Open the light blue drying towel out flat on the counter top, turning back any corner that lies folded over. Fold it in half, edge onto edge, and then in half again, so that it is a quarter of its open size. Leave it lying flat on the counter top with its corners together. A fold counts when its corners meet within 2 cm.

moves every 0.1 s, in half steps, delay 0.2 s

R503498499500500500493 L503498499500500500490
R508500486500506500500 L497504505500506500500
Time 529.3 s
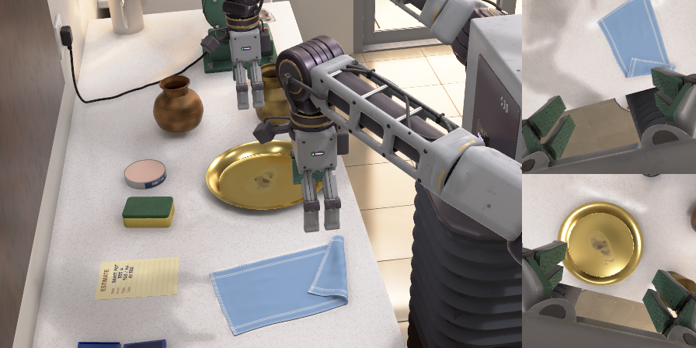C534 R483699620500600500491500600112e549657696 L509687505501600499491501600112e577646433

R513506464500514500480 L489514512500514500473
R522514436500526500500 L478526520500526500500
R527520414500534500483 L467534523500534500460
R531524403500540500500e463478452 L463540525499540502460
R533526399500542500482 L464542528501542503460
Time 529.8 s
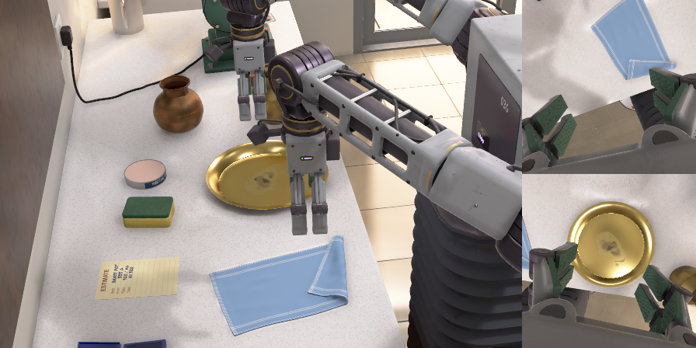C534 R486702608500600500508500600084e545655691 L505692509501600499508501600094e572647436

R533524399499540502500 L466542529501542503476
R534524398499540502483 L466544529502540501478e460510526
R533526399499542502500 L465544531502540501500
R533528399498542499483e462482424 L463544530499542502474
R532528401498540499500 L464544528499542502500
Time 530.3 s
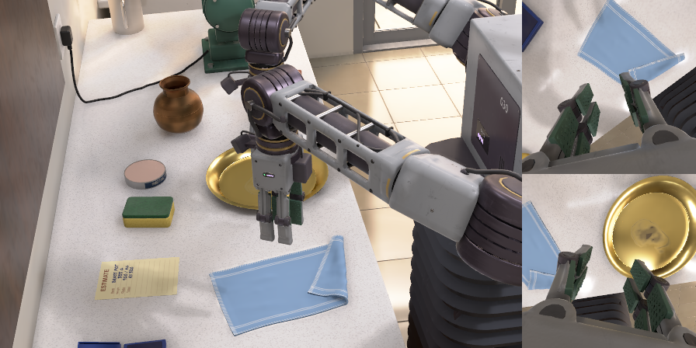C534 R495710581499600501544500590054e535650675 L495704517501600500544500590032e562650442

R531528403499540502484 L467546527501540503476
R531530403499542502500 L467546527501540503500
R532532401497542501500e473494412 L467544527501540503500e465518531
R531534403497542501500e478494408 L467546527501542503500
R530534405497540501500 L469548526502542501500
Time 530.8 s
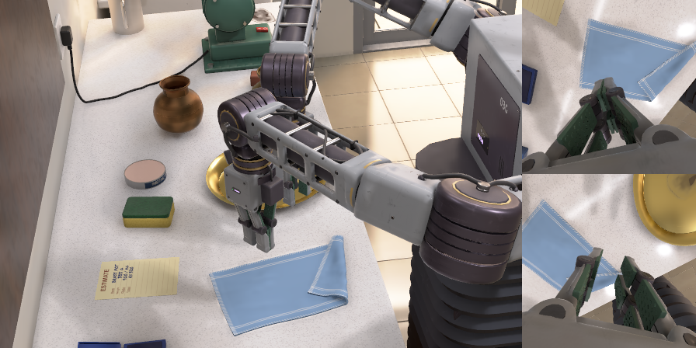C534 R503719555500600501574499567030e527646653 L485717524501600499574500567000e552655449

R531538407499540502500 L473552524500540500500
R531544407499542502500 L474552522499540502500
R524544424497536501500 L480546519501536503500
R516538451497526501500 L490534510501526503500
R507526479497516501500 L497520505499514502500
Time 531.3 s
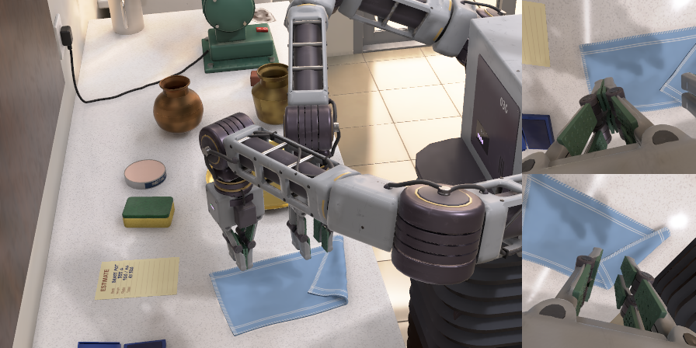C534 R511730531500600501593499536030e523647629 L477731529501600500593499536000e545662455

R504510493 L502506505499506502500
hold
hold
hold
hold
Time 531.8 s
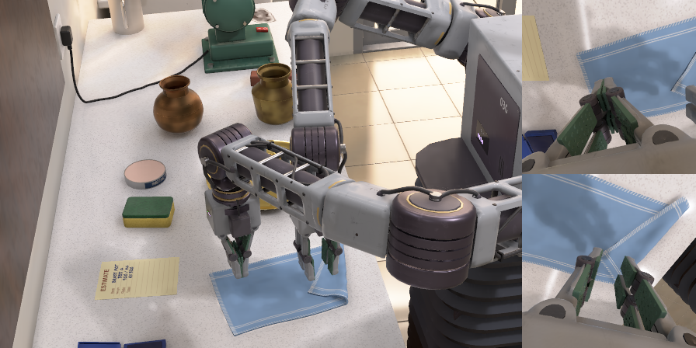C534 R512734528500600500596500530030e523649625 L477734530500600500595500530000e544663456

R501496503
R502494505 L503494502
hold
hold
hold
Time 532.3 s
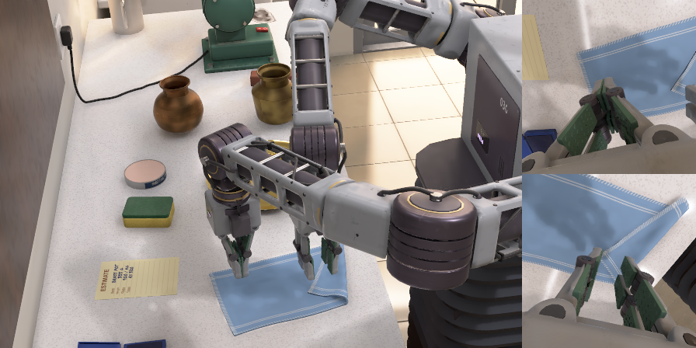C534 R512733528500600500596500530030e523649626 L477734530500600500595500530000e544663455

R502516501500500500470 L501514503e494506506
R501534503 L501532503e491512509
R501544503 L501544503e492516507
R501544503e495516488 L501544503
R503540502e496514486 L503536504
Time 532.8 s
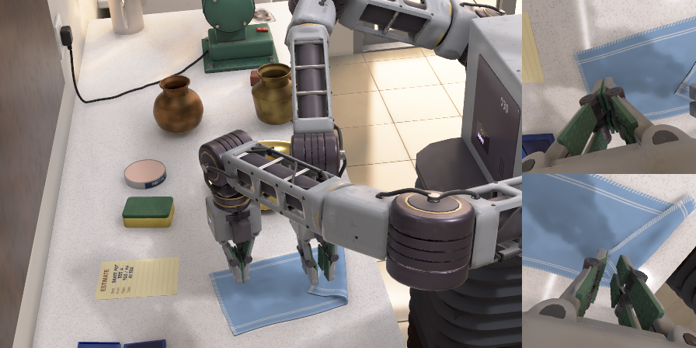C534 R511739528500600500596500530000e522651625 L477740530500600500595500530000e544665456

R503528502501500503500e496514491 L503528504
R503520504e496514495 L503522502
R503514504 L502520501
L501512503
L501508503501500498500
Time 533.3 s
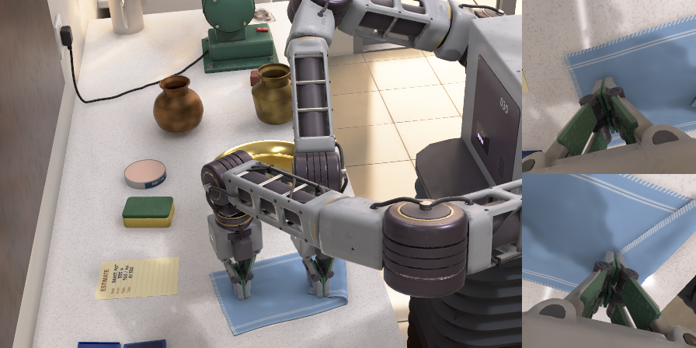C534 R512746528499600500596501530000e521653623 L477747530500600500595500530000e543668456

hold
R503512504501500498500
hold
R510508503 L497506501
R520504502 L496506500
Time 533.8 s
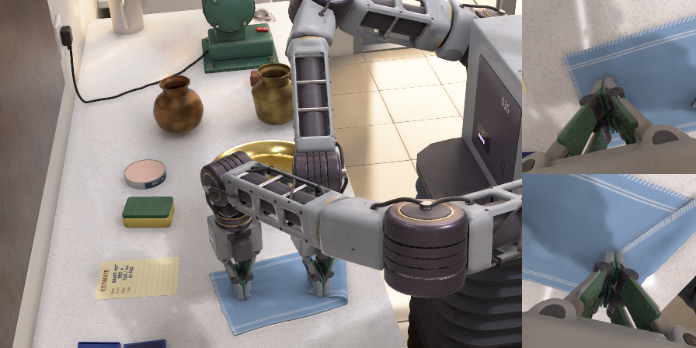C534 R512746528499600500596501529000e521653623 L477747530500600500595500530000e542668457

R535502499 L491504500
R547502498 L489504499
R554502498 L487504499
R554502498 L485504498
R554502498 L485504498
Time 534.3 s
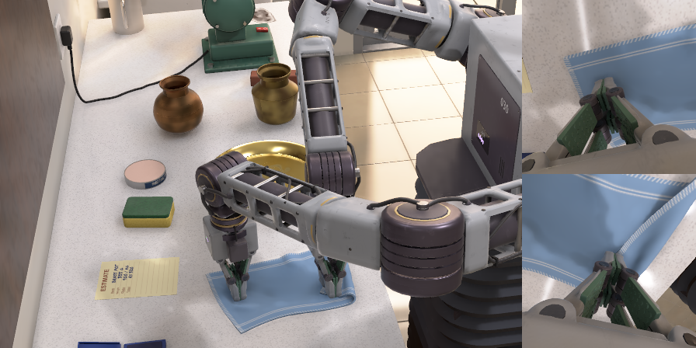C534 R519746528499600500596501529000e522652622 L474747530501600500595499530000e542669458

R552502497 L485504498
R548504497 L485504498
R542504498 L487504499
R539502499
R538502501e504494489
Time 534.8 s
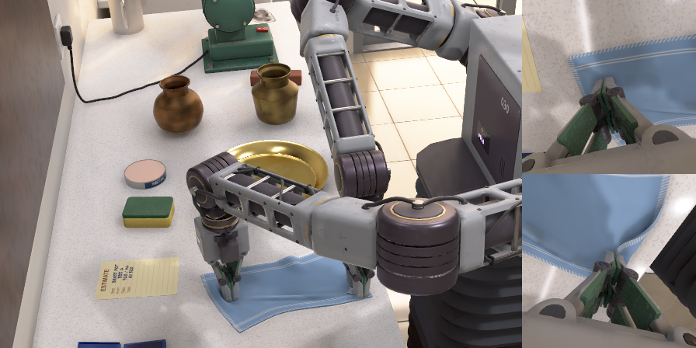C534 R531746527499600500596501529000e523650620 L471747530501600500595499530000e540669460

R537502500
R537500500
R537500500
R532496500
R531494501
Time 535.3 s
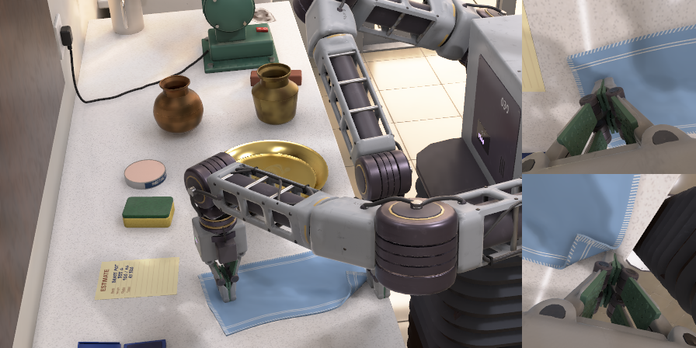C534 R540746526500600500596500530000e524648617 L470747530501600500595499530000e540669460

R534494501
R532488500
R528482499 L500500500
R517474503 L503494499
R506472506500498500510 L504488500500498500510
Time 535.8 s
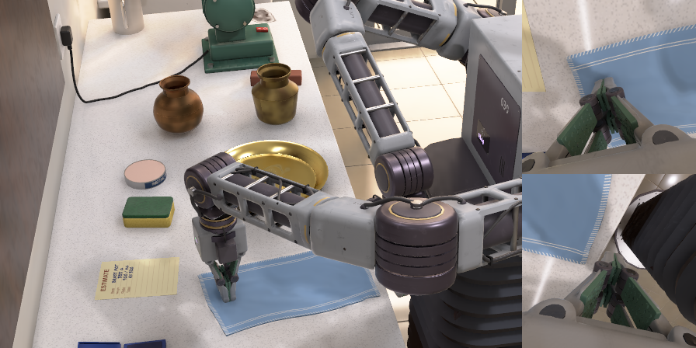C534 R548744526500600500596500530000e526646615 L470747530501600500595499530000e540669460

R492464510500484500507 L504478500500484500507
R485460515500466500513 L504470500500468500513e503480502
R476460519500448500500 L505466498500450500500
R472466521501436498518 L505466498500436500517
R467472523501430498500e489516537 L504468497500430500500
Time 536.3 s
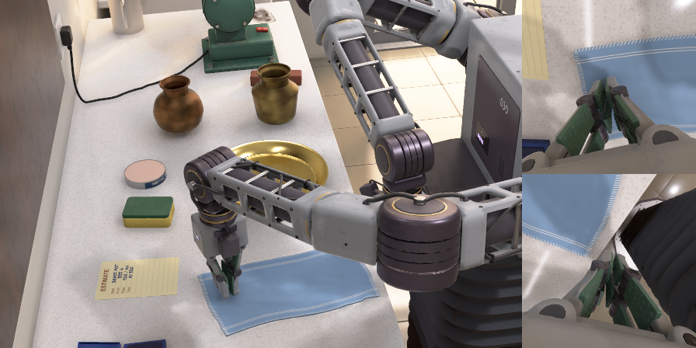C534 R545735528499600500586501550013e525644621 L471742529500600500587500550013e542666459

R464474524500430500508 L502470497500428500509
R463478525500430500500 L501470494500428500500
R463482525500428500507 L501470494500428500507e503482504
R463484525500428500500 L501470494501430498500e502482505
R462486527502428501500 L499470493501430498500e503484504
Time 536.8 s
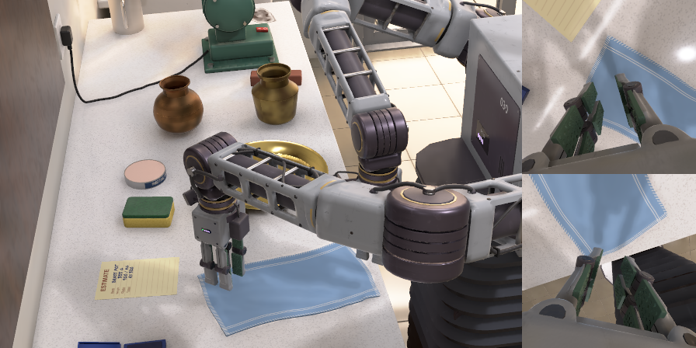C534 R535730534500600500539500592036e522649632 L471735527500600500539500592036e543661458

R460490526502428501500 L500472488500428500500e503486502
R461492524500430500500 L499474486500430500500e503486502
R470500520500444500500 L497486489500446500500
R481504514502462501500 L498496495500462500500
R492504507502480501500 L501502498500480500500
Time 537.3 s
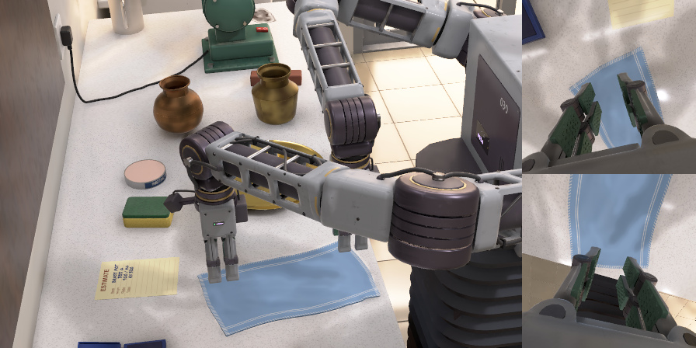C534 R525728540500600500479500598036e521654640 L470729524500600500480500598036e545657457

hold
hold
hold
hold
hold
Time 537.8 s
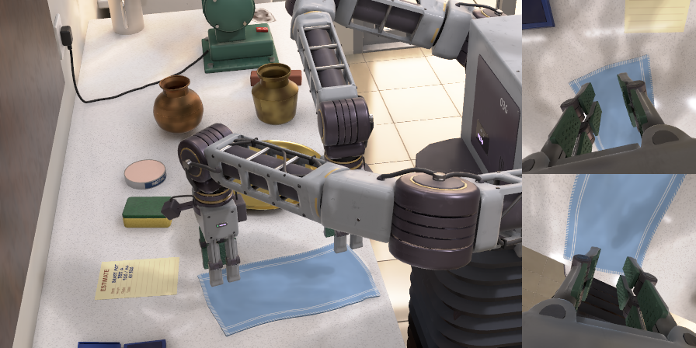C534 R524729540500600500471499596036e521655640 L470730524500600500471500596036e545657457

R507520499498502499500 L502518501
R513542498 L503540502498502499500
R513556498500502500500 L504556500
R508556498500502500500e492520486 L502556501e489522508
R505550498 L503548499e490520506
R504538500 L503538502e492514507
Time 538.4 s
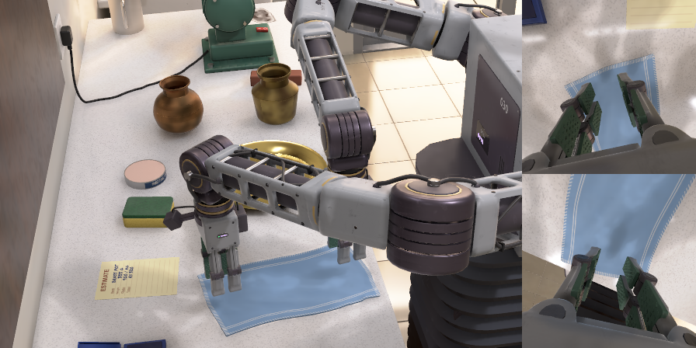C534 R525738540500600500472500596036e519659638 L470739524501600500472501596036e544661458

R504526500 L503528502
R503518502 L501516503
L502506501
hold
hold
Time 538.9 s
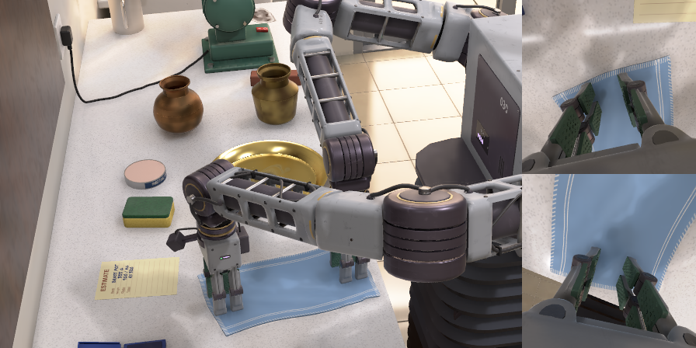C534 R526745539500600500472500596036e518662637 L470747524500600500472500596036e543663458

R502506501500500500490 L502504501500500500490
R502504501500500500490 L503502499500500500490
R503504499500500500490 L504502497500500500490
R503504499500500500490 L504502497501500498490
R503504499500500500490 L504502497500500500490
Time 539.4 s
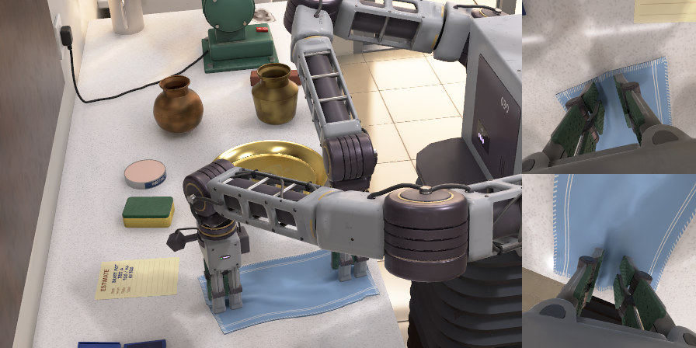C534 R526745539500600500472500596025e518662637 L470747523500600499472501596024e543663458

R503504499500500500491 L504502497500500500492
R503504499500500500493 L504502497500500500493
R503504499
R503504499 L504502497
R504500497 L504500497
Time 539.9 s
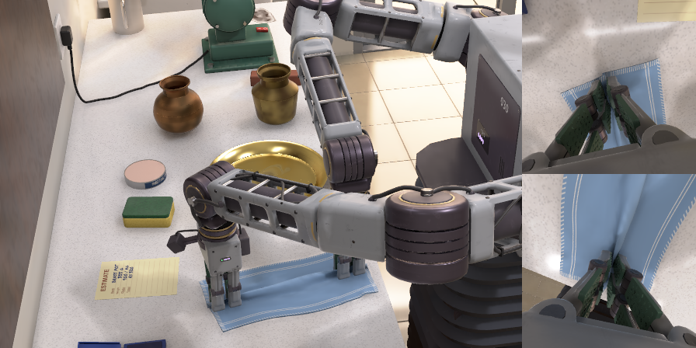C534 R526746538500600500472500596007e518662636 L470747523500600500472500596007e543664457

R503488495 L505486496
R504472493497500501500 L506470494498500499500
R507452488486502497500 L507450488487500495500
R511440481474502493500 L509440480474500493500
R510442474466500490500 L510440474466500490500e488462542
R512448466464498491500 L512446466465500490500e488464542
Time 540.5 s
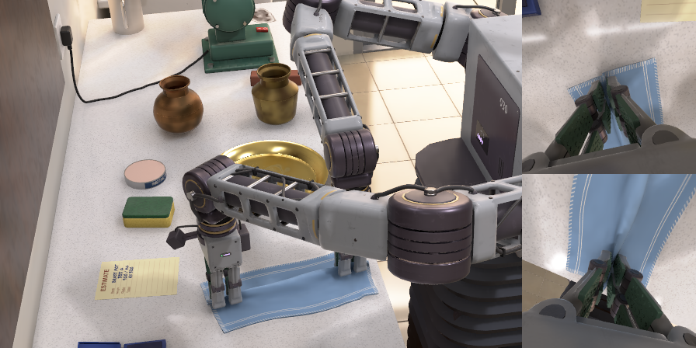C534 R527739536502600493473507596007e519661640 L471740520502600494472507596007e544659459

R514454458464500491500 L513450457463500489500e489468540
R515458456466500490500 L512456454465500490500
R513466464473500492500 L511466463470500492500
R511476476481500494500 L509474475478500495500
R507486488 L507484488
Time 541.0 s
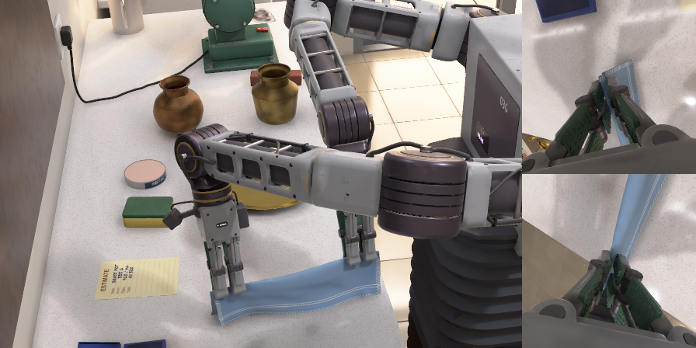C534 R530727526510593464475538589007e519666647 L474728510511593464474537589007e542651466

R504494497496500500500
hold
hold
hold
hold
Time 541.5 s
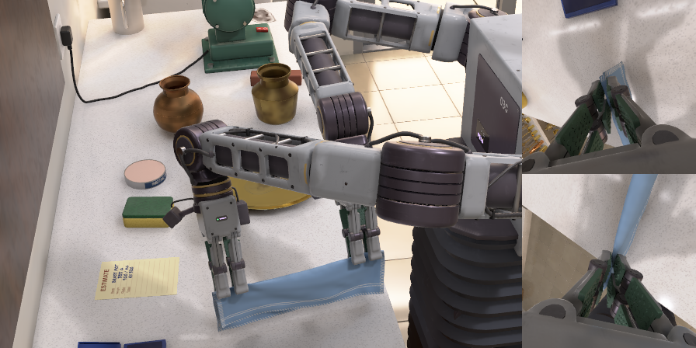C534 R531725523512590458475544586007e519667648 L474726507512590458475544586007e542650467

R504498500 L502496501
R504500500
hold
R503498502
hold
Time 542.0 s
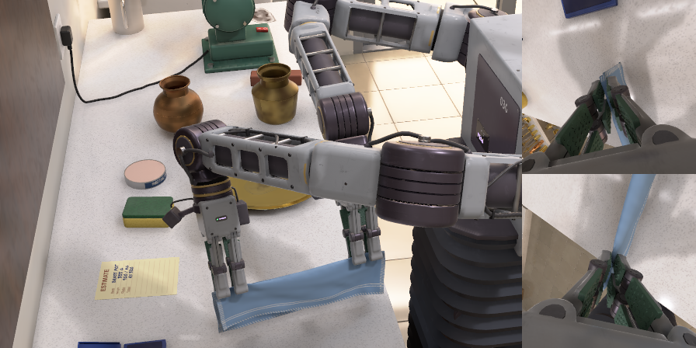C534 R531725523512590458475544586007e519667648 L474726507513590458475544586007e542650467

hold
hold
hold
hold
hold
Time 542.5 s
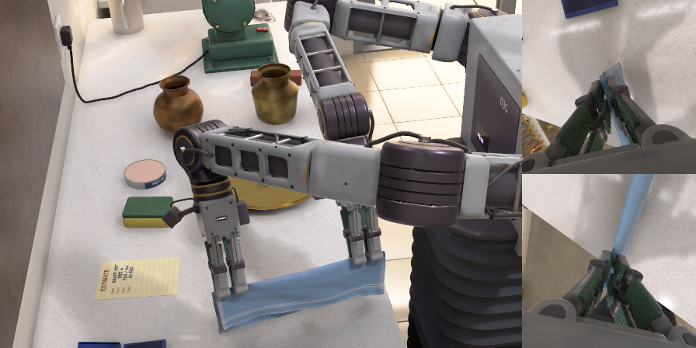C534 R531725523512590458475544586007e519667648 L474726507513590458475544586007e542650467

hold
hold
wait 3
R498504515 L498504515
R494510531 L494512531
R490520547 L490520547
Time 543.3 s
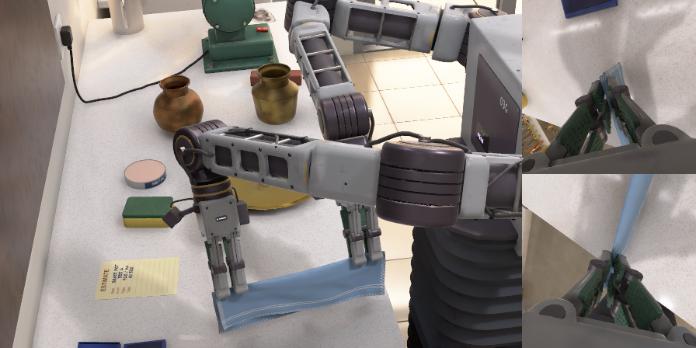C534 R531725523512590458475544586007e519668649 L474726507512590458475544586007e542651468

R487526557e513514555 L487524557
R488530559 L485530560e471520560
R486530558 L486532558
R487532557 L487532557
R487534557501500498500 L487534557
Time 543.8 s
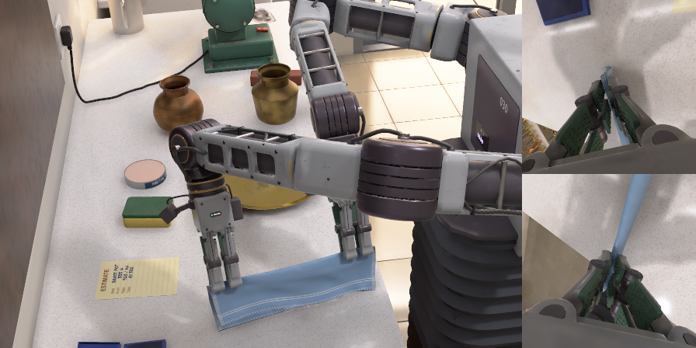C534 R527732536512590457475544586007e522671663 L470733520513590458475544586007e535655480

R487534557 L487534557
R488534555 L486534554
R491528545 L489528544
R493520533500500500515 L493520533500500500515
R499510518 L497508517
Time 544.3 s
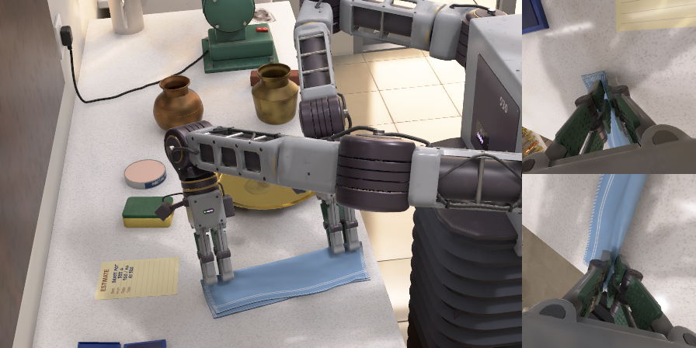C534 R523741551512590457476544586007e528677676 L466743535513590458475544586007e530664493

R501500507503500502517 L501500507503502502515
R500494504518500505500e488474477 L500492504517500507500e503492479
R499492506532500509500 L499492506529500509500e510486453
R498496508538500510500 L500494509537500511500e510498437
R499502511540500511500 L500502509540500511500e513506432
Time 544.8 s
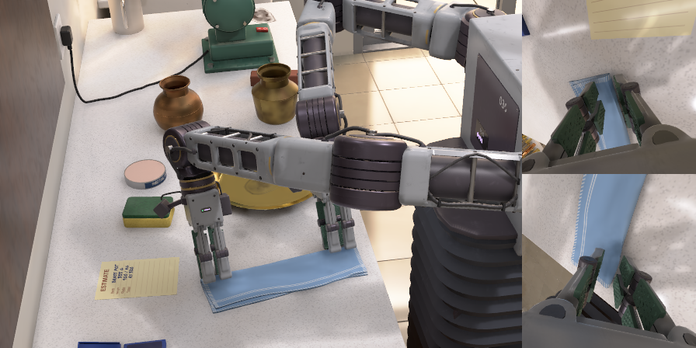C534 R522743556510593464475537589026e527673674 L465744540511593464474538589026e531663491

R498506512539500512500 L499506511540500511500e512516433
R498510512535500510500 L499510511535500510500e513520439
R498510508526500507500 L501510507526500507500
R502508505514500503500 L502508505514500503500
hold
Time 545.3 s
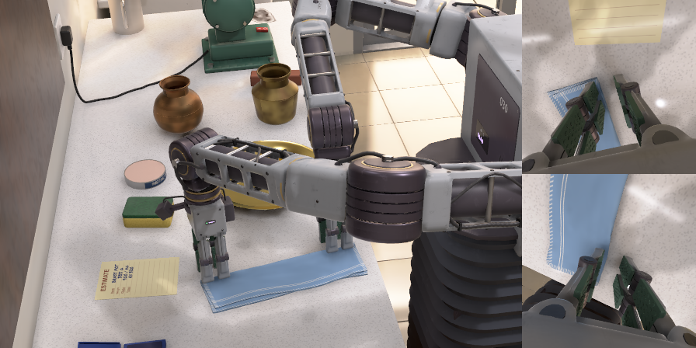C534 R521745558501600496473504596026e522665658 L464746542501600496472504596026e534665475

hold
R497484510 L503490502
R489462519500500500505 L508478502500498500500
R476438535 L518464501500484500500
R467428551500500500514 L531454501500466500503
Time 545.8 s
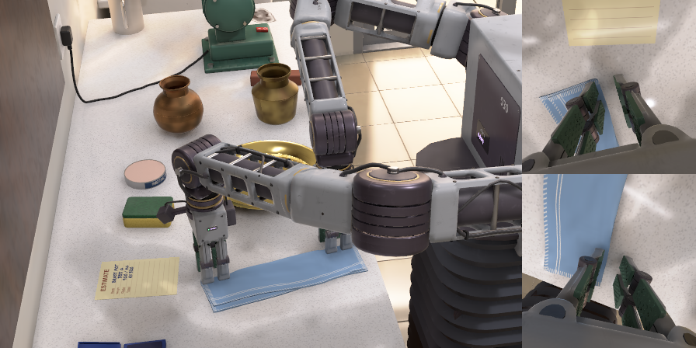C534 R520743560501600500473500596026e522664659 L464746543501600500472501596026e535665473

R459426562 L539454499500448500500e516468484
R454432566500500500511e533482555 L545462497500436500506e517466482
R451436567 L547468494500430500500e518470480
R450438569502502501511 L548472492501428498500e519474478
R450442569 L551474491501428498500e520474481
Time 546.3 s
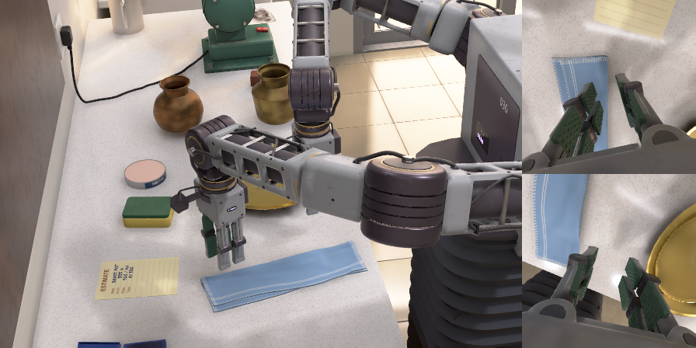C534 R510726574500600499473501596050e531659675 L473736543500600500436500577032e540657468

R450442570 L552476492501428498504e520476481
R450444570 L554478493501428498500e521474482
R450446569 L553482491501428498500e521474482
R462460557 L555484492500428500500
R474470538 L553488491498432499500
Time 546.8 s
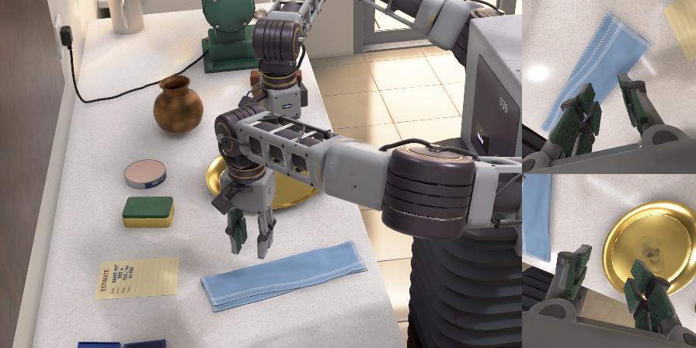C534 R496711593500600499474501596060e539658686 L486730541500600500402500522036e546649461

R488484518 L543496492499444497500
L528502495501460498500
L514502496501480498500
L505500498500494500500
hold
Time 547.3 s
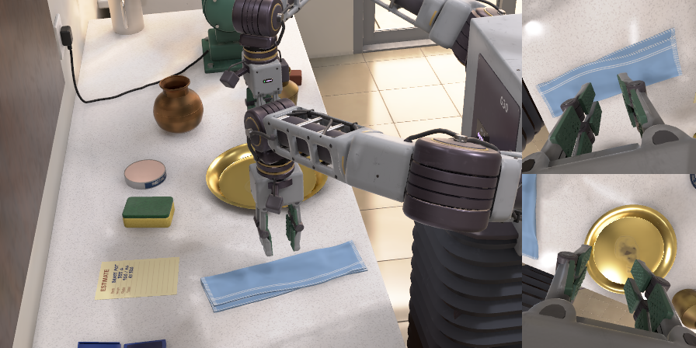C534 R491706600500600500474500596060e541658688 L496729539500600500404500473036e550645458

hold
hold
hold
R502496497 L502498497
hold
hold
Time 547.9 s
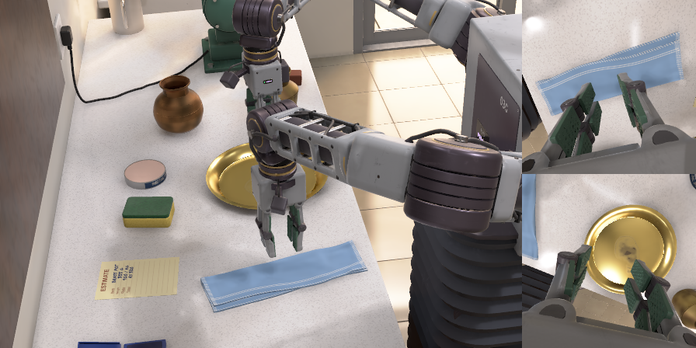C534 R491707600500600500474500596060e541658687 L496729539500600500404500472036e550645458

hold
L509518500500498500500e495504504
L512540502e490512506
L512556502500498500500e485520506
L509558500502496501500e485520506
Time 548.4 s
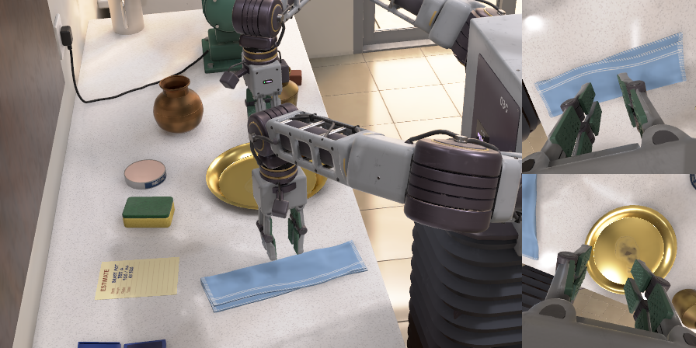C534 R491707599500600500474500596060e540658687 L497734539500600499404500472036e550646458

L505550498
L504538500
L504526500
L503516499
hold
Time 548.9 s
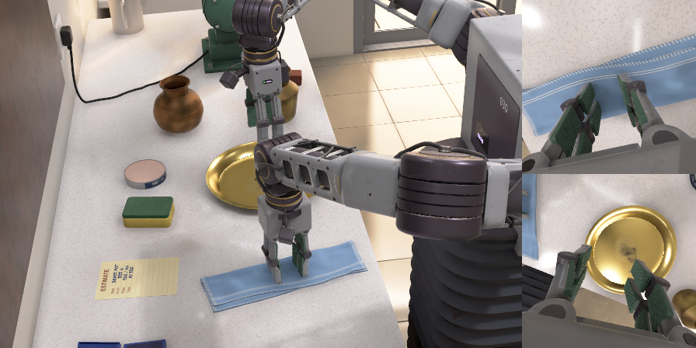C534 R491706599500600500474500596060e540658687 L498746539500600500405500470036e547650459

L503504499
hold
hold
L503504499500500500490
L504502500500500500490
L504502500500500500490
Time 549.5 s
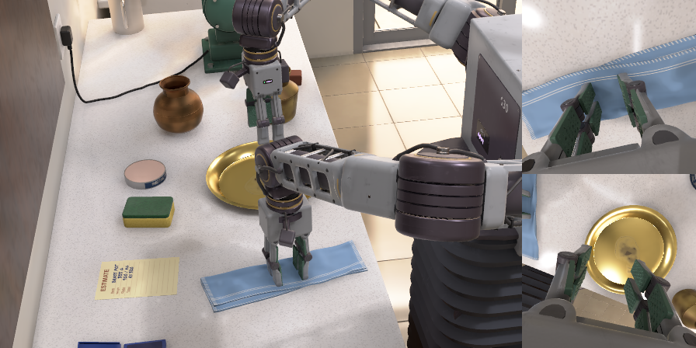C534 R491706599500600500474500596060e540658687 L498746540500600500405500470033e547650459

L505504498502500501490
L505504498502500501490
L505504498500500500492
L507504499500500500493
hold
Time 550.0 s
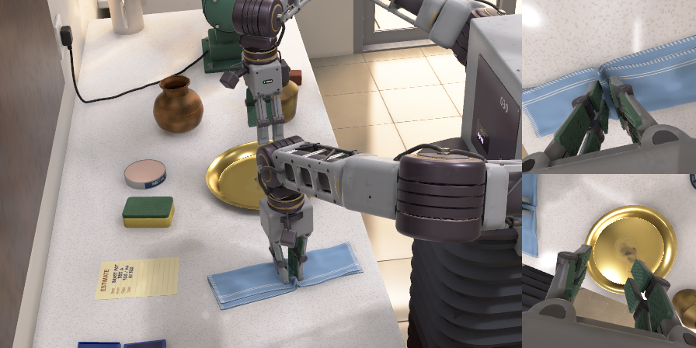C534 R491706599500600500474500596060e540658687 L499747540500600500405500470008e547650459

L507502499
L507500499
L509484500
L509464500499500497500
R503496499 L514440503503500490500
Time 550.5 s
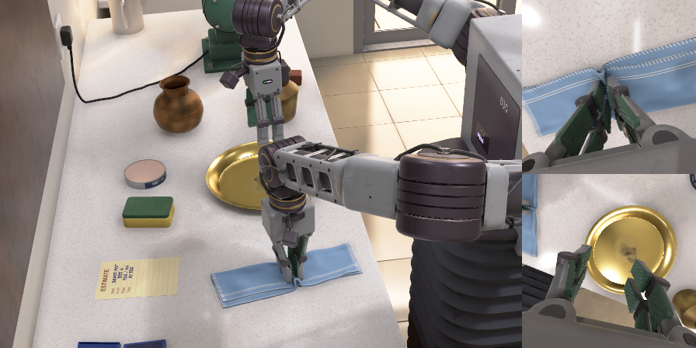C534 R491707599500600500474500596060e540658687 L500746540500600500405500470007e547650459

L520426504505500482500e510488494
L530424508508500477500e509490496
L538426510508500473500e505496496
L543430513509500471500e502500497
L548434513509502471500
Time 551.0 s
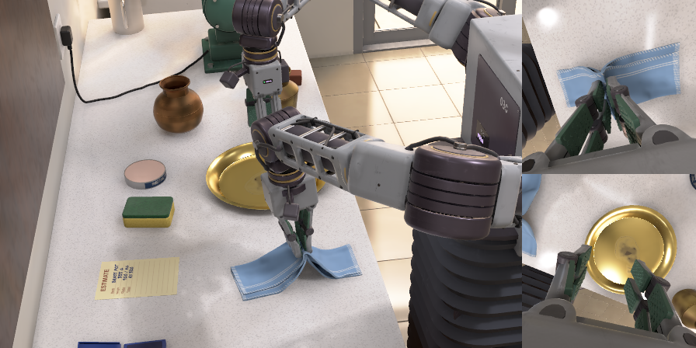C534 R491706599500600500474500596060e540658687 L506729542515599505406516470007e551647456

L554440514509502471500
L554444514507500472500
L543454513506500476500
L532466509505500482500
L519482503
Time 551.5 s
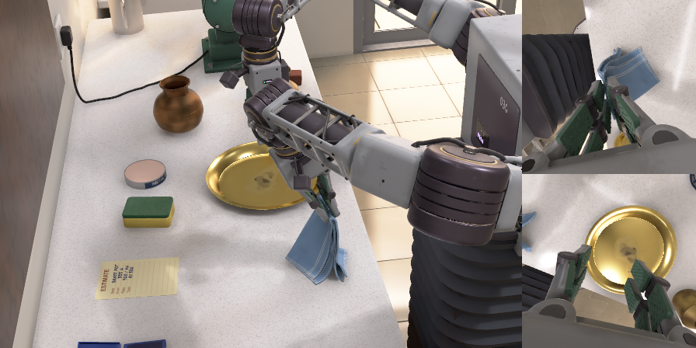C534 R491706599500600500474500596060e540658687 L518714545538592512412540473007e551647455

hold
hold
hold
hold
hold
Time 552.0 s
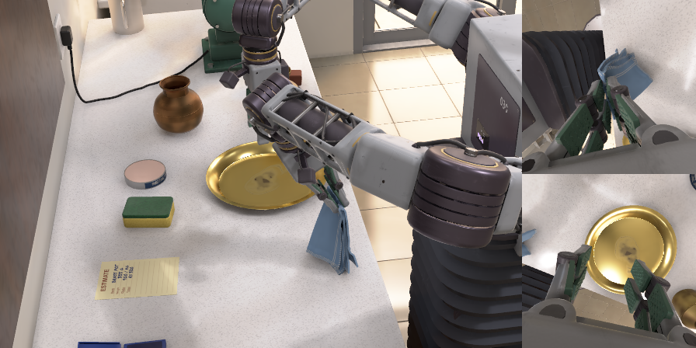C534 R491706599500600500474500596060e540658687 L520712546542590513414544473007e551647455

hold
hold
hold
hold
hold
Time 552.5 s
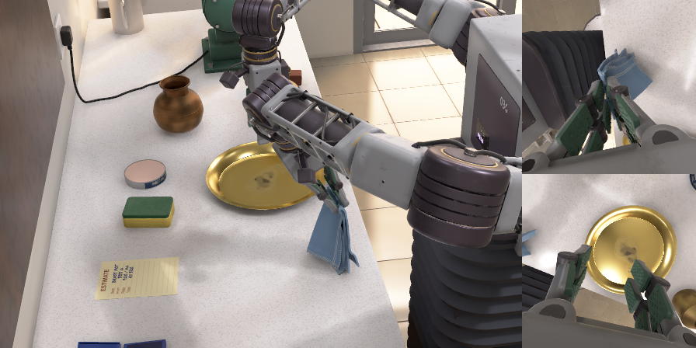C534 R491706599500600500474500596060e540658687 L520712546542590513414544473007e551647455

hold
hold
hold
hold
hold
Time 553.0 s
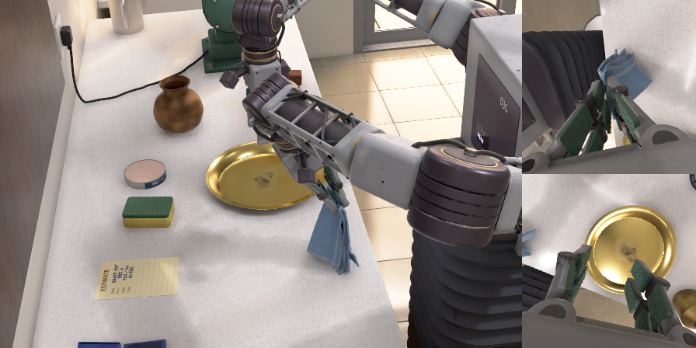C534 R491706599500600500474500596060e540658687 L520712546542590513414544473007e551647455

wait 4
L497502498
L489508496
L475510491
L462508486
L446506482e483508518
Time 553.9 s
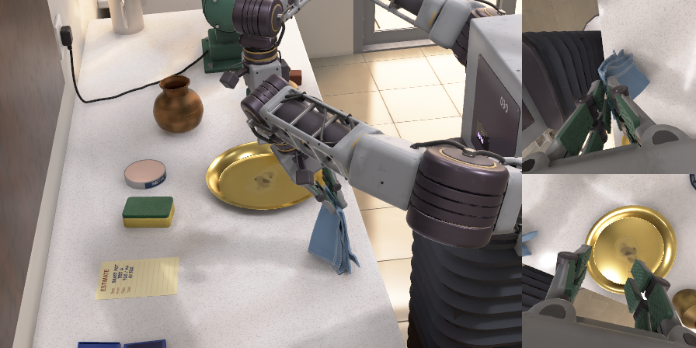C534 R491706599500600500474500596060e540658687 L518714546542590513414544473007e550649455

L436504478e480508523
L430510477e477514526
L427520475e473520528
L426534477
L430544477
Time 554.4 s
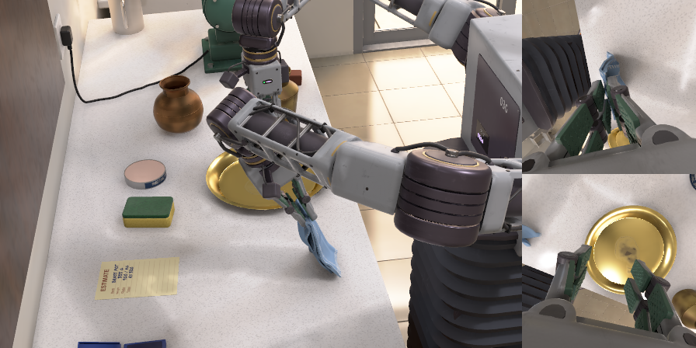C534 R491706599500600500474500596060e540658687 L501717540542590513414544473007e546651460

L434550479
L436554478
L438560479
L442562481
L446558482e471540544
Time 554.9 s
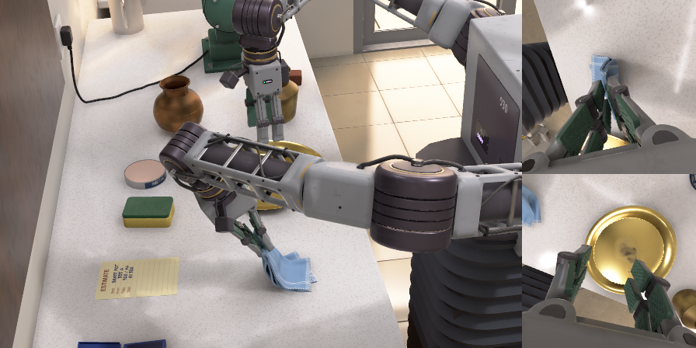C534 R491706599500600500474500596060e540658687 L483730535543589513415545473007e538661468

L452552483e476534544
L464540487e480532537
L477526492499500502515
L487510495
L493500496500500504514
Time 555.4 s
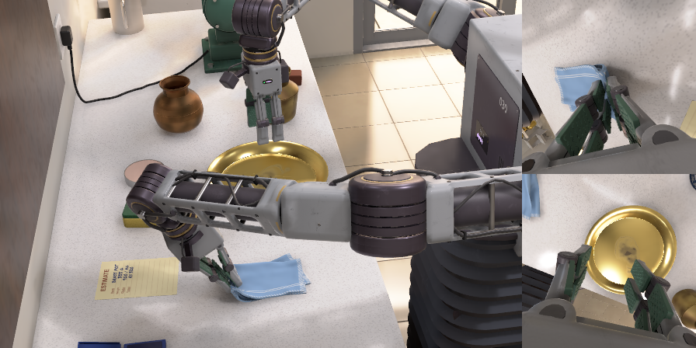C534 R490706599500600500474500596060e541657687 L470744531543589513415545473008e533669476

L495494497495500518500
L495492497490500531500
L492496498489500537500
L490500494489500540500
L490506494490500538500
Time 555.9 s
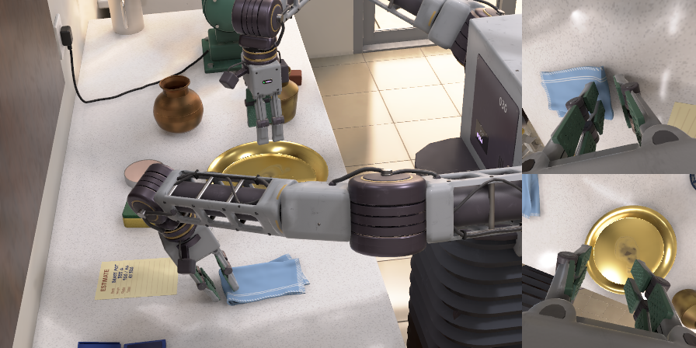C534 R491706599500600500474500596060e541658687 L467744530529595509409530472026e536664472

L491508495490500535500e515470485
L495508497494500524500
L498504499498500512500
hold
L501500498499500502500
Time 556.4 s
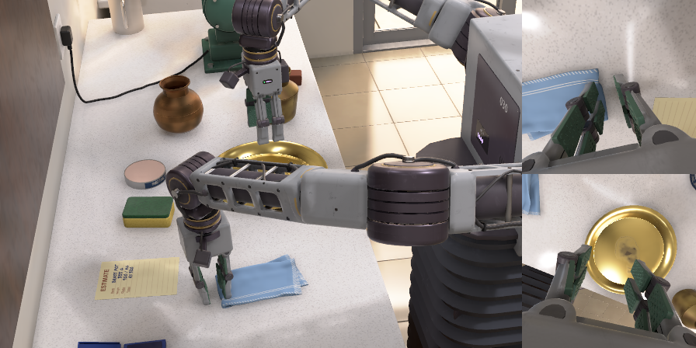C534 R491706599500600500474500596060e540657687 L465746529501600501404501471026e539658467

hold
hold
L504482500500500500497
L512464502
L531450510500500500497
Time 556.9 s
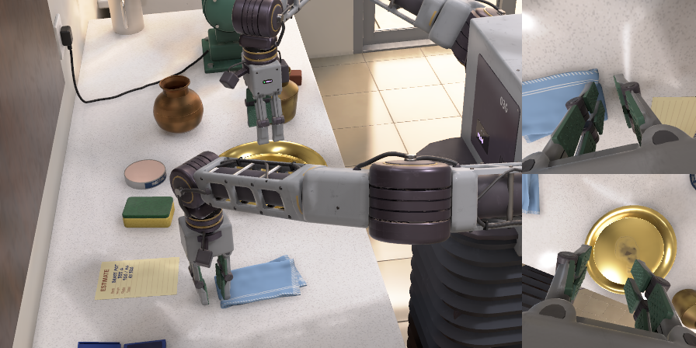C534 R491706599500600500474500596060e540658687 L465746529500600500404500470026e540657467

L548446520500500500494
L562454528e517468494
L569470532500500500497e516470495
L574486532e512480495
L576496533e509486496
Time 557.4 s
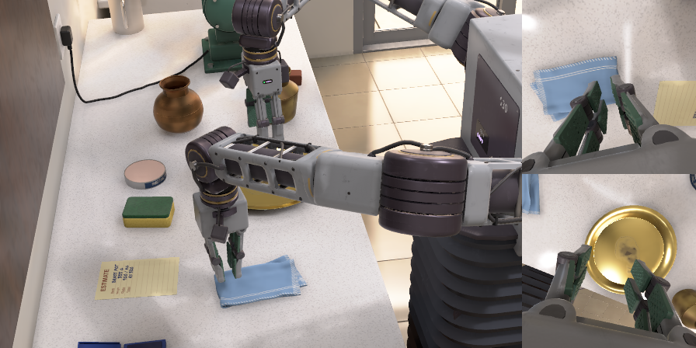C534 R491706599500600500474500596060e541658687 L475735534499600500404499470015e545649464

L574512532e504490500
L566524530
L546528521
L526530510
L511532504
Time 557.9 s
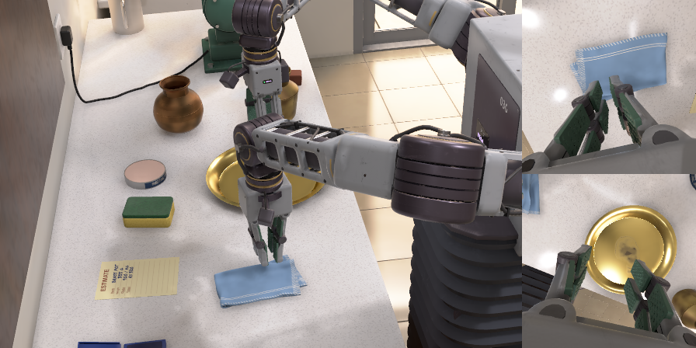C534 R491706599500600500474500596060e540657687 L492738542499600500404499470014e546646463

L504532500
L503526499
L503516499
L503508499
hold
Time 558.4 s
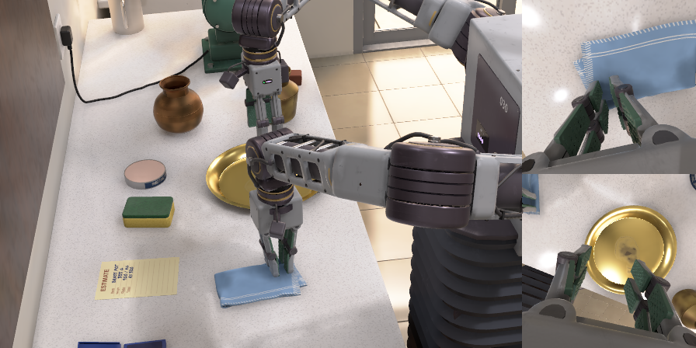C534 R490706599500600500474500596060e540658687 L494746543500600500404500470014e545649464

hold
hold
L501478494500500500513
L501450487500500500536
L496422470e527474476
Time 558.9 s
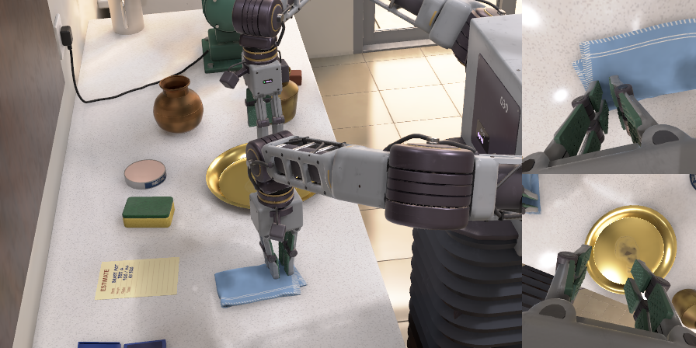C534 R491706599500600500474500596060e540658687 L495745543500600500404500470014e545649463

L494410453500500500540e536472468
L490410435500500500529e541480459
L488418422500500500516e541490454
L486426414e541494454
L485436412e539498458
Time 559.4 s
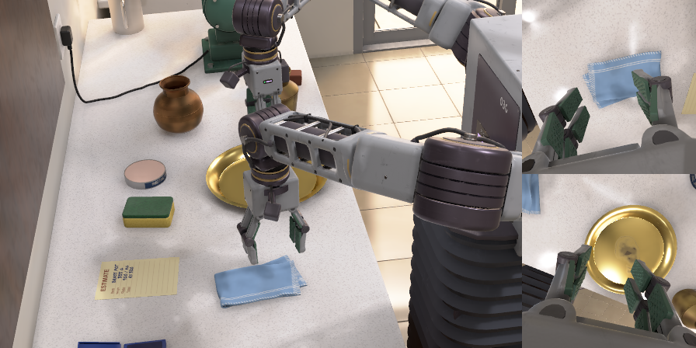C534 R491706599500600500474500596060e541658687 L492724530500600500404500470080e555643453

L489454425e529502468
L492470448
L497482473
hold
hold
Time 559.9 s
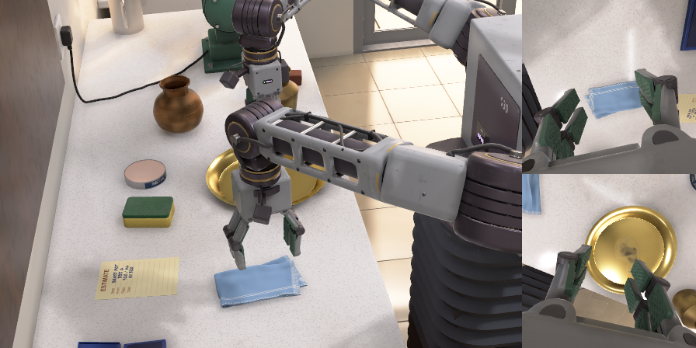C534 R491706599500600500474500596060e540658687 L489714514500600501405500470080e563643445

hold
L503506511500516500503
L508514523500536500506
L513524535499554502500
L513530542501568503504e476514514
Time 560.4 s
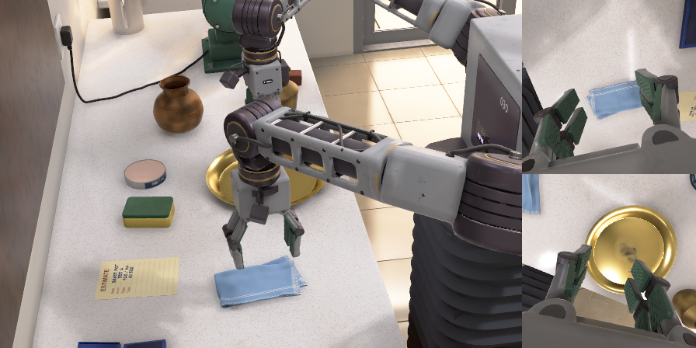C534 R491706599500600500474500596060e540658687 L489715516500600500402500482086e562644446

L514534544501574503500e475514516
L514534544501574503504e472518517
L515534543501574503500e472522517
L515534543502574501503e472522517
L514536540502574501500e471524518
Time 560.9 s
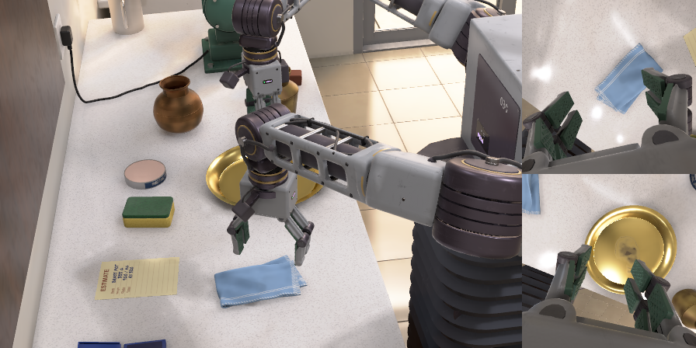C534 R491706599500600500474500596060e540658687 L492724527499600501411498546094e556648449

L514538540501574503500e471524518
L514542537501574503500e471528518
L511540534501572503500e474528518
L509536521501556503500e482522513
L506526510501540503500
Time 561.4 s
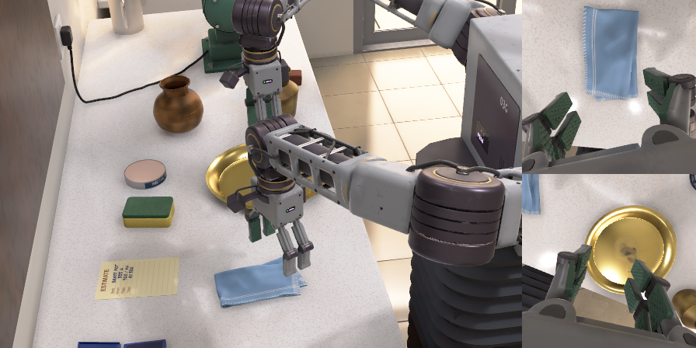C534 R491706599500600500474500596060e540658687 L495735537499600503459497591098e549654453

L505512503500520500500
L502502501500506500500
hold
hold
L504512500
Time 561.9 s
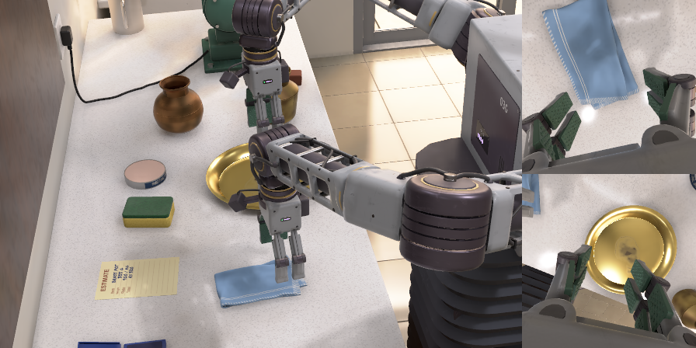C534 R491706599500600500474500596060e540658687 L496739539499600503477497597098e548656454

L504528500
L503538499
L501536498
L503530499
L504522500502500501500
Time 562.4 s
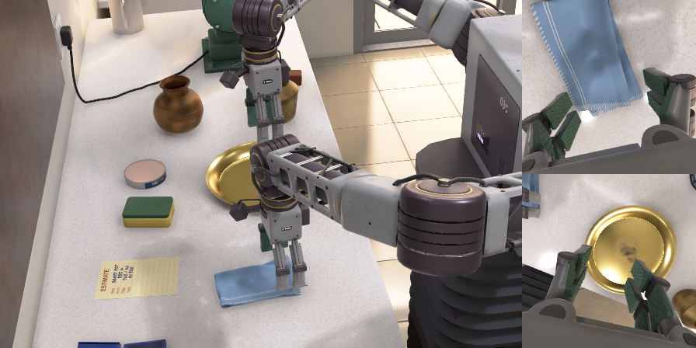C534 R491706599500600500474500596060e540658687 L496747539499600503477497597098e547659454

L504510500
L506504501500498500500
L509504505500494500500
L510504508503492499500
L513504510503492499500
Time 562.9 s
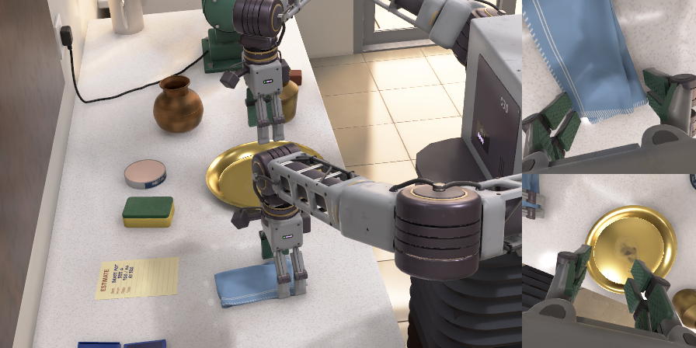C534 R491706599500600500474500596060e540658687 L496749540499600502475498597098e546660455

L515504510503492499500
L514504508503492499500
L510502506504494500500
L507496504e502494501
L504488500502498501505e502492501
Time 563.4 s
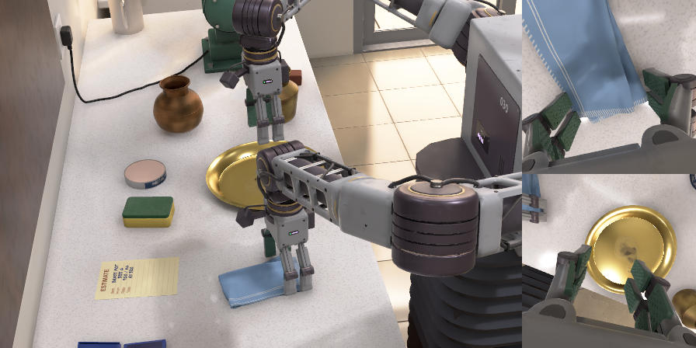C534 R491706599500600500474500596060e540658687 L499749542499600502469498595098e545660456

L500488488498498499500
L497488480495500497500
L498494483
hold
hold
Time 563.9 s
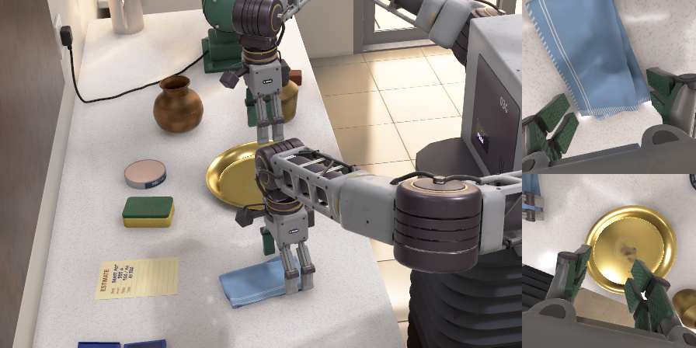C534 R491706599500600500474500596060e540658687 L498747539501600500469500595104e546658455

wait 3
L497504501499488502508
L495510502499478502500
L496514500499482502500
L500512500
L502510501
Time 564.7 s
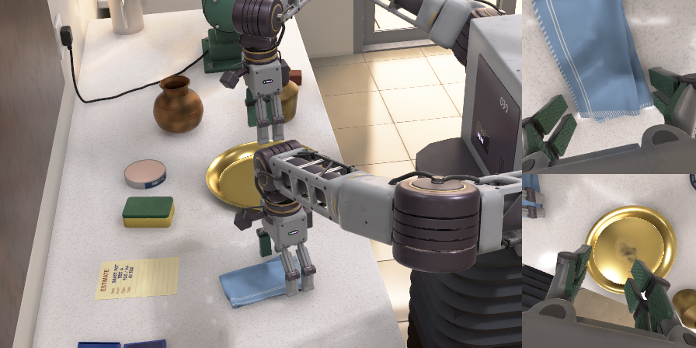C534 R491706599500600500474500596060e540658687 L497749539500600500460500591112e545659456

L503508499500500500494
L503502499
L503496499500500500488
L503492499
L503490499502500501482
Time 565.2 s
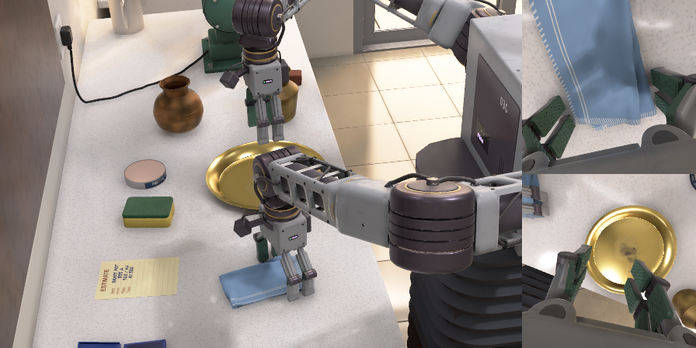C534 R491706599500600500474500596060e540658687 L497751539500600499458501591112e545660457

L503494499
L502500501502500501490
hold
L502500501
L502500501501500503497
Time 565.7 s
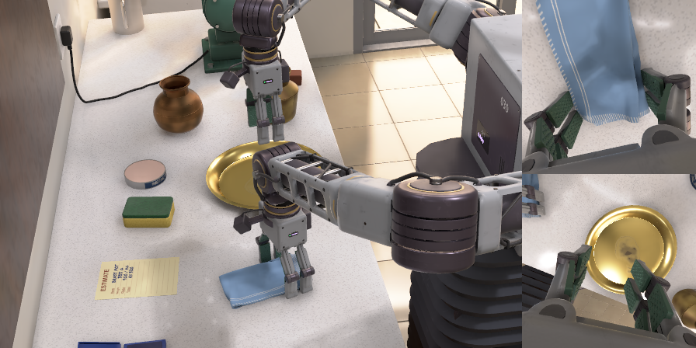C534 R491706599500600500474500596060e540658687 L497749539500600499458501591086e545659456

hold
hold
hold
L502500501502500501510
hold
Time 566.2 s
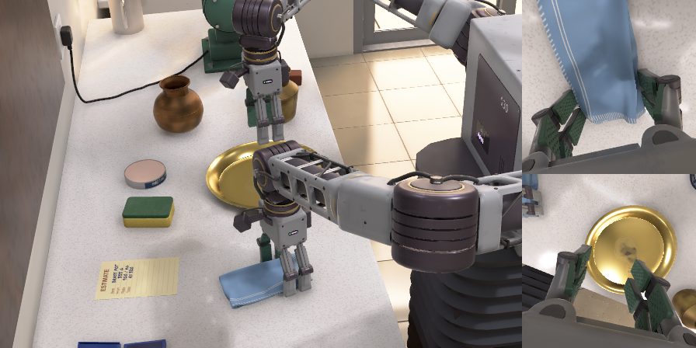C534 R491706599500600500474500596060e540658687 L497749539500600499459501591084e545659456

hold
hold
L503494499499500502508
L503488499e500492504
L503482499500508500490e501492503
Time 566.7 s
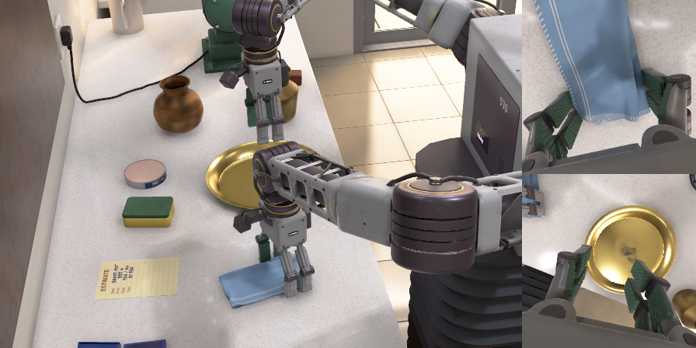C534 R491706599500600500474500596060e540658687 L497749539500600500459500591101e545659456

L501476498500524500490e503494499
L503472495500542500475e506496494
L506468490500558500500
L508466486500568500468
L511468481500572500500
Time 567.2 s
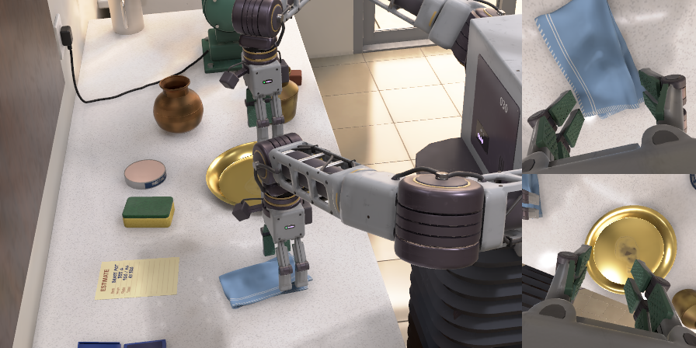C534 R491706599500600500474500596060e540658687 L497743538499600500485500599075e547657455

L513472477497572501477e515498481
L513474473497572501500e516500479
L512478470498570499477e518504476
L514484467500570500500e520510472
L514494467500572500500e520512472
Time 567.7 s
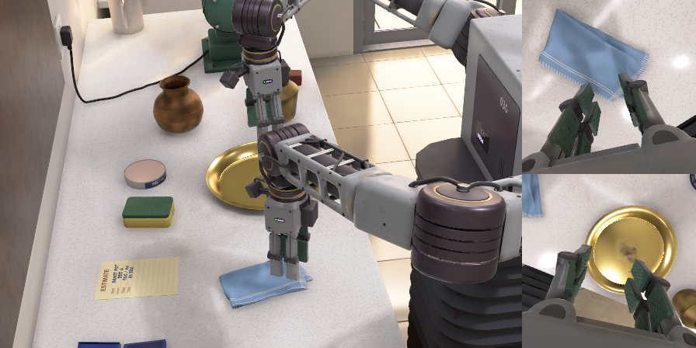C534 R491706599500600500474500596060e540658687 L500736532499600500549501587031e552657448

L514502467498572499500e519512474
L512510475497562501500
L508512486499548502500
L505510496500530500500
hold
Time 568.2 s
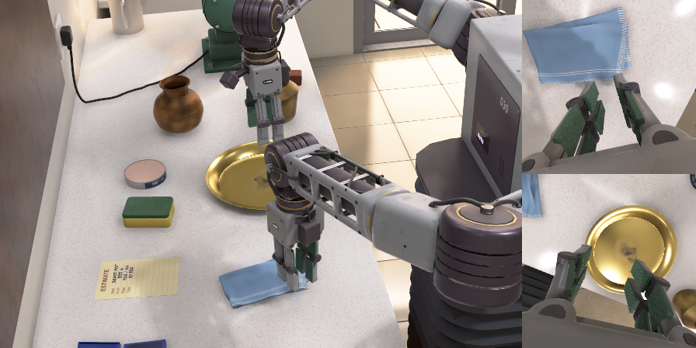C534 R491706599500600500474500596060e540658687 L503738525499600500589501546026e557660442

hold
hold
L503510499500500500503
L504524497
L504532497498500499500
L503530499
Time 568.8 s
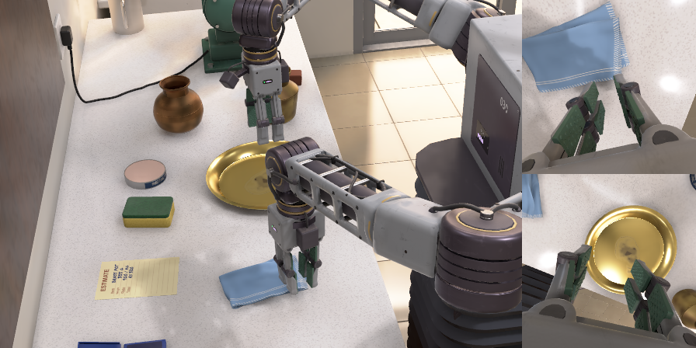C534 R491706599500600500474500596060e540658687 L503740525500600500591500542029e556662442

L502524501
L503516499500500500493
L501506498
L497506496500500500490
L496506495
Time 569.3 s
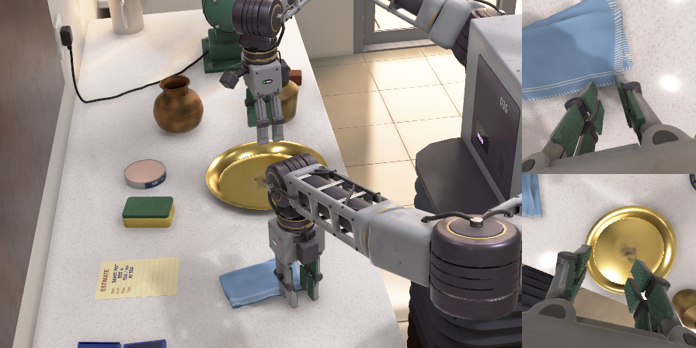C534 R491706599500600500474500596060e540658687 L503746525500600499591500541022e555664442

L496504495500500500492e493500508
L494504494e493498508
L493504496
L493504496
L494504494
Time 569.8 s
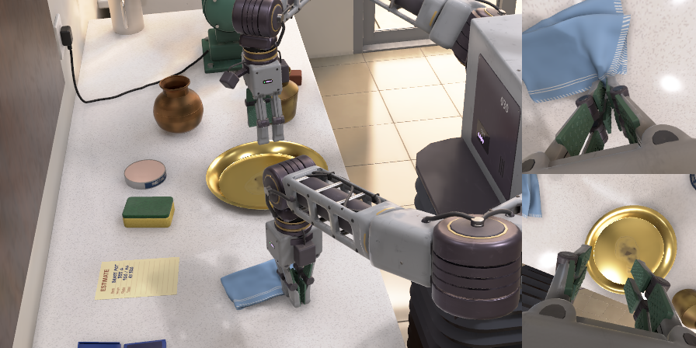C534 R491706599500600500474500596060e540657687 L501747524500600500591500541006e555664442

L496504495
L497502496
L501494498
L501482498498498499500
L499466502500496500500
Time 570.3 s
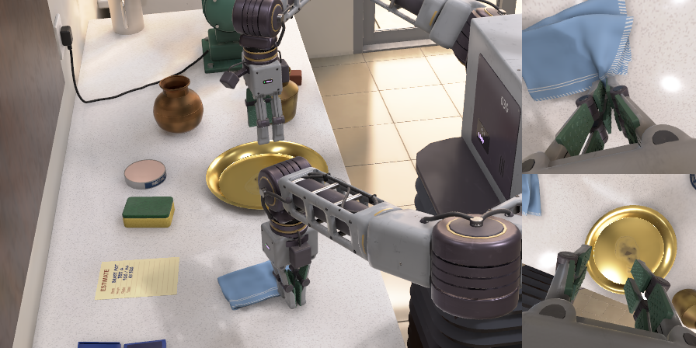C534 R491706599500600500474500596060e540658687 L499747524500600500591500541006e555664442

L495452504500494500500
L491442504500492500495
L485440506500492500500e493476517
L484448505500492500500
L485462506500492500500
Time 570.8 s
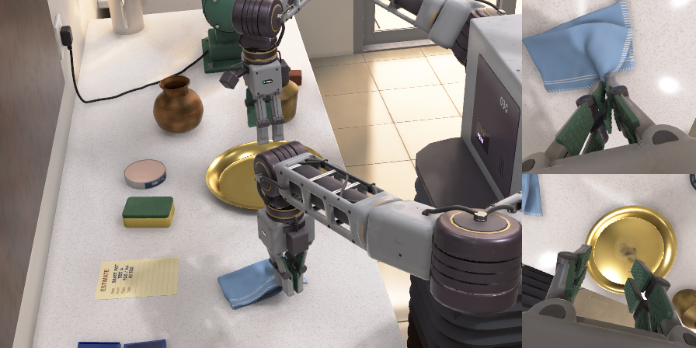C534 R491706599500600500474500596060e540657687 L497736524500600500589500546004e555660443

L492480502
hold
L503496499
hold
hold
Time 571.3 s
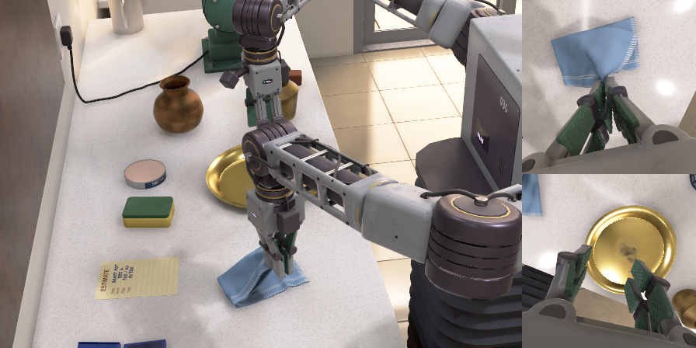C534 R491706599500600500474500596060e540658687 L495730525500600500587500549003e555658445

hold
hold
L508504507
L514512512500498500500
L520524518499496502500
L522532519500496500500
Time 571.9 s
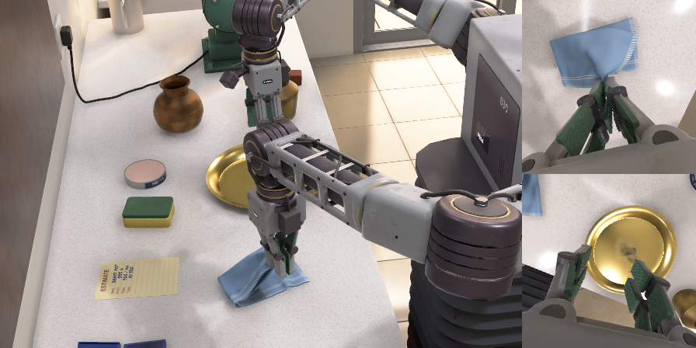C534 R491706599500600500474500596060e540658687 L496731526500600500587500550003e554659445

L521532516
L515526510500498500500
L509514505
hold
hold
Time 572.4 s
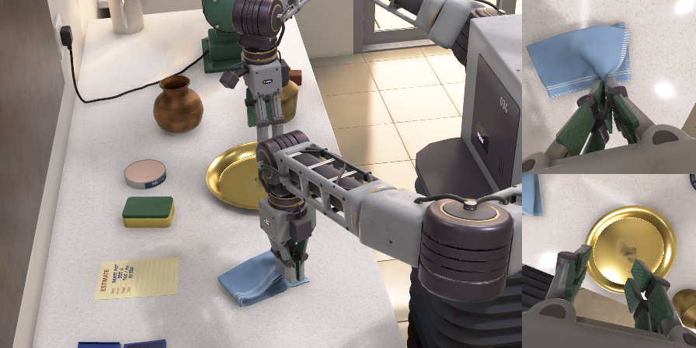C534 R491706599500600500474500596060e540658687 L500739530500600499586500552003e553661446

L503502499510500487500e497508501
L505508498517500473500
L505512496520500468500
L505514496520502468500
L506516494517504469500
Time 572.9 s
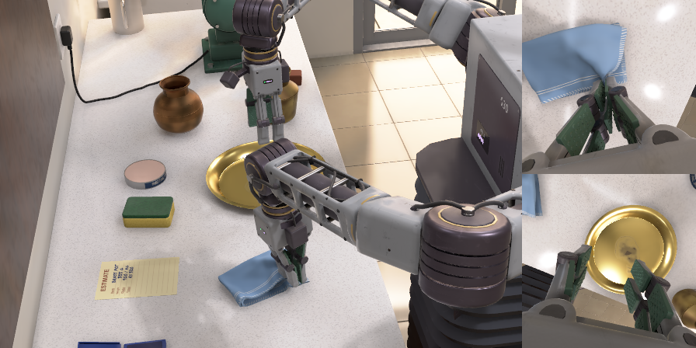C534 R491706599500600500474500596060e540658687 L500741530515598509584483551003e552665445

L506516494517504470500
L506514494514502476500
L503510495510502483500
L502504497505500491500
L503500499502500497500
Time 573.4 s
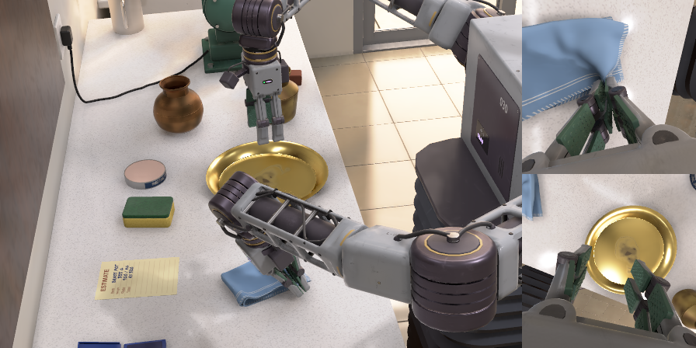C534 R491706599500600500474500596060e540658687 L501745528538590521578456545003e550673446

hold
hold
hold
L506496501500500500511
L511492504500500500523
L514490508e498492503
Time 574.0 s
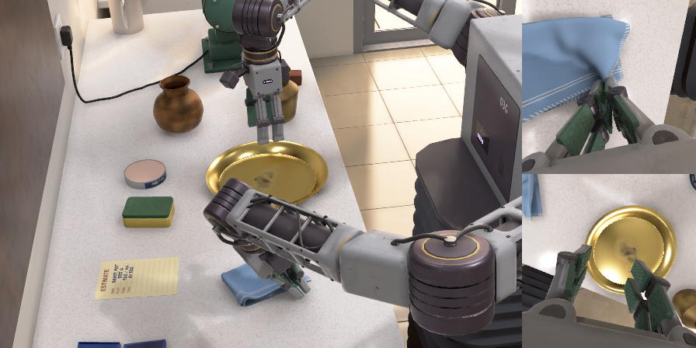C534 R491706599500600500474500596060e540658687 L501745528540589522577455544004e550674446

L514490508500500500524
L515492506
L511494504
L507496504
L505496503
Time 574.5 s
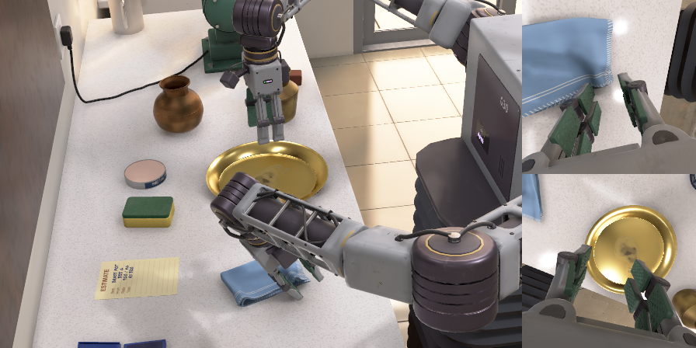C534 R491706599500600500474500596060e540658687 L504743530539589522577455544038e550672445

hold
hold
L503490499499500502503
L503480499497500505524
L499470502492500514500
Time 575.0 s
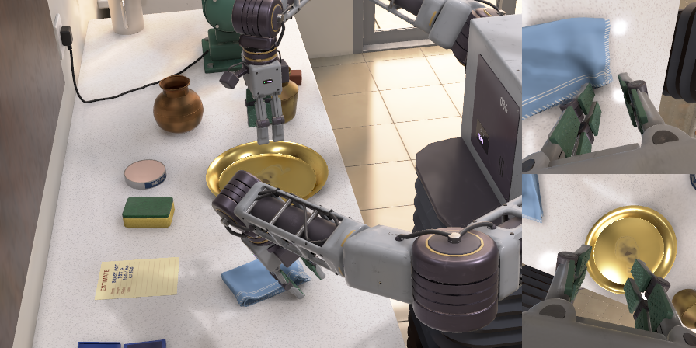C534 R491706599500600500474500596060e540658687 L504743530539589522577455545038e550672445

L491466504485500526540
L474464513478502540534e497450517
L460468523474502547500e487448532
L460476523477502542500e485454535
L470488517483500530500
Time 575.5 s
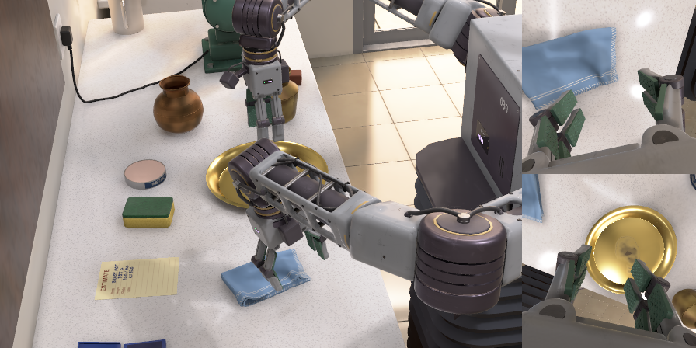C534 R491706599500600500474500596060e540658687 L499735532514599507586484548096e551662448

L484496507491500516500
hold
hold
hold
L511498504498502508478
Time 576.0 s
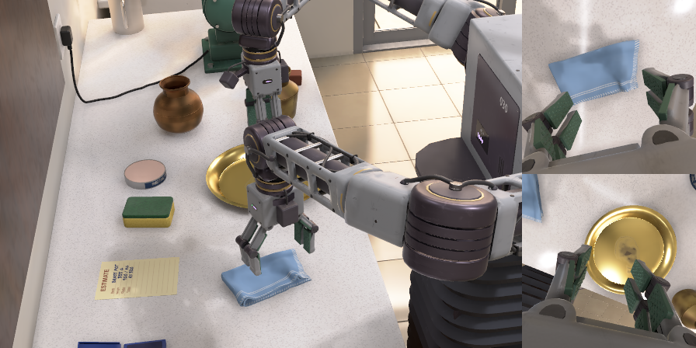C534 R491706599500600500474500596060e540658687 L494734535500600499587500549096e549658452

L519498511493504517460
L528502516488506525460
L533506518485506531460
L531514517483508534460
L526520515484508532463
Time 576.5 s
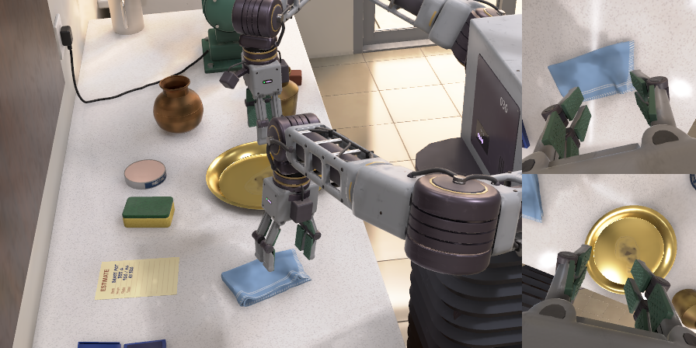C534 R491706599500600500474500596060e540658687 L499735538483598492587519545048e550654453

L517522510488506525500
L510520503492504518500e489490524
L504522500494502510500e489498517
L503526499498500503500e489508512
L501524498502500497500
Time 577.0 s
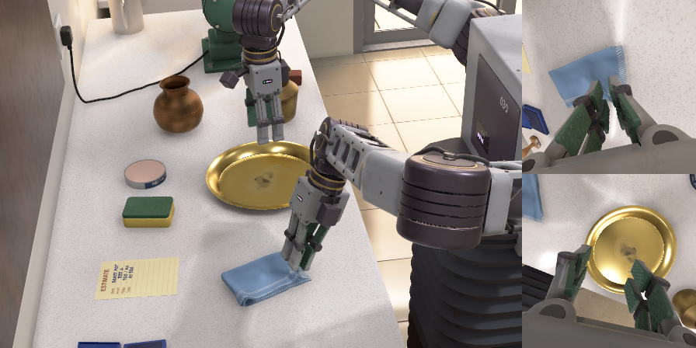C534 R491706599500600500474500596060e540657687 L503741540463591484583541538012e547651458

L499518497505500491505
L496508495509500480500
L494502494512500470514
L490504494516500468500
L488504493515500469516
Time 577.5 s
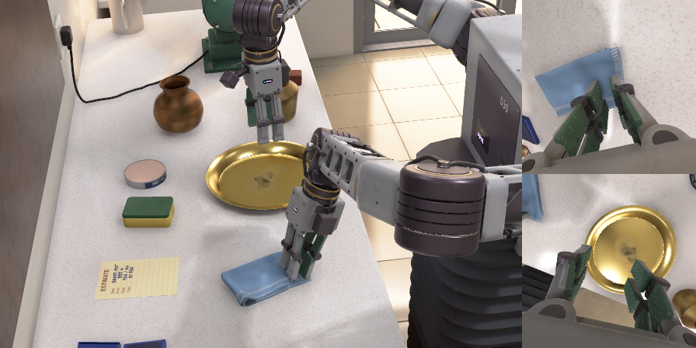C534 R491706599500600500474500596060e540658687 L502745539475596489587528540024e547655456

L484504491512500475500
L487506490508502482522
L485504490507500488500
L484504491504500493523
L483504490
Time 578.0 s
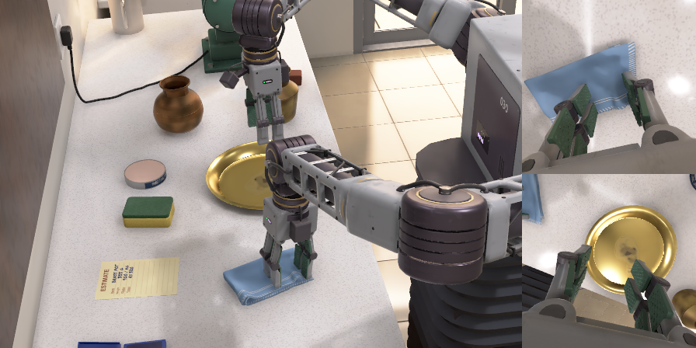C534 R491706599500600500474500596060e540658687 L498746538495600498591505541056e547661453

L484506491500500500521e494502506
L486506492500500500500
L486506492
hold
hold
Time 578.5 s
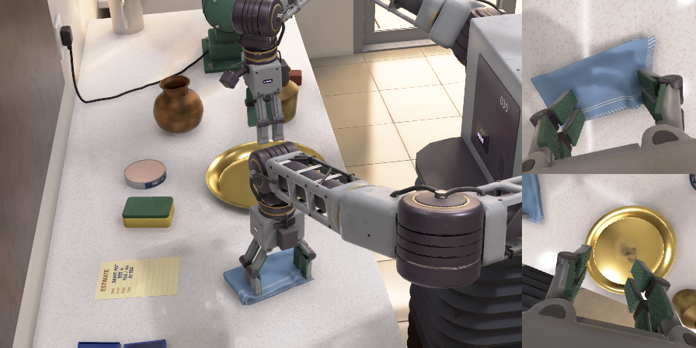C534 R491706599500600500474500596060e540657687 L493747536497600499591503541086e546662453

hold
L499492497499500502503
L497482496499500502505
L499468497
L505458496500500500505
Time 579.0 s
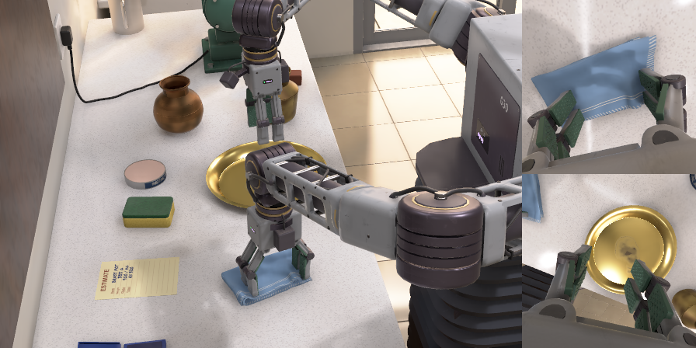C534 R490706599500600500474500596060e540657687 L492746535497600499591503541091e546662453

L508444490501500498500
L510432483501500498503e518476487
L513426477502500497500e523474483
L515432474e524480481
L512448475
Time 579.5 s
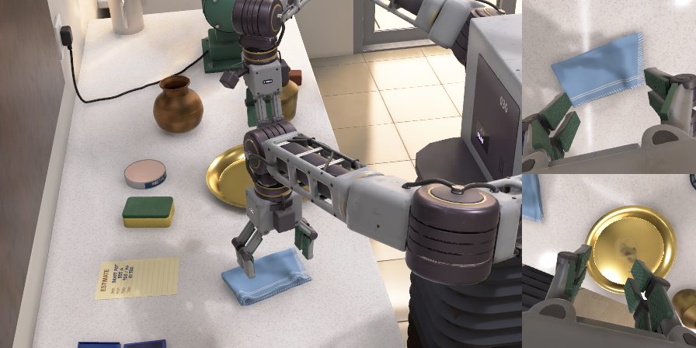C534 R491706599500600500474500596060e540657687 L494732532498600500591502541099e551657449

L509464480499500497500
L506482490
L504492497
L503498499500500500500
hold
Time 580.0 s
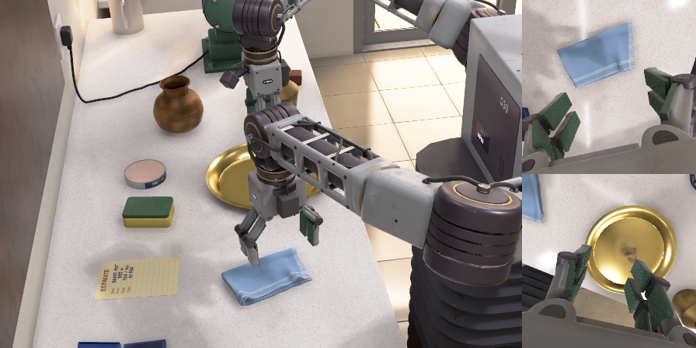C534 R491706599500600500474500596060e540658687 L495724528500600500591500541099e555655446

L504496497
L507482492
L510468483
L518456467
L528452454
L531452444e545494463
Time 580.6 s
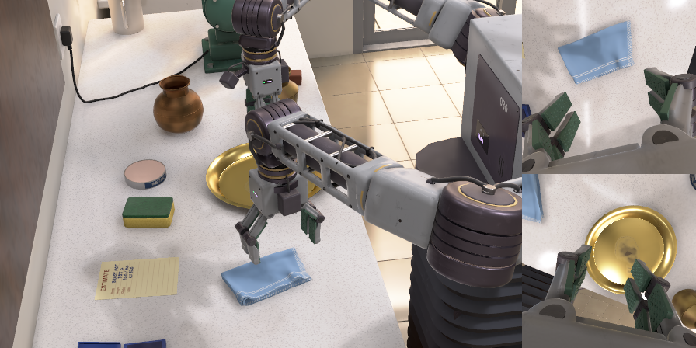C534 R491706599500600500474500596060e540658687 L496720525500600500591500541099e558654443

L531458444e544496465
L525468455e535500474
L517476469
L509488484
L505494496
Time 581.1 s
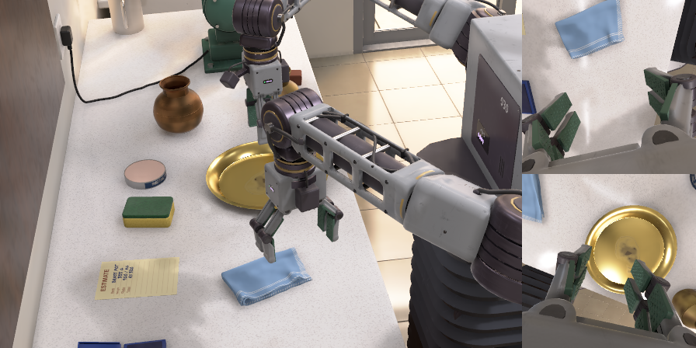C534 R491706599500600500474500596060e540658687 L503710513499600501591500541099e569654435

hold
hold
hold
hold
hold
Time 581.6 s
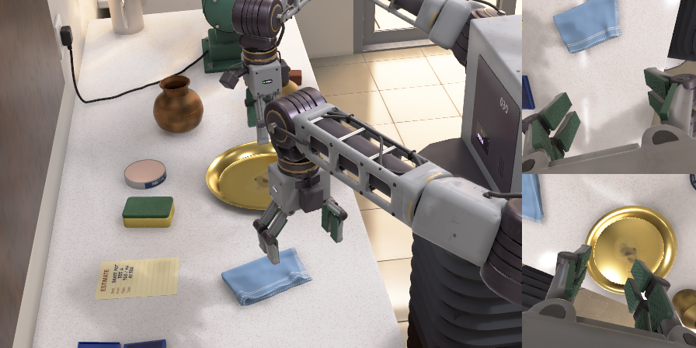C534 R491706599500600500474500596060e540658687 L504709511500600500591500541099e570654434

hold
hold
hold
hold
hold
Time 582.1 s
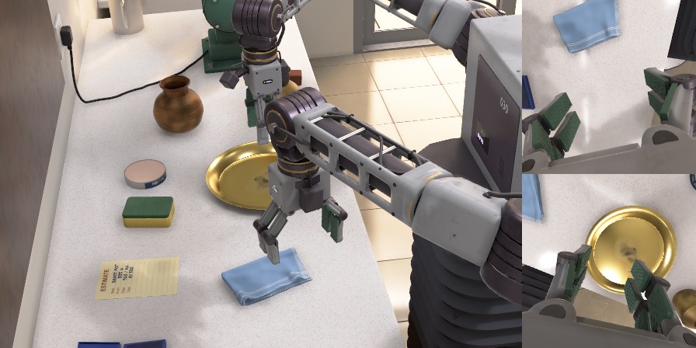C534 R491706599500600500474500596060e540658687 L504709511500600500591500541099e570654434

hold
hold
hold
hold
hold
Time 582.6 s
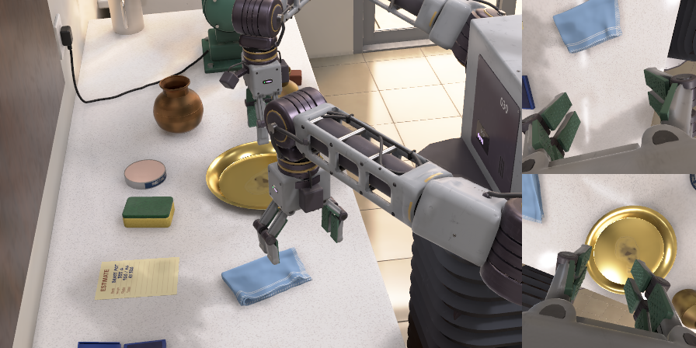C534 R491706599500600500474500596060e540658687 L504709511500600500591500541099e570654434

done
